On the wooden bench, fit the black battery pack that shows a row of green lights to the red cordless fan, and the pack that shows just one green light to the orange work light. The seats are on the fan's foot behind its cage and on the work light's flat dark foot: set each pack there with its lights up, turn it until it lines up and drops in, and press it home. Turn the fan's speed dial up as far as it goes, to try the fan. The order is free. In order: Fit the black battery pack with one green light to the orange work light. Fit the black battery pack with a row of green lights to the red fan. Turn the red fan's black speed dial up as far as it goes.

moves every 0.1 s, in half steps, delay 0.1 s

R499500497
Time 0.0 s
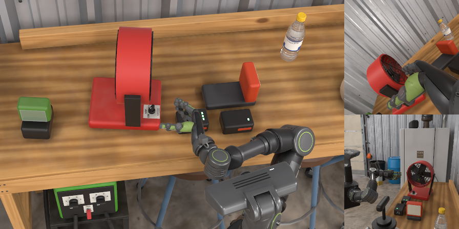C555 R519844490409511540541509591084t516498613i525600610m507602614r489602610l471598591e614862481

R494502498498500495500
R491504496492500488500e491488501
R484508496485500479500e477482504
R481514494481500473500e469476503
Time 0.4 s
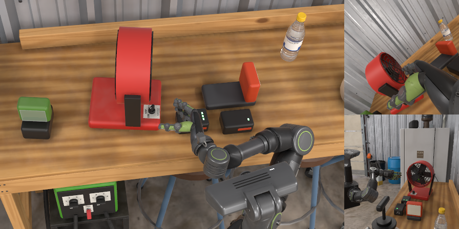C555 R518845489410520539542511590084t516498613i525600610m507602614r489602610l471598591e611860481

R478516496476500469500e466470499
R479516494473500470500
R481516493472502472500
R483514493472502472500
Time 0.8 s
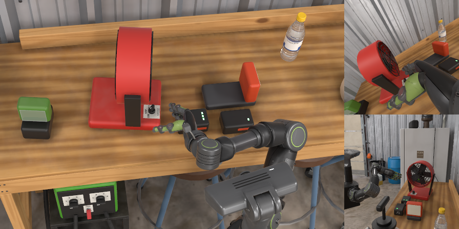C555 R514849489416542535545517588084t516498613i525600610m507602614r489602610l471598591e606855480

R483514495472502472500
R483514495472504474500
R481514493469506475500
R480516492468508477500
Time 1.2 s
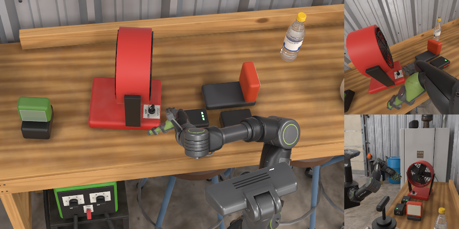C555 R511853488429566524552527581084t516498613i525600610m507602614r489602610l471598591e597847478

R479516494470510477500
R479516494472514478500
R478516496473518481500e453472477
R475518497472522483500e454466469
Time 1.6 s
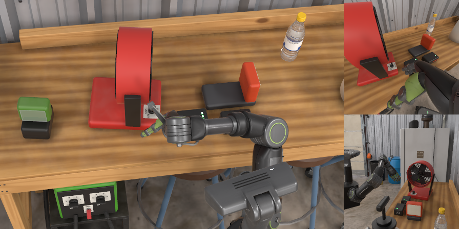C555 R507857486442580515565534569084t516498613i525600610m507602614r489602610l471598591e586842475

R474518496478526485500e451470467
R473520498482530486500e444476467
R471522502488536491500e446480463
R471520503495538496500e447480460
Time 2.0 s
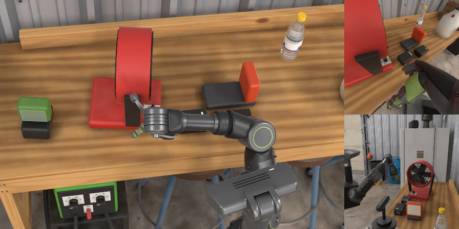C555 R502862487453587514580535548084t516498613i525600610m507602614r489602610l471598591e575836467

R470520505503538499500e449484456
R474516507509538499500e449492465
R476516507514536501500e453500473
R477516508519534501500e456500470
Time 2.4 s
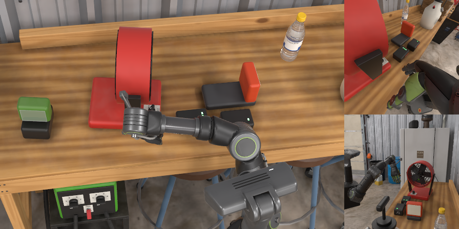C555 R496866489460587530591533526084t516498613i525600610m507602614r489602610l471598591e565834460

R480516512523532501500e458502466
R485512511526530500500e458506470
R487510512529528498500e461506469
R489510511531524497500e460506465
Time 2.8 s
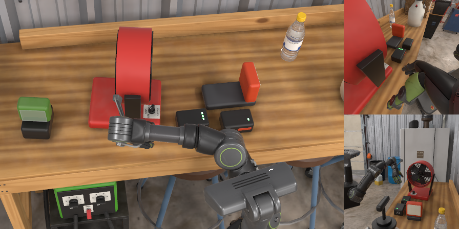C555 R493869492470579553595529511084t516498613i525600610m507602614r489602610l471598591e556835453

R491510512533522498500e463508468
R494508510534520496500
R494506510534518496500
R496506509535516494500
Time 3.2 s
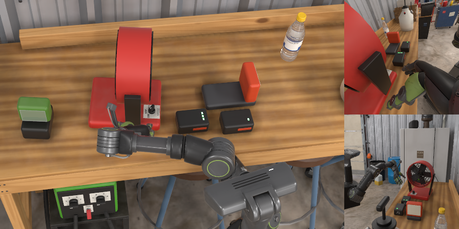C555 R492870496481565573597525503084t516498613i525600610m507602614r489602610l471598591e549838448

R498504510532516495500
R500502506528512494500
R499502504521508496500
R501500503517506496500
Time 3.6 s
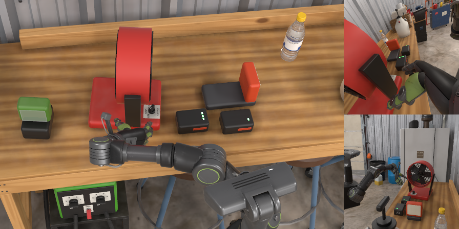C555 R491871498490550586598522499084t516498613i525600610m507602614r489602610l471598591e544841445

hold
R503498499504502500500
hold
hold
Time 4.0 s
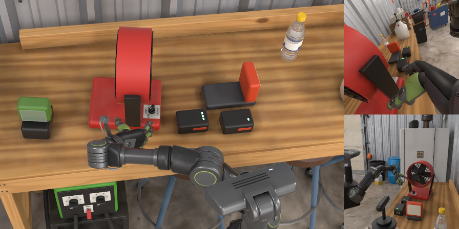C555 R492871498492546588598521498084t516498613i525600610m507602614r489602610l471598591e543842445

hold
hold
hold
R501498496
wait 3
R500508517t500503500i500497501m500497500r500497501l500498501
R498520538t500505500i500496501m500495500r500496501l501497502
R498526553i500496501m500495500
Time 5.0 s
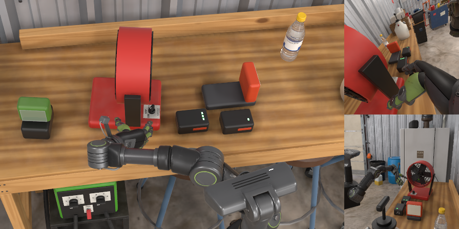C555 R491872501492546588598521498084t516500613i525599610m507601614r489600611l471596592e543843446

R497526555t500504500m500496500r500497500
R497520544r500498500l500498501
R499514530
R500506515
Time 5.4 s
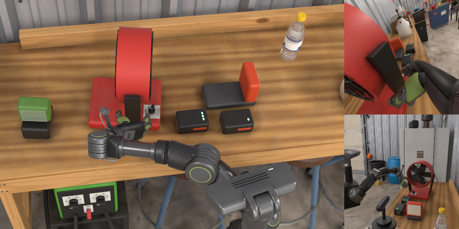C555 R491877511492546588598521498075t516504613i525596611m506596614r489596611l471594593e541848450

hold
Ri500503499
Rt500505500m500499500
Rt499500500m500499500l500501500
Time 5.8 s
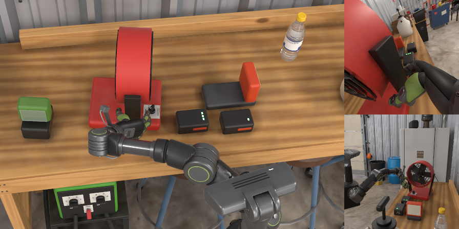C555 R491878513492546588598521498075t516505613i525596611m506596614r489596611l471593593e541848451

Rt500504500i500498501m500495500r500495500l500499501
Rt500504500i500498501m500495500r500494500l500498501
Rt500504500m500495500r500495500l500496502
Rt500504500i500497501m500495500r500495500
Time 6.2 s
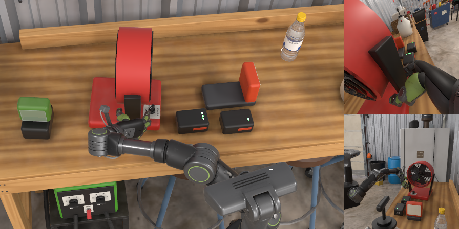C555 R491878513492546588598521498069t516509614i525597611m506591614r489591611l471592594e541848451

Rt500503500i500496501m500495500r500494500l500497501
Rt500503500i500496501m500495500l501496501
Rt500503500i500496501m500495500r500495500
Rt500503500m500495500r500494500l501500500
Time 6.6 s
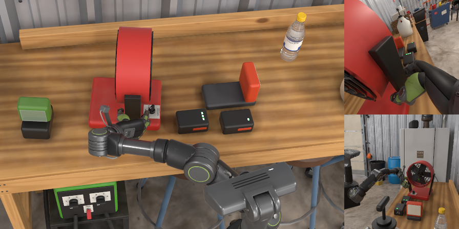C555 R491878513492546588598521498060t516512614i525593612m506585614r489585611l472587596e541848451

Rt500503500i500497501m500495500r500499500l500502500
Rt500504500i500496501m500501500l500501500
Rt500504500i500496501m500501500r500501500l500499501
Rt500499500i500496501l500496501
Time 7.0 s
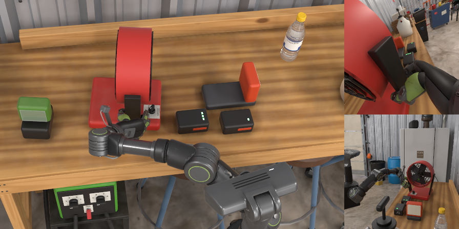C555 R491878513492546588598521498055t516515614i525589613m506583614r489583611l472588595e541848451

Ri500496501
Ri500495501
Ri500495501l500502500
Ri500495501
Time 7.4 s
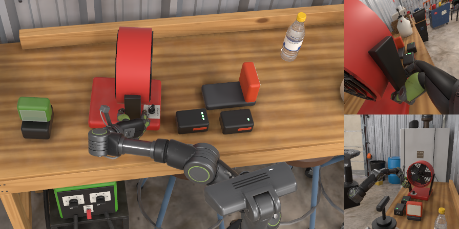C555 R491878513492546588598521498053t516515614i525583614m506584614r489584611l472584596e541848451

Ri500495500l500501500
Rt500501500i500501500l500498501
Rt501516498i500494500m500496500r500498500l500492502
R501498496t502531492i499488499m500492499r500496500
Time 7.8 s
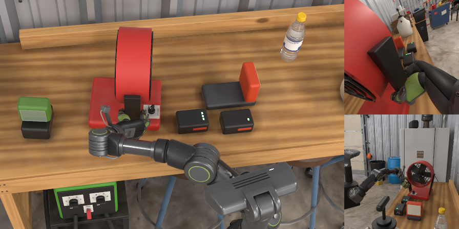C555 R491878513492546588598521498051t516514614i525579614m506584614r489584611l472586596e541848451

R512498492500494500500t504539487i499481498m500489498r500494500
R526496484500488500500t504536487r500493500
R537496478500484500500t504538486i499481497m500488498l500497501
R540496475500484500500
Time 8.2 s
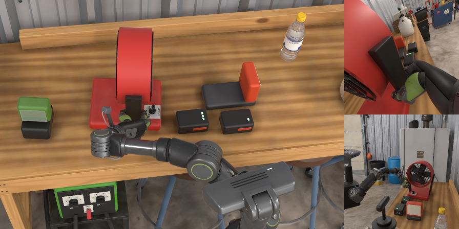C555 R492878512488546588598521502045t516518613i525577614m507582614r488583611l472579598e544844451

R538496474500484500500
R536496475500484500500i498482498
R532496478499486502500
R526496483499490502500
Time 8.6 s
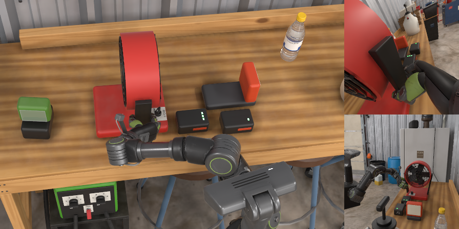C555 R500878507477546586597521515045t516518613i525577614m507582614r488582611l472576599e558833450

R516496487
Rt506536488i499483498m499490499
Rt506538487
Rt507539485i499481497
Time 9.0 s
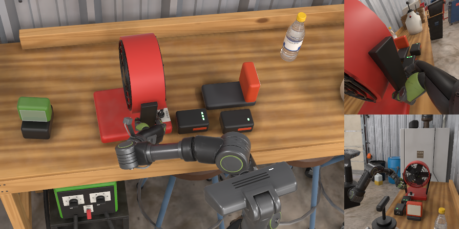C555 R503877506474546585596521518045t515517613i525577614m506581615r488581611l472576599e560831449

Rt506536488i498483498
Rt503519496i499491499m500495499r500498500
Rt500501500i500501500m500501500r500501500
R500498496t500499500l500501500
Ri500502500m500502500r500502500l500502500
R500498496t500499500i500502500m500502500r500503500l500503499
Rt500499500i500503500m500503500r500504500l500503499
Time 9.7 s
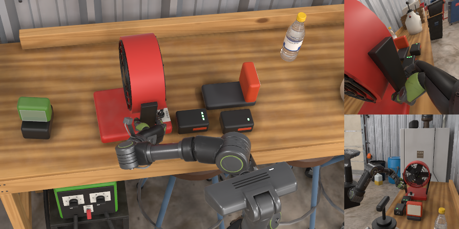C555 R503877506474546585596522518051t514514613i525580614m507583614r488584611l472577599e560831449

Rt501494500i500510499m500508500r500508500l500507498
Rt501491500i500514498m500513500r500513500l500511497
Rt501487500i500515497m500515500r501512500l500515495
Rt501487500i500513497m500512500r501508499l499515494
Rt501492500r500505499
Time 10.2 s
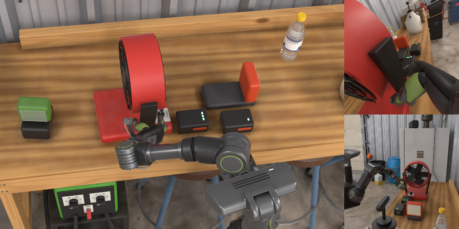C555 R503877506474546585596522518077t515504614i525595611m507598615r488599611l472588595e560831449

Rr500503499l499506497
R503492486501500498500l499504498
R510480465503502499500
R514472448500500500500e518480471
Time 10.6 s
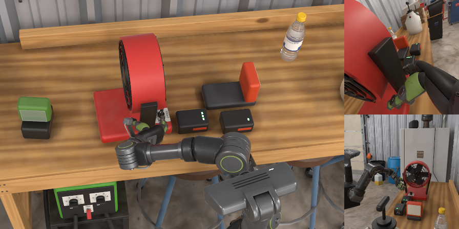C555 R503877505474546585596521518084t516498614i525599610m507602615r488602610l471595592e560831449

R517468440495496502500l500501499
R513472447486490503500
R507480460475482503500
R500488472470478505500
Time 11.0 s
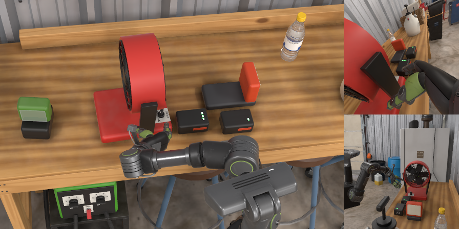C555 R506871493469550581595523521084t516498614i525599610m507602615r488602610l471595592e569826445

R497492480469476507500
R496494483470476505500e544504537
R495494485470474505500e542516556
R494494487471474508500e540524568
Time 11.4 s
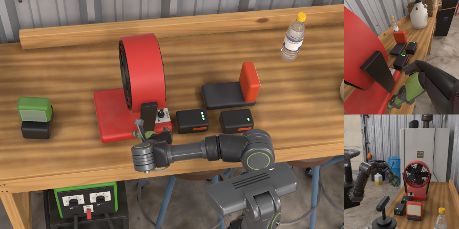C555 R505870489456563564590532530084t516498614i525599610m507602615r489602610l471595592e576826450

R497496490473474509500e539528563
R499496491474472507500e537532558
R500496489474472507500e536532549
R500494489475470509500e537534547
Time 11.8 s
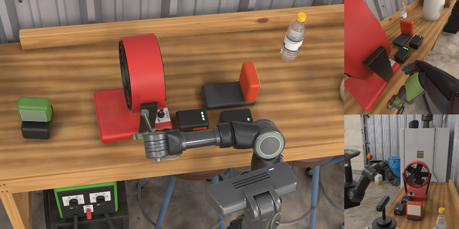C555 R504869486442572538580544540084t516498614i525599610m507602615r489602610l471595592e586833465

R501494492476470512500e537540547
R504496495478470511500e537542543
R505496498480470512500e533544541
R505496498480468512500
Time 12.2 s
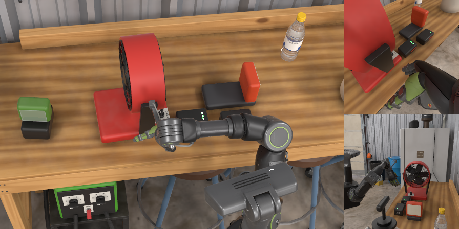C555 R505869485431571512567557547084t516498614i525599610m507602615r489602610l471596592e593841474

R507494499481468514500
R509496499485466516500
R513496501487466516500
R514498503489466517500
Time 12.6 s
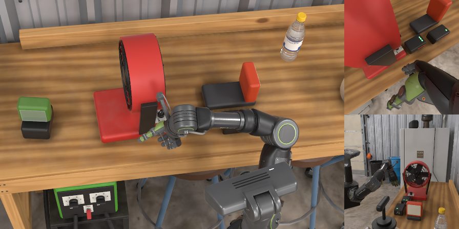C555 R506868484425565490551568553084t516498614i525599610m507602615r489602610l471596592e599848478

R516498504491466518500
R519500507494466519500e536560519
R522502509498466521500e534566518
R525504512503468520500e537564510
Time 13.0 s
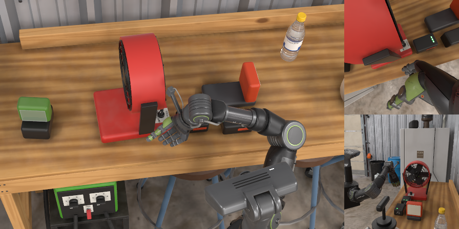C555 R510867485422552464525577558084t516498614i525599610m507602615r489602610l471596592e609862483

R529504514505468519500
R532504517512470520500
R536506519516472519500
R539510522522474520500
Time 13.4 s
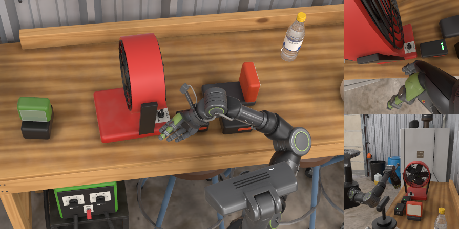C555 R516868489425543450500576566084t516498614i525599610m507602615r489602610l471596591e616874483

R542512525526478517500
R545514527532480513500
R549514528536484508500
R549514528537488504500
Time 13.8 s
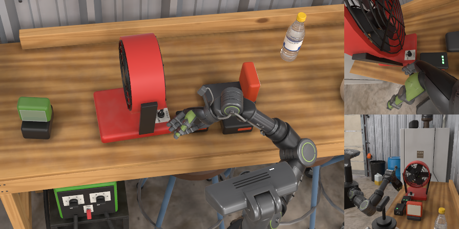C555 R525871494428545447481560578084t516498614i525599610m507602615r489602610l471596591e623886479

R549514528536492501500
R551514529538496498500
R551514529539498494500
R553514530539500490500e515530478
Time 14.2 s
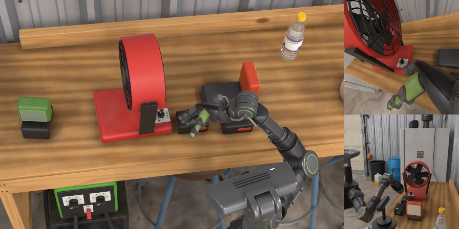C555 R536874501430558457476537590084t516498614i525599610m507602615r489602610l471596591e626896475

R553514530536500484500e523520475
R555516529535502482500
R555514529534502479500
R554512528531504476500
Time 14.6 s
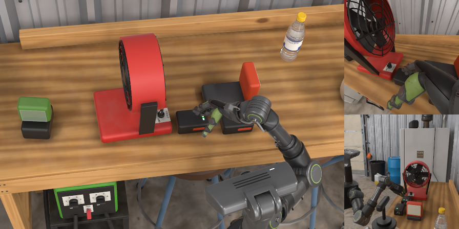C555 R548878508437574475479515597084t516498614i525599610m507602615r489602610l471596591e630900471

R554512526529504475500
R554512526528504472500
R556510527526504472500
R555508524525504469500
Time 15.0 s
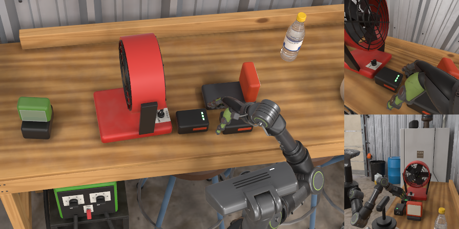C555 R560881514452587494483498599084t516498614i525599610m507602615r489602610l471596591e632903468

R554508521521504468500
R548506519518504471500
R541506516515504474500
R532504511513504479500
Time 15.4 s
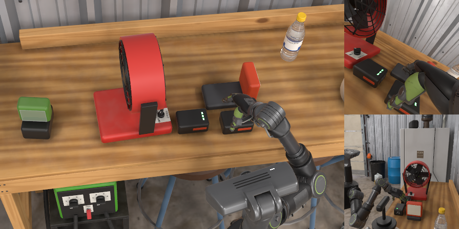C555 R570883519468595507484487598084t516498614i525599610m507602615r489602610l471596591e633904466

R523502507509502484500
R513500505506502491500
hold
hold
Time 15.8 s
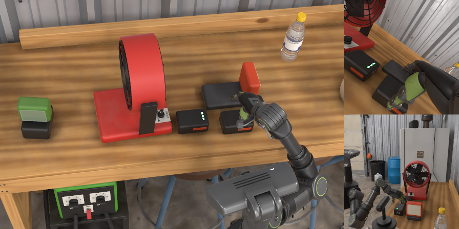C555 R577884521480597514484482597084t516498614i525599610m507602615r489602610l471596591e634904464

hold
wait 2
R494500498
hold
hold
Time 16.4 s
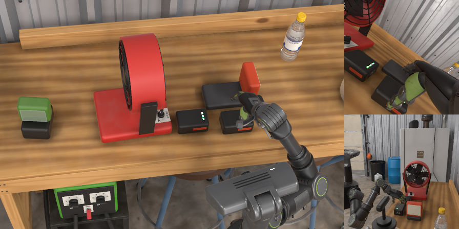C555 R576884521480597514485482597084t516498614i525599610m507602615r489602610l471596591e634904465

hold
R496516500
R494536504501500498500
R494546504
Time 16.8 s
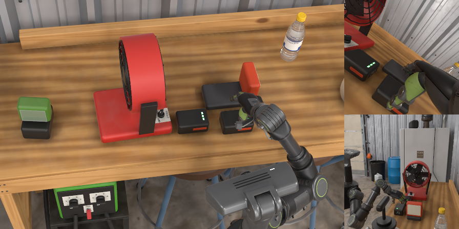C555 R576887522480597514484482597084t516498614i525599610m507602615r489602610l471596591e634906463

R496544500
R494538498
R496530499
R496516499
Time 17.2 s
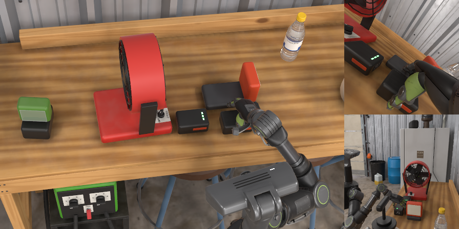C555 R575895522481597515484482597084t516498614i525599610m507602615r489602610l471596591e636909458

hold
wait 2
Rt500505500i500495502m500495500r500495501l500496502
hold
Rr500496501l500496502
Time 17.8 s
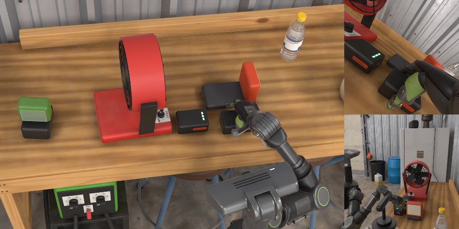C555 R575896522481597515484482597084t516499614i525598610m507601615r489601610l471595592e636910457

Rt500503500i500497501m500497500r500494500l500495502
Rt500504500m500496500r500494500l500495502
Ri500497501r500495500l500499500
Rt500499500i500496501m500496500r500495500l500501500
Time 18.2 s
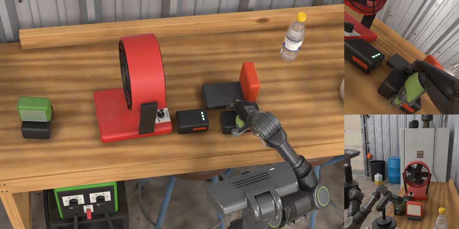C555 R575896522481597515484482597074t516503613i525593612m507595615r489591611l472588595e636910458

Ri500498501m500496500r500494500
Ri500501500
Ri500501500m500496500r500495500
Rm500496500r500500501l500501500
Rm500496500
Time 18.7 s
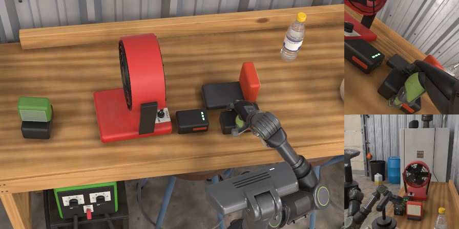C555 R575896522481597515484482597073t516502613i525593612m507590615r489587611l471589595e636910458

Rm500496500
Rt500501500i500499500m500501500r500502500l500499500
Rt500516501i499493502m500497500r500501500
Rt501532498i499486502m500493499r500499500l500498501
Rt502541494i499481502m500489499r500497500l500497501
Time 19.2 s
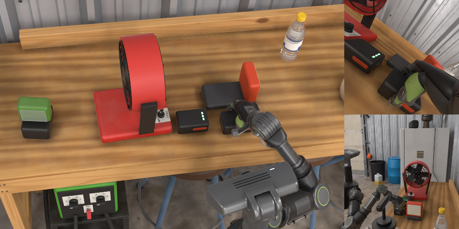C555 R575896522481597515484482597068t516505614i525591612m507587615r489589612l472588595e636910458

hold
Rt503541493i499480501m500488499r500497500
Rr500497500l500499500
Ri499481501l499500500
R496486500r500497500
R493462501503500499500l500501500
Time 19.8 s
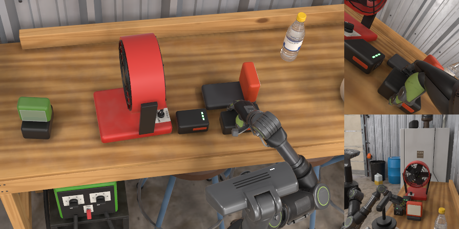C555 R575896522480597514484483597066t516505614i525589613m507587615r489587612l471589595e635909458

R479442515505498498500
R457434537503494497500
R449450564
R459472587501500503500t505541493r500496500l500498501
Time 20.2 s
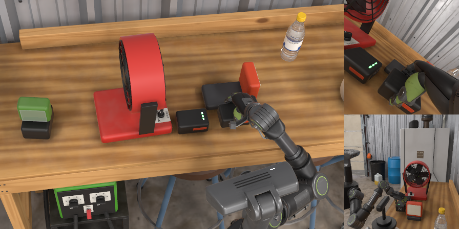C555 R571887526481597515482482597066t515505614i525589613m507586615r489587611l471590595e633902466

R474492593501504503500
R486500585501506503500
R492502564502506501500
R495498545
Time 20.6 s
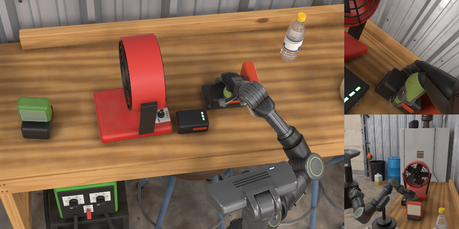C555 R564885546481597514484483597066t516505614i525589613m507586615r489587611l472588595e627891475

R496496526
R498496510502502501500
hold
hold
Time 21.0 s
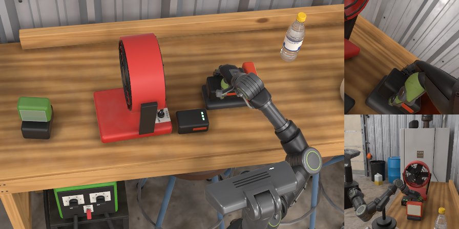C555 R563886551481597514485483597066t516505614i525589613m507586615r489587611l472588595e626889476

hold
R500494496
hold
R502492494
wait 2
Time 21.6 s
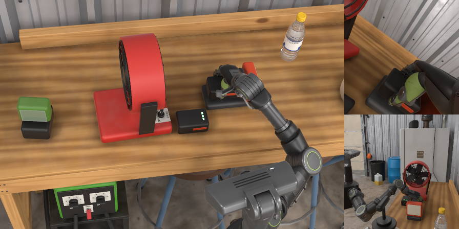C555 R564886551480597515486482597066t516505614i525589613m507586615r489587611l472588595e627890476

Ri500482501r500495500
hold
hold
R500496494501500498500
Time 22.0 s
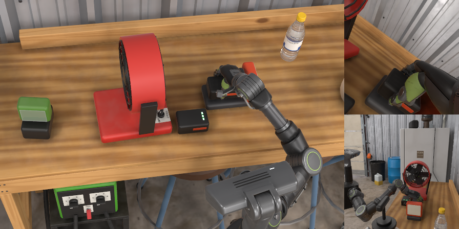C555 R564886551480597515486482597066t516505614i525589613m507586615r489586611l472588595e627890476

R500500494501498498500
R502504494501496498500
R502506494
R500506496
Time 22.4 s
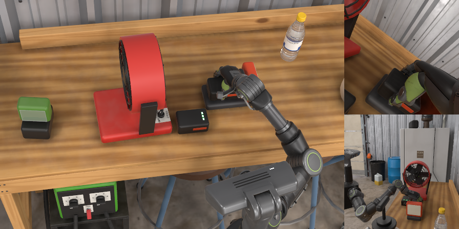C555 R564887551481597515484482597066t516505614i525589613m507586615r489586611l472588595e627891476

R500506496
R500506496
R500510496
R499514497
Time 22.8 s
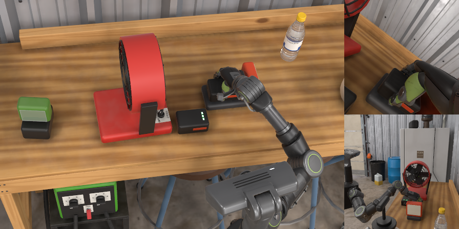C555 R564888550481597515484481597066t516505614i525589613m507586615r489586611l472588595e628891475

R499518497
R499494497
R499494497
hold
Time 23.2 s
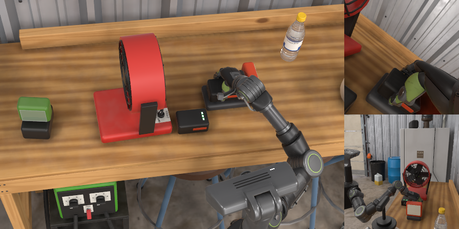C555 R564888550481597514484483597066t516505614i525589613m507586615r489586611l472588595e627891475

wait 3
R499492497
R499488497
hold
hold
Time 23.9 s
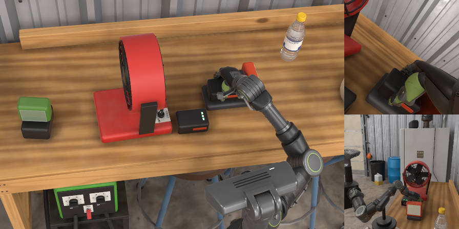C555 R564888551481597514484483597066t517505614i525589613m507586615r489586611l472588595e627891476

Ri499483501l500498501
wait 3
R500494496t501521499i500491501m500494499r500497500l500499500
Rt499500500i501500500m501500500r501500500l500501500
Rt500499500i500501500m500501500r500501500
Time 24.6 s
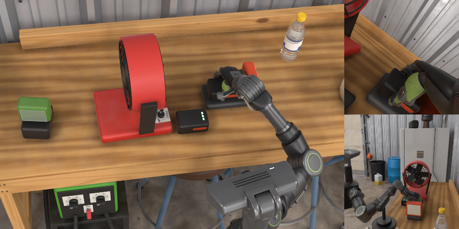C555 R564888551481597515484482597068t516503614i525589613m507586615r489586611l472587596e627891475

Rt500499500i500502499m500502500r500502500l500502499
Ri500503499m500503500r500503500l500503499
Ri500503499m500503500r500503500l500504498
R499502497t500498500i500512497m500512500r500511500l499507497
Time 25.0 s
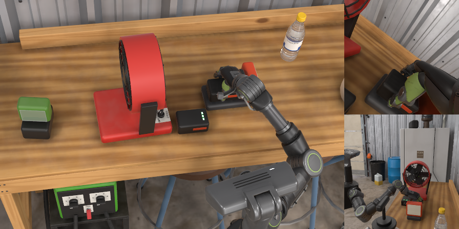C555 R564887551481597515484482597072t516502614i525590613m507590615r489589611l472588595e627891476

Rt500497500i500514496m500512500r500513499
Rt500497500i500511497l499506497
Ri500503499m500504499l499506497
R499486497
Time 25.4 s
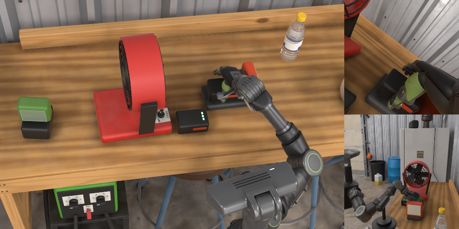C555 R564887550481597515484482597084t516499614i525602609m507601615r489602610l471594593e627891476

R501460496t500499500
R489446485503496497500
R465448463507490492500
R441468442511490487500
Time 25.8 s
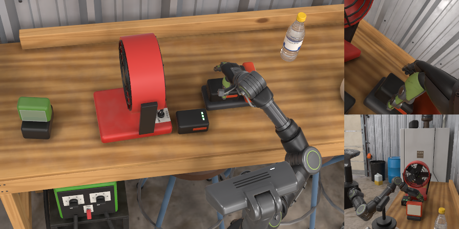C555 R562879548483597516481480596084t516498614i525601610m507602614r489602610l471597591e625887478

R424490427511492483500
R418510420508500480500
R422520420506508481500
R430520427506512485500
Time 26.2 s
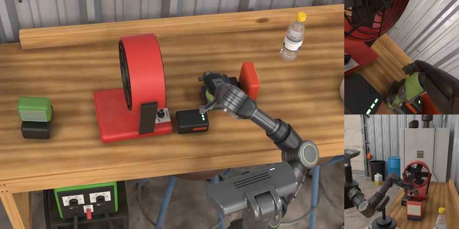C555 R549879534494597522477477594084t516498614i525601610m507602614r489602610l471597591e622884480

R441520438504514489500
R455518452506514491500
R467512463505512493500
R480508475503506497500
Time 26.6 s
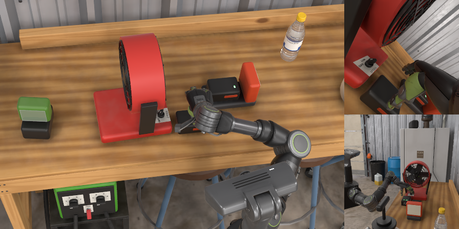C555 R537883522504596527485474595084t516498614i525601610m507602614r489602610l471597591e613875484

hold
R499500497500500500500
hold
R499498497
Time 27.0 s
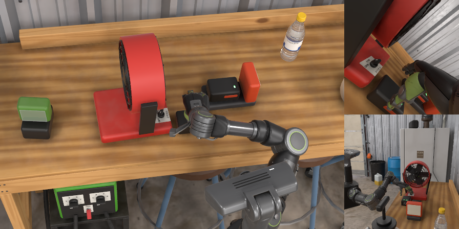C555 R536884521505596528486473595084t516498614i525601610m507602614r489602610l471597591e612874485

R499502497
R499518497
R498538499498500499500
R500550500
R500550500
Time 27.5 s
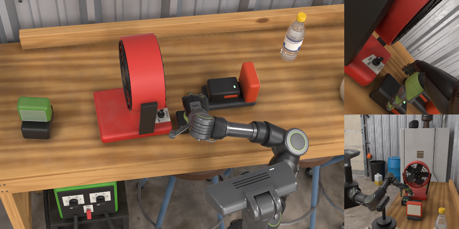C555 R536888521505596527486474595084t516498614i525601610m507602614r489602610l471597591e613875484

R501540498
R501530498
R501516498
hold
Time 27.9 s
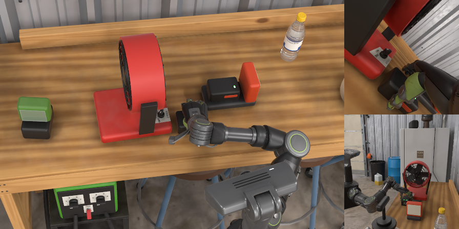C555 R537897521505596527486474596084t516498614i525601610m507602614r489602610l471597591e615878484

hold
hold
R499498497
hold
R498500499
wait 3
Rt500505499i500496501m499494500r500491501l501497502
hold
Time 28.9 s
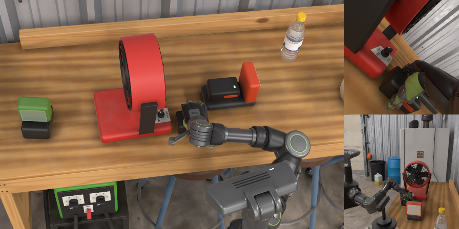C555 R536897521505596527486474596084t516498614i525601610m507602614r489602610l471597591e615879484

Rt500504499m500494500r500492501
Rt500502500m500494500r500494500l500497501
Rt500500501m500494500r500494500l500498501
Ri500502499m500494500r500499500
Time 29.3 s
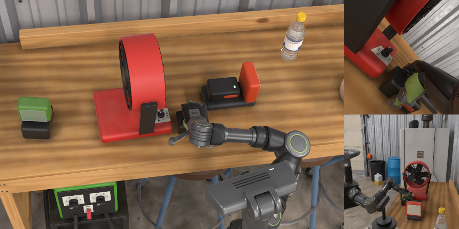C555 R536897521505596527486474596077t516502613i525597611m506594614r489591611l472593593e615879484

Ri500504499m500494500r500501500l500501500
Rt500499500m500494500l500499501
Rm500499500r500499500l500498501
Rt501514501i500493502m500496500r500497501l500496502
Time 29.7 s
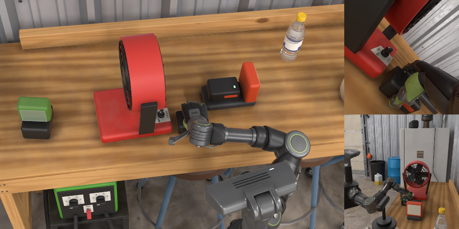C555 R536897522505596527486474596078t516501614i525601610m506589614r489591611l471592594e615879484

Rt501530499i499486503m500492500r500495501
Rt502542495i499482503m500489499r500494501
Rt502539495m500487499
R499494497t503539494m500486499l500499500
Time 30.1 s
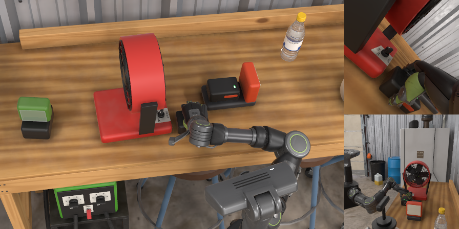C555 R536897521505596526486475596070t516505614i525593611m506589614r489590611l472589595e615879484

R497474490501500498500i500488502
R494452476500498496500
R483436446498494488500
R471438417494490483500
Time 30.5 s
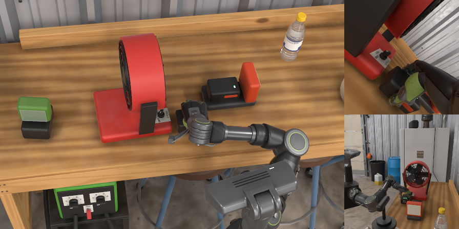C555 R535891517508596525483477596069t516505614i525593612m506588614r489590612l472588595e612874485

R455452402493484480500
R443470400492480482500
R431484404491480486500e431430494
R422492409490482487500e428420482
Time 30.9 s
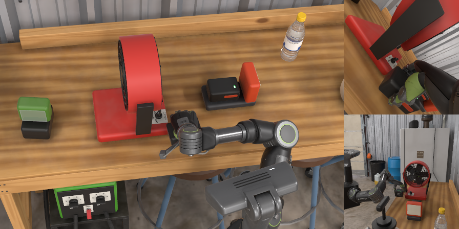C555 R527885500517596522471483594069t516505614i525593612m506588614r489590612l472588595e603865486

R414494418491484490500e425414468
R407494431491486494500e420426462
R399494447492490499500e413450465
R391496465493494501500
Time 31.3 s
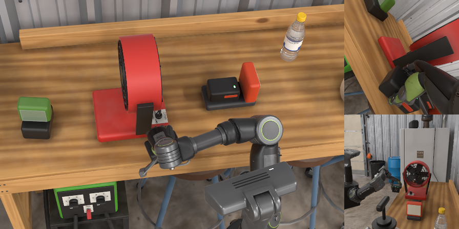C555 R506884484520596518460492591069t517505614i525593612m506588614r489590612l472588595e582847479

R386498489496500505500
R388498511499504508500
R397496537503506510500
R409492561506506511500
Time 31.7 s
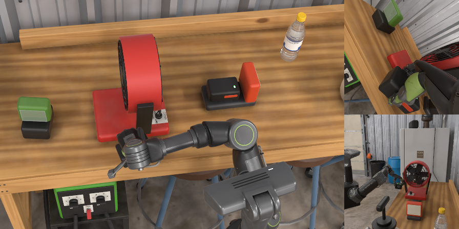C555 R484885485518597516461492592069t517505614i525593612m506588614r489589612l472588595e564846472

R427490581508510512500t501539494
R443490596509512514500
R459492598509514514500
R472494592510512513500
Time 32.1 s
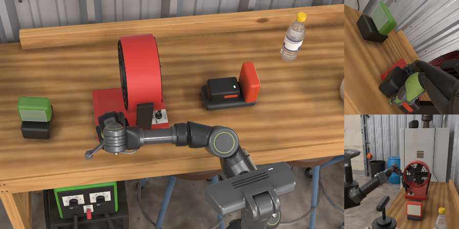C555 R471884501512598518468486594069t516506614i525593612m506588614r489590612l472588595e555849470

R482496579511510511500
R489496566510508508500
R492496559510508508500
R494498553510506508500
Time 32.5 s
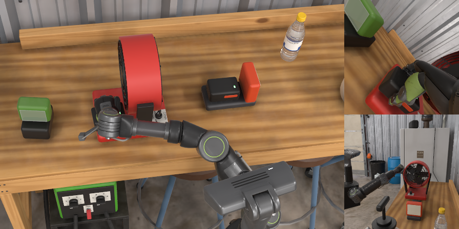C555 R467884518507597523477479595069t516506614i525593612m506588614r489589612l472588595e548855468

R495498545508506507500
R499498534506504507500
R502496518
hold
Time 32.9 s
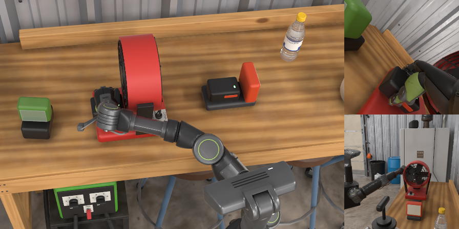C555 R466885525503596526480475595069t516506614i525593612m506588614r489589612l472588595e547857468

hold
hold
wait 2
R504494495
hold
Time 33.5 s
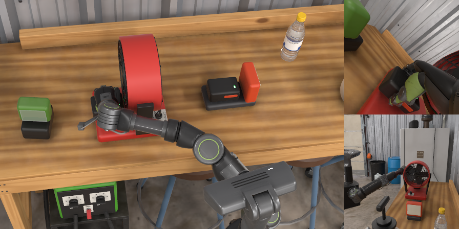C555 R466885526503596527480474595069t516506614i525593612m506588614r489589612l472588595e547857469

hold
hold
R502494494501502498500
R499496497501504498500
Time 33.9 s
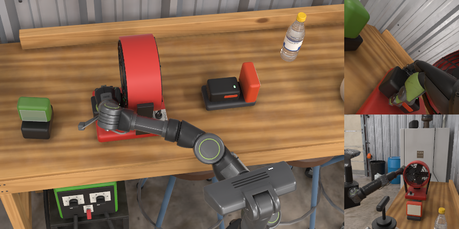C555 R466885526503596527481474595069t516506614i525593612m506588614r489589612l472588595e547857469

R496500499499506497500
R496504499498506499500
R499508497
R501506496
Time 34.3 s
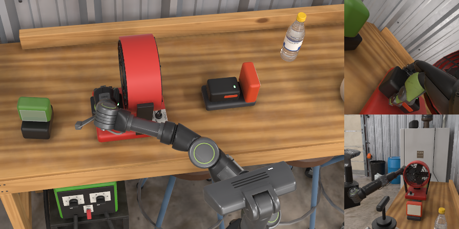C555 R465887527505596526484475596069t515506614i525593612m506588614r489590612l472588595e544860466

R502508494
R500512496
R500516496
R500522496
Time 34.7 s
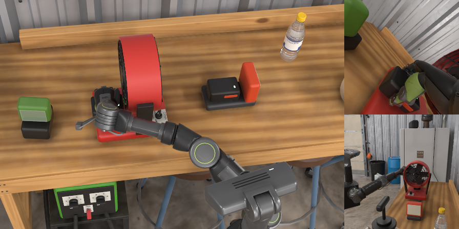C555 R466887527504596526484475595069t515506614i525594612m506588614r489590612l472588595e544860467

R500494496t504538494i500488502
hold
hold
hold
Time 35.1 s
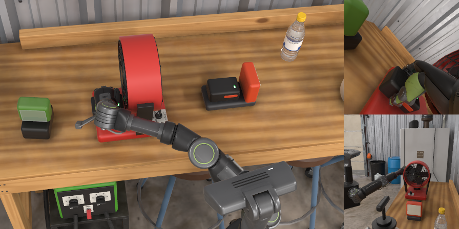C555 R466887527505597525484476596069t515506614i525594612m507588615r489590612l472588595e543860466

hold
hold
R498496495
hold
R498492495
R500490496
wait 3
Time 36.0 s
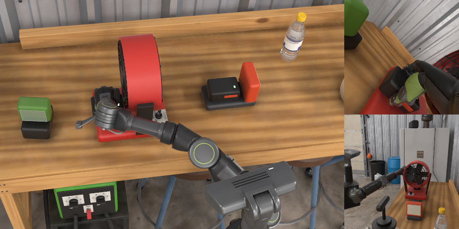C555 R466887527505597525484476596069t515505614i525594612m507588615r489590612l472588595e543860466

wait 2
R500492496t502520499i500494501m500493499r500497500
Rt501500500i500499500m500499500r500499500
Rt500499500i500501500m500501500r500501500l500501500
Rt500499500i500502499m500502500r500502500
Ri500502499m500503500r500503500l500502499
R500498494i500502499m500503500r500503500
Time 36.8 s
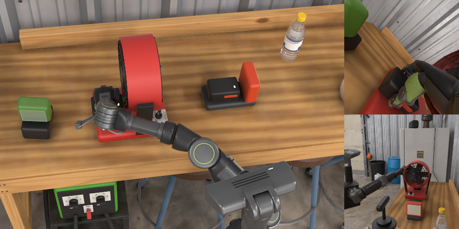C555 R465886527505596526484475596074t516502614i525595611m507591615r489592612l472590595e543860466

Rt500498500i500504499m500509500r500506500l499505498
Rt500497500i500506498m500511500r500506499l499506497
Rt501496500i500506498
Ri500503499r500503499l500503498
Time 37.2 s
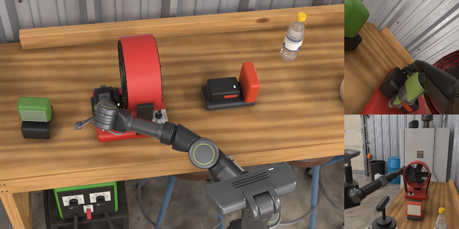C555 R465886526505596526484475595084t516500614i525599610m507601615r489597612l471594593e543860466

R501486498504498501500
R497462497507496503500r500505498
R496446483504496506500
R494448461497498507500
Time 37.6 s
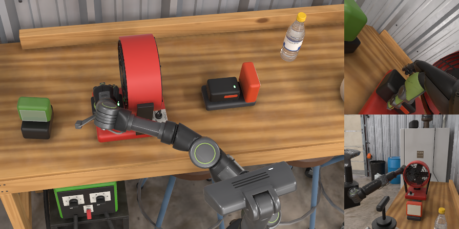C555 R465880526502596529483472594084t516498614i525601610m507602615r488600611l471595592e544857465

R495464436486502507500
R501484412478506506500
R507502395474506505500
R516512390473506504500
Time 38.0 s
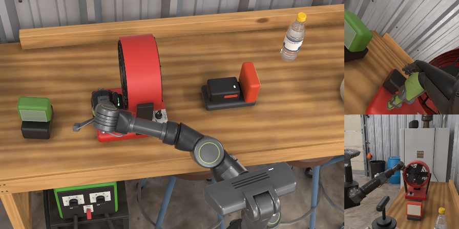C555 R464877509498599516486484598084t516498614i525601610m507602615r489599611l471595592e546852464

R526516392471506502500
R535518396473504498500
R547518404472500495500
R564516414471496493500
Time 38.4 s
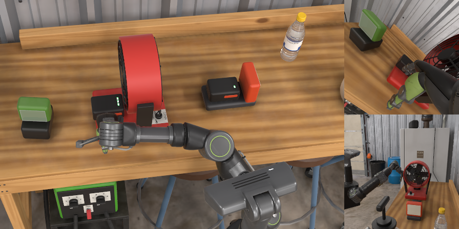C555 R469880490498600500489500599084t516498614i525601610m507602615r489599611l471596592e551849467

R586512431470494490500
R599504451470490490500
R608498472469486492500
R614492489470484494500
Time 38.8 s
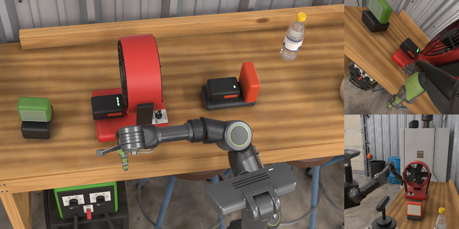C555 R490882477504597478483523596084t516498614i525601610m507602615r489599611l471596592e569848477

R614490506470482499500e614522539
R612490521467482506500e619534532
R607492534467484513500
R600494546469484518500
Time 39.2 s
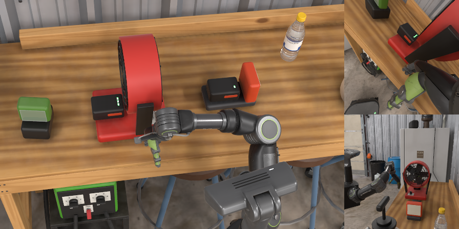C555 R512880480503591458470541586084t516498614i525601610m507602615r489599611l471596591e593856484

R582494554473486524500
R563496557478488528500
R545496559483488532500
R531498562489490534500
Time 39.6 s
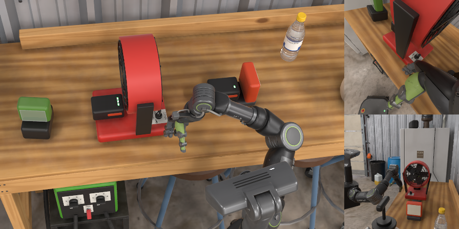C555 R525879490493583445456547576084t516498614i525601610m507602615r489599611l471597591e607866485

R521498566492490536500
R512500567499492536500
R504504571503494536500
R497506572507494537500
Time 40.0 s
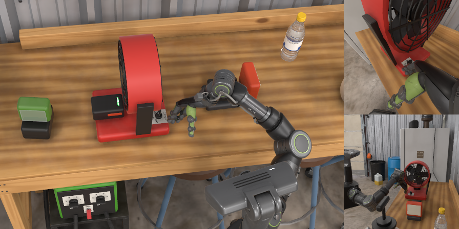C555 R529879504476577440440536571084t516498614i525601610m507602615r489600611l471597591e615875484

R491508572511496537500
R487510570515500534500
R485512565516502530500
R485512554516502526500
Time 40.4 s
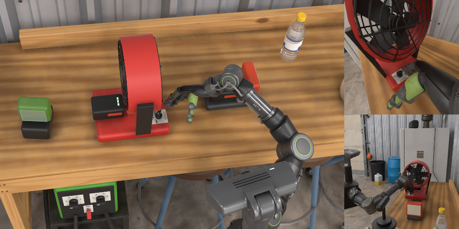C555 R526881521457573446431512571084t516498614i525601610m507602615r489600611l471597591e618880483

R486510542512502520500
R488506530509502514500
R493504519505502509500
R496502505503502503500
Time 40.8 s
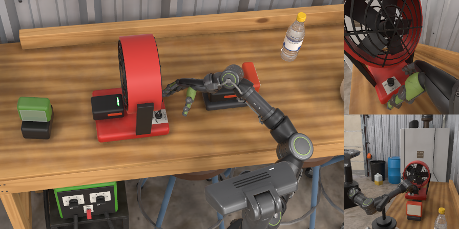C555 R524883529449571452431500572084t516498614i525601610m507602615r489600611l471597591e618880483

R498498499
hold
hold
hold
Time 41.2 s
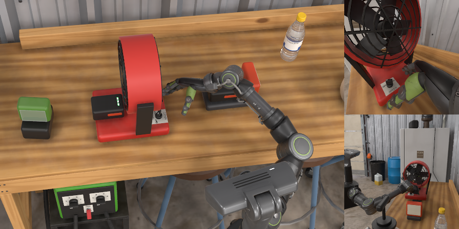C555 R524883529448571452431499573084t516498614i525601610m507602615r489601610l471597591e618880483

hold
R497500497
R495500496
hold
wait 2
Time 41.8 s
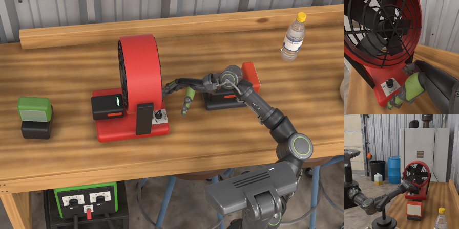C555 R523883529448571452431499573084t516498614i525601610m507602615r489601610l471597591e618880483

hold
Ri499500500m499494500r500501500
Ri497500500m499476496r499483503l500495503
Ri494500500m499455480r499456493l501473504
Ri494500500m500458463r499447469l503451490
Ri495500500m501474462r500466454l503455468
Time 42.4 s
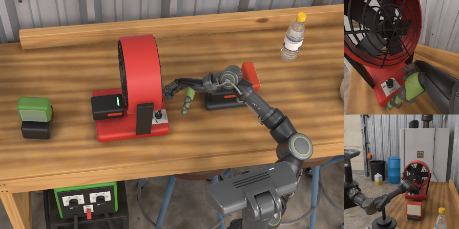C555 R523883529448571452431499573065t516498614i520600609m505559596r487557603l473568595e618880483

Rm501491479r500489462l500476465
Rr501500483l500495478
Rm500499496r501499495l500501491
R497500497t500503500i500498501m500500496r500500497l501500496
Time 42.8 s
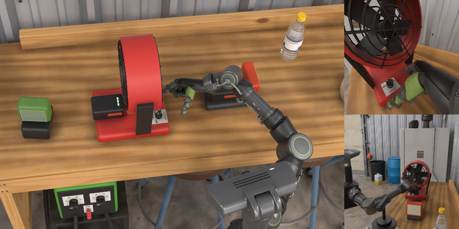C555 R523883529448571452431499573060t516498614i517600609m506550574r488546566l473544561e618880483

R485506494500498500500t500508499i500493502
R472512489498498499500t500511500i500490503
R468516487498498499500t500510499i500491502
R474518485t500511500i500492502
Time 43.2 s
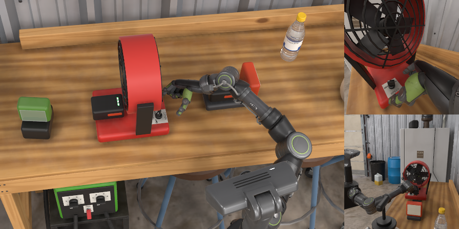C555 R519885527449571451430500572046t517508614i517591612m506550571r488546564l474544558e616879483

R479518487t500511500i500491502
R484518487t500511500i500492501
R485520488t500508500i500490501
R485522488t500506500
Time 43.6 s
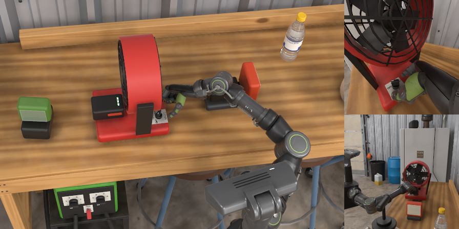C555 R515889525449571451430500572028t517521613i517579613m506550571r488546564l474544558e616880484

R485520488t500501499i500494500
R487516489t501513497i502484499m500500498r500500498l500500498
R492508493500500500500t500499500i500499500m500501500r501500500l500501500
Rt499499501i499505500m500500501
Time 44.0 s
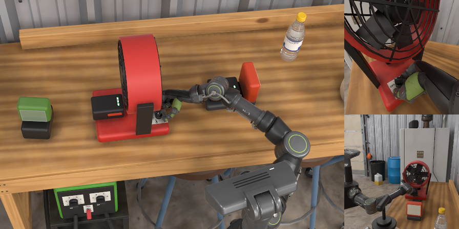C555 R513893524449571451430500572015t517528612i518570613m506550570r488546563l474544557e616880484

Ri499509500m500500501r500500501l500500501
Rt499497501i500504500
Rt499497500
Rt499505500i501494500
Rt499505500
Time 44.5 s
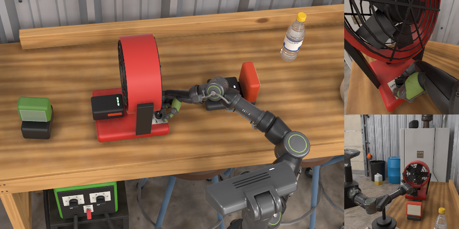C555 R513892523449571451430500572021t517525613i518575613m506550571r488546564l474544558e616880484

Ri500495500
Rt499505500i500495500
Rt499505500i499500500
Rt499505500i500501500
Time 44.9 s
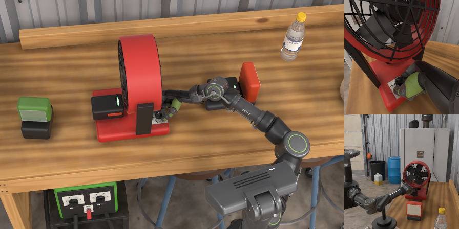C555 R513892523449571451430500572014t518530614i518570613m506550571r488546564l474544558e616880484

Rt499506500i500501500
Rt499506499
R499500497500504500500t499505498i501495499
R498500495500512500500t500512495i502488498m500500498r500500498l500500498
R500502494499522502500t501519492i503481496
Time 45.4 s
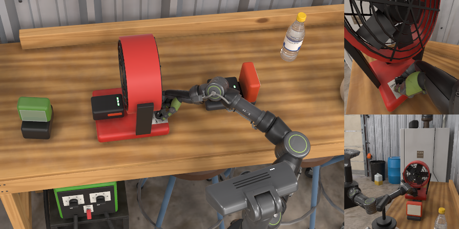C555 R513892523448571452432500573010t517533614i518569613m506550571r488546564l474544558e617880483

R501502492499530502500t502521492i503481496m500500497r500500498l501500498
R502502490499536502500m500500497r500500498l501500498
R502502490499538502500r500500498
R502502490499538502500m500500497r500500498l500500498
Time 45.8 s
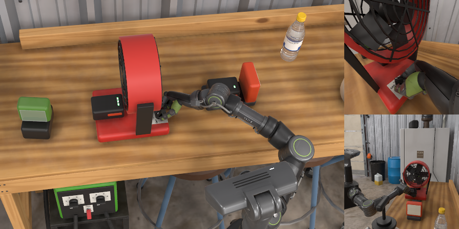C555 R513893523438570463449500586009t517534613i520568613m506550567r488546561l475544555e621884481

R502502490499538502500
R499502491499538502500m500500498r500500498l500500498
R499502491499538502500m500500498r500500498l500500498
R499502491501538503500
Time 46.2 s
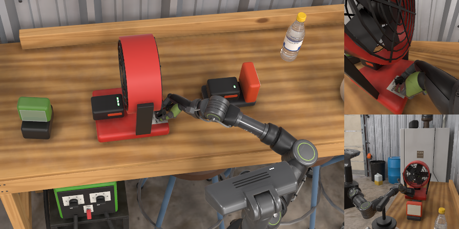C555 R513893523431569478470500596009t517534613i520568613m506550565r488546559l475544554e623885480

R499502491501540503500m500500498r500500498
R499502491499540502500
R499502491499538502500
R499502491501538503500
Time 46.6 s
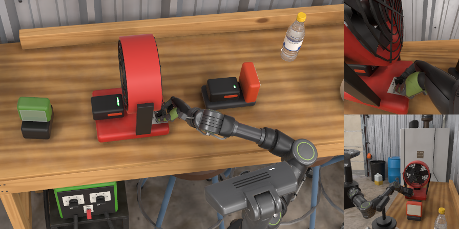C555 R513893522426567500501500600009t517534613i520568613m506550562r488546557l475544552e621884481

R499502491501538503500
R497502492499540502500t503520492m500500499r500501499l500501499
R497502492499540502500
R497502492502538501500
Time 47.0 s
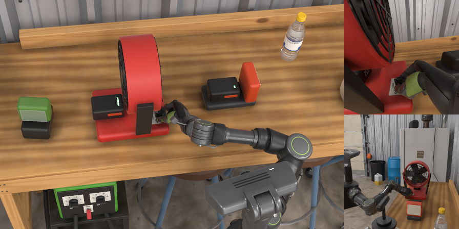C555 R513893522428566520528501596009t517534613i520568613m506550562r488547556l474544552e615879484

R497502492502536501500
R498502495501532503500
R498502495501528503500t504521492i501483496r500501499l500501500
R498502495500522500500
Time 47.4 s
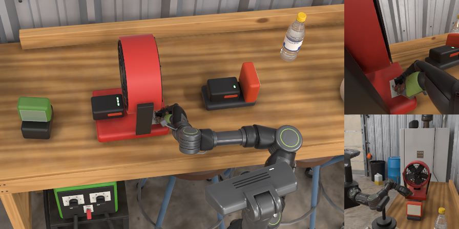C555 R513893522433564538549500587009t517534613i520567613m506550561r488547556l474545551e606873487

R500502496500516500500
R500502496500512500500e485498505
hold
hold
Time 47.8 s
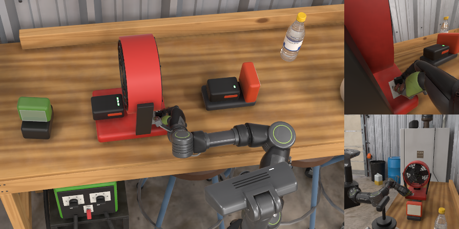C555 R513893521438564545558500581009t518534613i519567613m506550561r488548555l474546551e603872488

hold
hold
hold
hold
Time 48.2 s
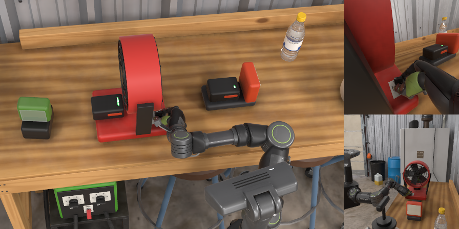C555 R513893521438564545558500581009t518533613i519567613m506550561r488548555l474546551e603872488

hold
hold
hold
hold
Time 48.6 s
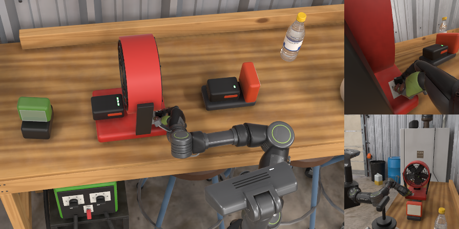C555 R513893521438564545558500581009t518533613i519567613m506550561r488548555l474546551e603872488

hold
hold
hold
hold
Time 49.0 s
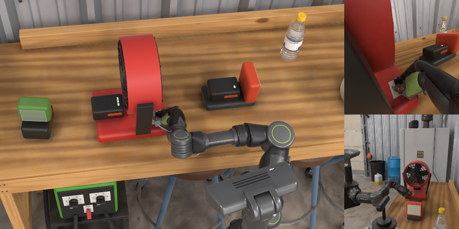C555 R513893521438564545558500581009t518533613i519567613m506550561r488548555l474546551e603872488

hold
hold
hold
hold
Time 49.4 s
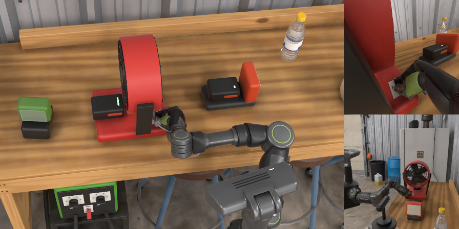C555 R513893521438564545558500581009t518533613i519567613m506550561r488548555l474546551e603872488

hold
Rt505521492
hold
Rt504519493i502485497
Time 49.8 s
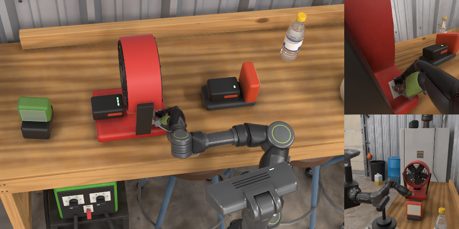C555 R513893521438564545558500581009t518533613i519567613m506550561r488548555l474546551e603872488

Rt501509497i500493499
Rt499500500i500501500
Rt499499500i500501500
R499500497t500499500i500502500
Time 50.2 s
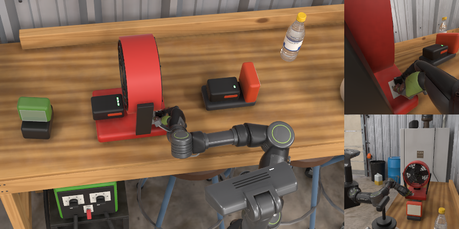C555 R513893521438564545559500581011t519532614i519568613m506550561r488548555l474546551e603872488

Rt500498499i500503500
Rt500497499i499505500
Rt498492499i498510500m500499504r500498502l500498502
Rt497492500i497511500m500499506r500498503l500498503
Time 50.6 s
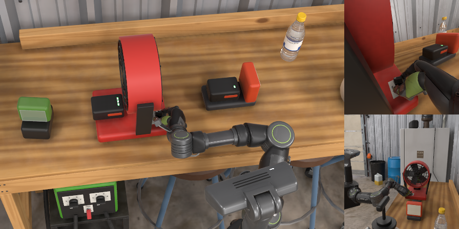C555 R513893521438564545559500581014t519529613i519569613m506550561r488548555l474546551e603872488

Rt497492500i499507500m500499506r500500504l500499505
Rt497494500i500502500m500500502r500500503
R500498500500494500500t497495500i500499500m500500502l500500502
R502498501499484497500t497497501m500500502r500500502l500500501
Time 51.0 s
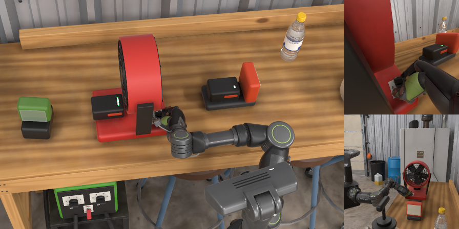C555 R513893521438564545558500581024t517523613i518577613m506549567r488547559l474544556e603872488

R502498501499474497500t497498501r500500504l500500502
R502500501499466497500m500500502
R502500501499462497500t497500500m500501501
R501500503499460497500m500501501
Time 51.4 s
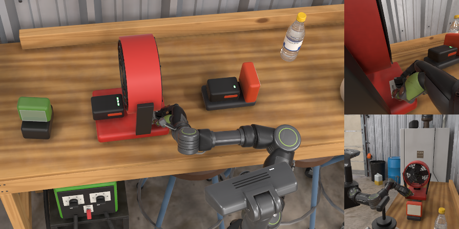C555 R513892522431566531542500591025t517521614i517576613m506549570r488546563l474544558e612877485

R501500503499460497500t496501500m500501501
R501500503501460498500t496501500
R501500503501462498500t496502500
R501502503501460498500
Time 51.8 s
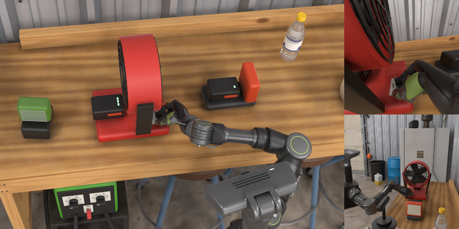C555 R513892522426567511515501599024t516522614i517576613m506550571r488546564l474544558e619883482

R500502504501460496500
R500502504501460496500t497501499
R499502504499460497500
R499502504501462498500
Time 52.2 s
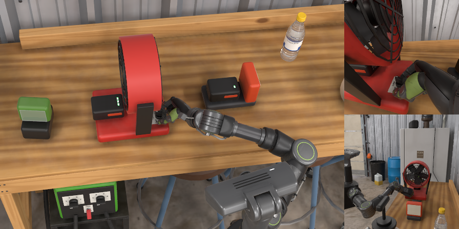C555 R513892522427568491488500599022t516525613i517576613m506550571r488546564l474544558e623885480

R499500504501462498500
R499500504501462496500t497499500
R499500502503466499500
R499500502503472499500t497498500
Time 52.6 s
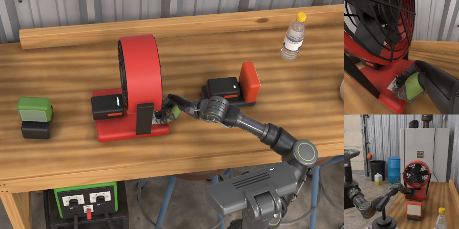C555 R513892522434569472462501592022t516525613i517576613m506550571r488546564l474544558e622885480

R499500502501480498500
R497502501501484498500
R498502499t498498500
R499502497502496501500
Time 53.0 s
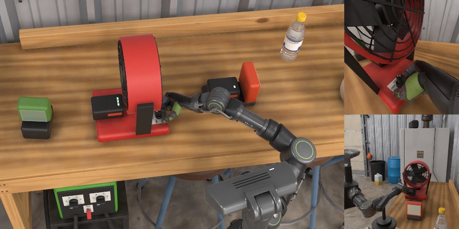C555 R513892523438570464450501587022t515524613i517576613m506550571r488546564l474544558e621884481

hold
Rt499498501
hold
hold
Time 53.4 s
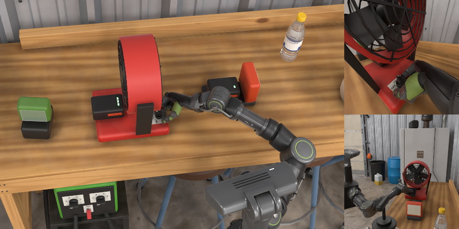C555 R513892523438569463449500586022t516524613i517576613m506550571r488546564l474544558e621884481

hold
hold
hold
hold
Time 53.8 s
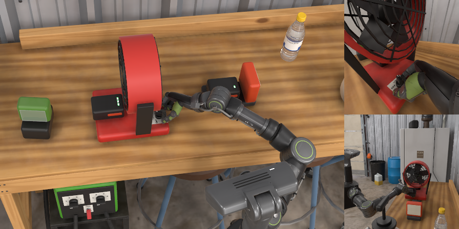C555 R513892523438569463449500586022t516525614i517576613m506550571r488546564l474544558e621884481

Rt500505500i501496500
hold
Rt500506500i500496500
Rt500506500i500497500
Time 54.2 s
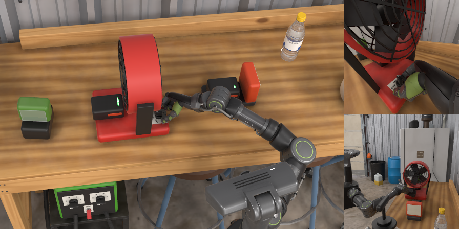C555 R513892523438570463449500586019t516527614i518573613m506550571r488546564l474544558e621884481

R498500499t499506499i499502500
Rt499507499
Rt499506499
Ri500501500
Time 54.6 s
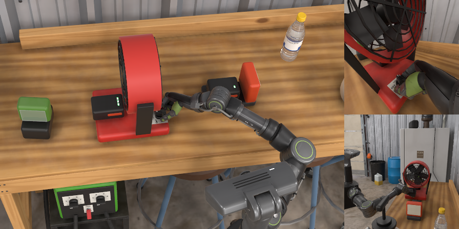C555 R513892523438570463449500586012t517534613i518574613m506550571r488546564l474544558e621884481

R499502497500504500500i501496500
R499504497500512500500t501510496i502489499m500500498r500500498l500500499
R499506497498524499500t501517493i502482497m500499497l500500498
R499506497498532499500t501518492i502482496r500500498l501500498
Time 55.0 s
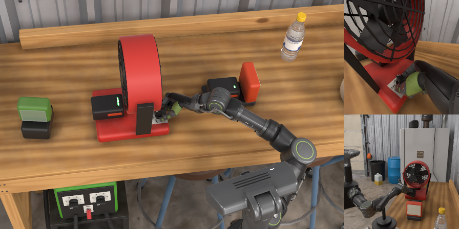C555 R513893522436570467453500588008t517536613i518572613m506550570r488546563l474544557e622885480

R500506496500538500500m500500497r500500498l501500498
R500506496499538502500t502518493m500500497r500500498l501500498
R499506497499540502500t502517493r500500498l500500498
R499506497499540502500i503482497m500500497r500500498l500500498
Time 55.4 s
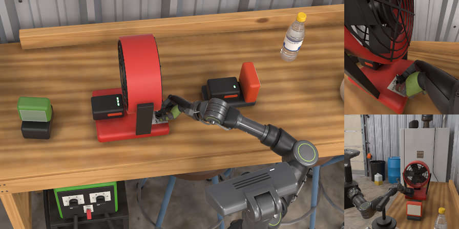C555 R513893522429569483477500597007t517537612i518571613m507550566r488546560l475544555e623886480

R499506497499540502500
R499506497499540502500m500500498r500500498l500500498
R499506497499540502500m500500498r500500498
R497506497499540502500
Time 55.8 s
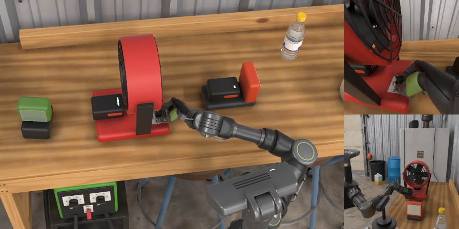C555 R513893522426567503504500600007t517536613i519570613m507550563r488546558l475544553e620883481

R497506497501540503500i501485497m500501498r500500498
R497506497502540501500
R497506497500540500500
R497506497499538502500
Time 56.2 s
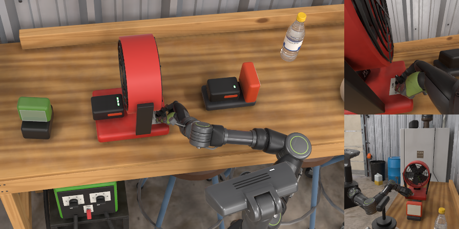C555 R513893521429566523531500595008t517536613i519569613m507551561r488546556l475544552e614878485

R497506497501536503500
R496506499502530501500
R498506499501524498500
R498506499499518497500
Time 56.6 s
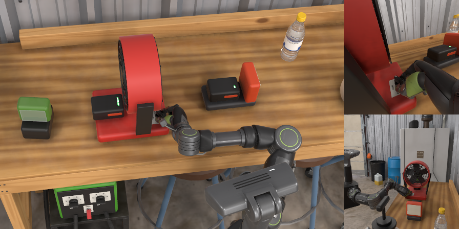C555 R513892521434564539551500586007t515536612i519568613m507551561r488546556l475544552e606873487

R497506501500512500500t505519493r500501499l500501499
hold
hold
R497506501499502497500
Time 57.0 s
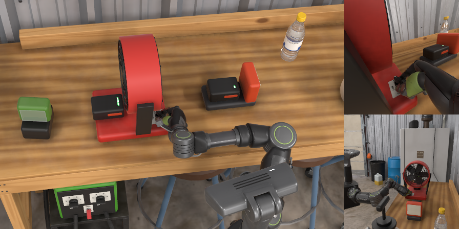C555 R513892521437564543557500582007t515536612i519568613m507551561r488547555l475545551e604872487

hold
R497506503
hold
hold
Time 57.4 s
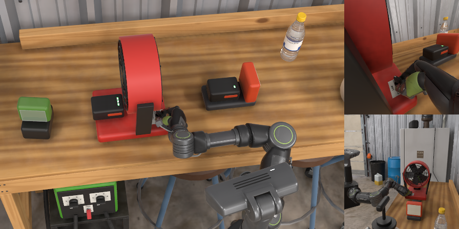C555 R513892521437564544557500582007t516536613i519568613m507551561r488547555l475545551e604872487

hold
Rt506519493i501487497
hold
hold
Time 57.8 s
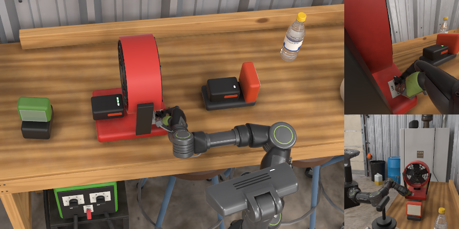C555 R513892521437564544557500582007t516536613i519568613m507551561r488547555l475545551e604872487

hold
hold
hold
hold
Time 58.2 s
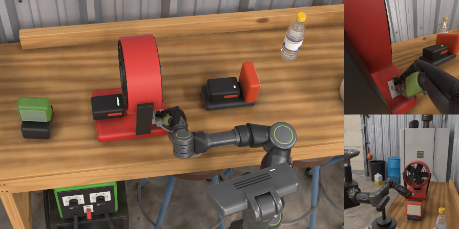C555 R514892521437565544557500582007t517535613i519567613m507551561r488547555l475545551e604872487

hold
Rt506520492i501489498
hold
hold
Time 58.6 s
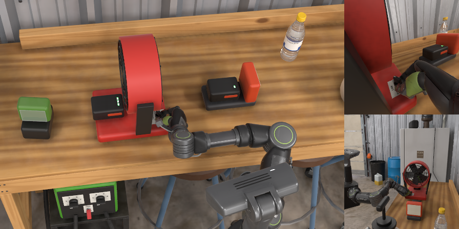C555 R514893521437565544557500582007t517535613i519567613m507551561r488547555l475545551e604872487

hold
hold
hold
hold
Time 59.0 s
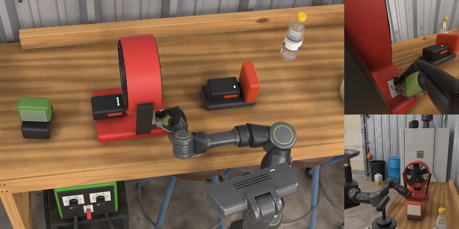C555 R514893521437565544557500582007t517536613i518567613m507551561r488547555l474545551e604872487

hold
hold
hold
hold
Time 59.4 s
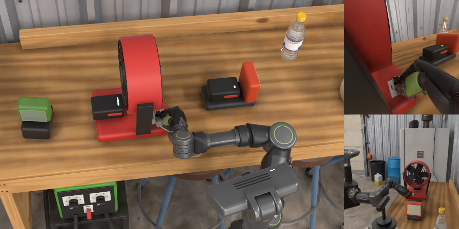C555 R514893521437565544557500582007t517536613i518567613m507551561r488547555l475545551e604872487

hold
hold
hold
hold
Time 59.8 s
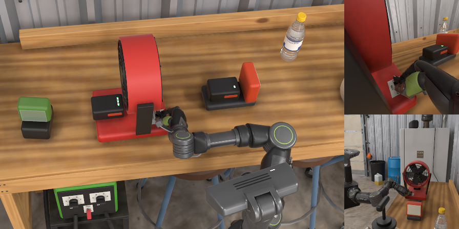C555 R514893521437565544557500582007t517536613i518567613m507551561r488547555l475545551e604872487

hold
hold
hold
hold
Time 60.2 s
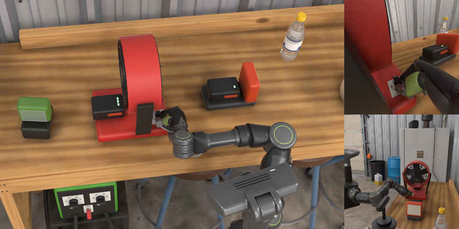C555 R514893521437565544557500582007t517536613i518567613m507551561r488547555l475545551e604872487

hold
hold
hold
hold
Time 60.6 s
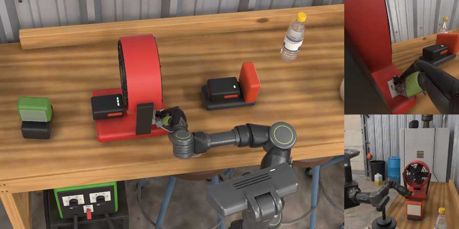C555 R514893521437565544557500582007t517536613i518567613m507551561r488547555l475545551e604872487

hold
hold
hold
hold
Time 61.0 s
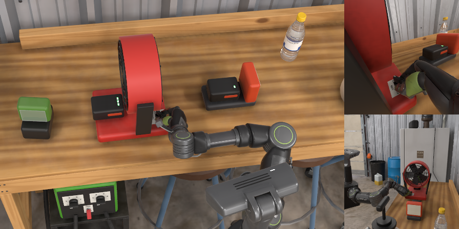C555 R514893521437565544557500582007t517536613i518567613m507551561r488547555l474545551e604872487

R496500500500500500500
hold
hold
hold
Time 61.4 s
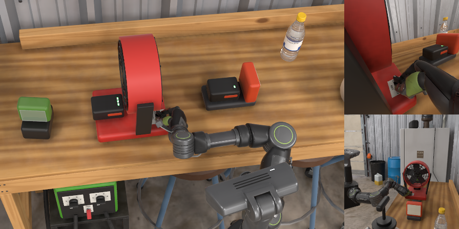C555 R514893521437565544557500582007t517536613i518567613m507551561r488547555l474545551e604872487

R498500499
hold
hold
hold
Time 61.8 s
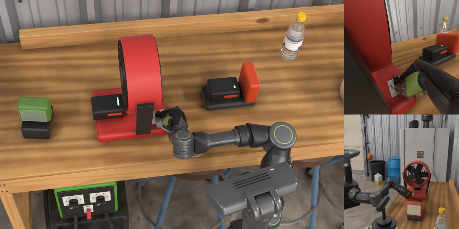C555 R514893520437565544557500582007t518536613i518567613m507551561r488547555l474545551e604872487

R498500499
hold
hold
hold
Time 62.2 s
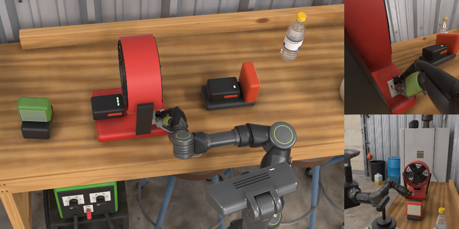C555 R514893520437565544557500582007t518536613i518567613m507551561r488547555l474545551e604872487

Rt504518493i501489498l500501500
Rt502508497i501495499l500501500
Rt500499500i500501500l500499500
Rt500499500i500501500l500499500
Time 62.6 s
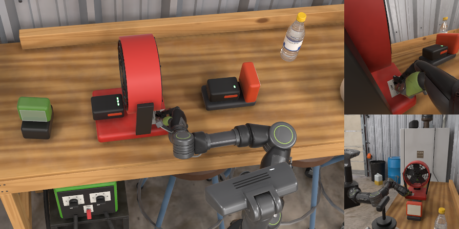C555 R514893520437565544557500582007t518536613i519568613m507551561r488547555l474546551e604872487

Rt500499500i499502500
Rt500499500i499503500
Rt500497500i499505501
Rt500489500i499511500m500499503r500500503l500499502
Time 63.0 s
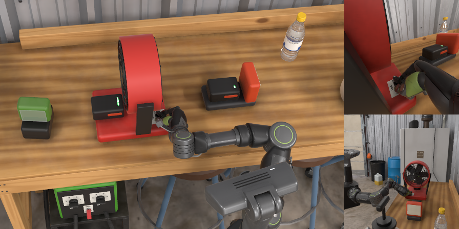C555 R514893521437565544557500582010t517533613i518568613m507551561r488547555l474545551e604872487

Rt499485500i498514500m500500503r500499503l500499504
Rt499485500i499508500m500499506r500499506
Rt498488499i500502500m500500503r500500504
R506490496r500500505l500500504
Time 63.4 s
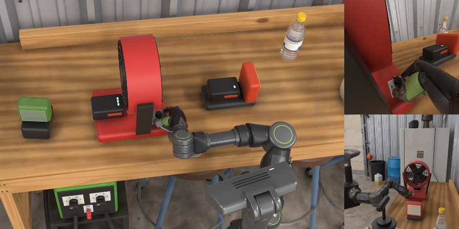C555 R514893521437565544557500582028t518521613i517581613m507550565r488546559l474544554e604872487

R514478493t498495500m500500502
R529464488500502500500t499501501m500500502
R543460485t500505501
R553460485500500500500t501506500m500500502
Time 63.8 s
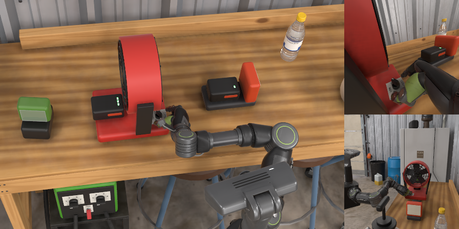C555 R518888519438565544558500582034t516515613i517580613m507550568r488546563l474544558e608873486

R556466488t500505500
R548474489m500500502
R536482491
R519488495
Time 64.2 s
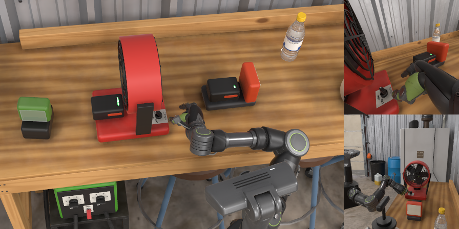C555 R529882517437565544557500582028t516521613i517580613m507550570r488546563l474544558e616878483

hold
hold
hold
hold
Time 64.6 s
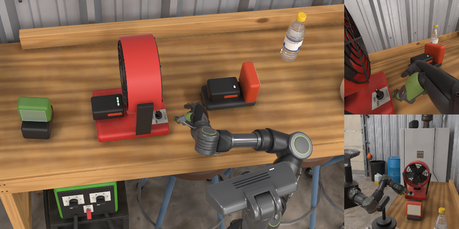C555 R530881517438565544557500582028t516521613i517580613m507550570r488546563l474544558e616878483

hold
hold
hold
hold
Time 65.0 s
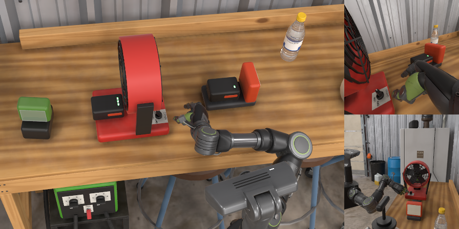C555 R530881517438565544558500582028t516521613i517580613m507550570r488546563l474544558e616878483

hold
hold
hold
hold
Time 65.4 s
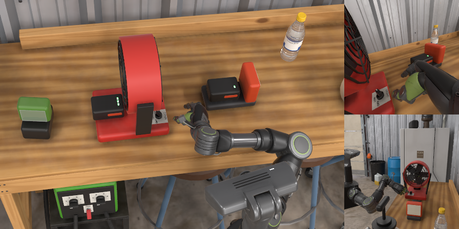C555 R530881517438565544558500582028t516521613i517580613m507550570r488546563l474544558e616878483

hold
hold
hold
hold
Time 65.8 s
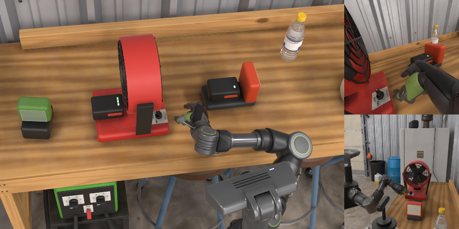C555 R530881517438565544557500582028t516521613i517580613m507550570r488546563l474544558e616878483

hold
hold
hold
hold
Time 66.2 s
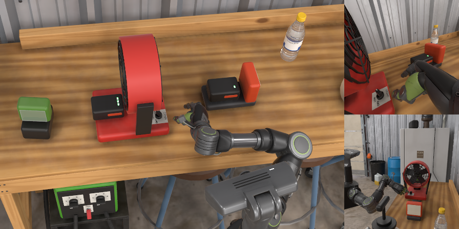C555 R530881517438565544557500582028t516521613i517580613m507550570r488546563l474544558e616878483

hold
hold
hold
hold
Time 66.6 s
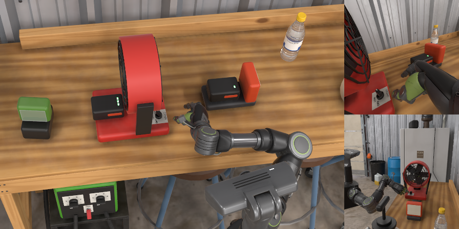C555 R530881517438565544558500582028t516521613i517580613m507550570r488546563l474544558e616878483

hold
hold
hold
hold
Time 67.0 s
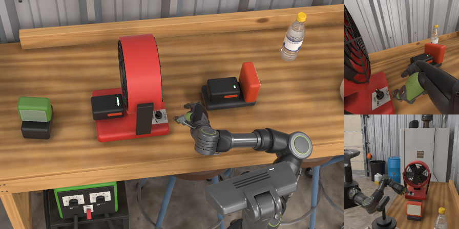C555 R530881517438565544558500582028t516521613i517580613m507550570r488546563l474544558e616878483

hold
hold
hold
hold
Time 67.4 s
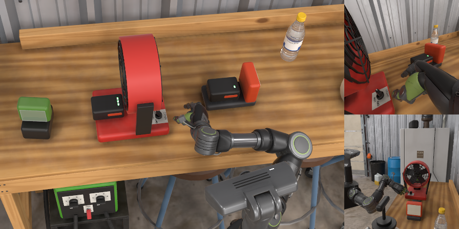C555 R530881517438565544558500582028t516521613i517580613m507550570r488546563l474544558e616878483

hold
hold
hold
hold
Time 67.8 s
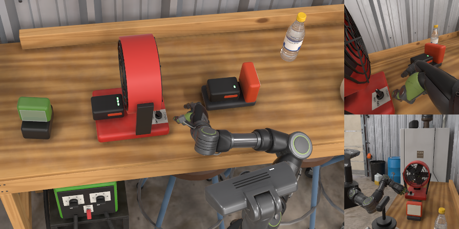C555 R530881517438565544558500582028t516521613i517580613m507550570r488546563l474544558e616878483

done
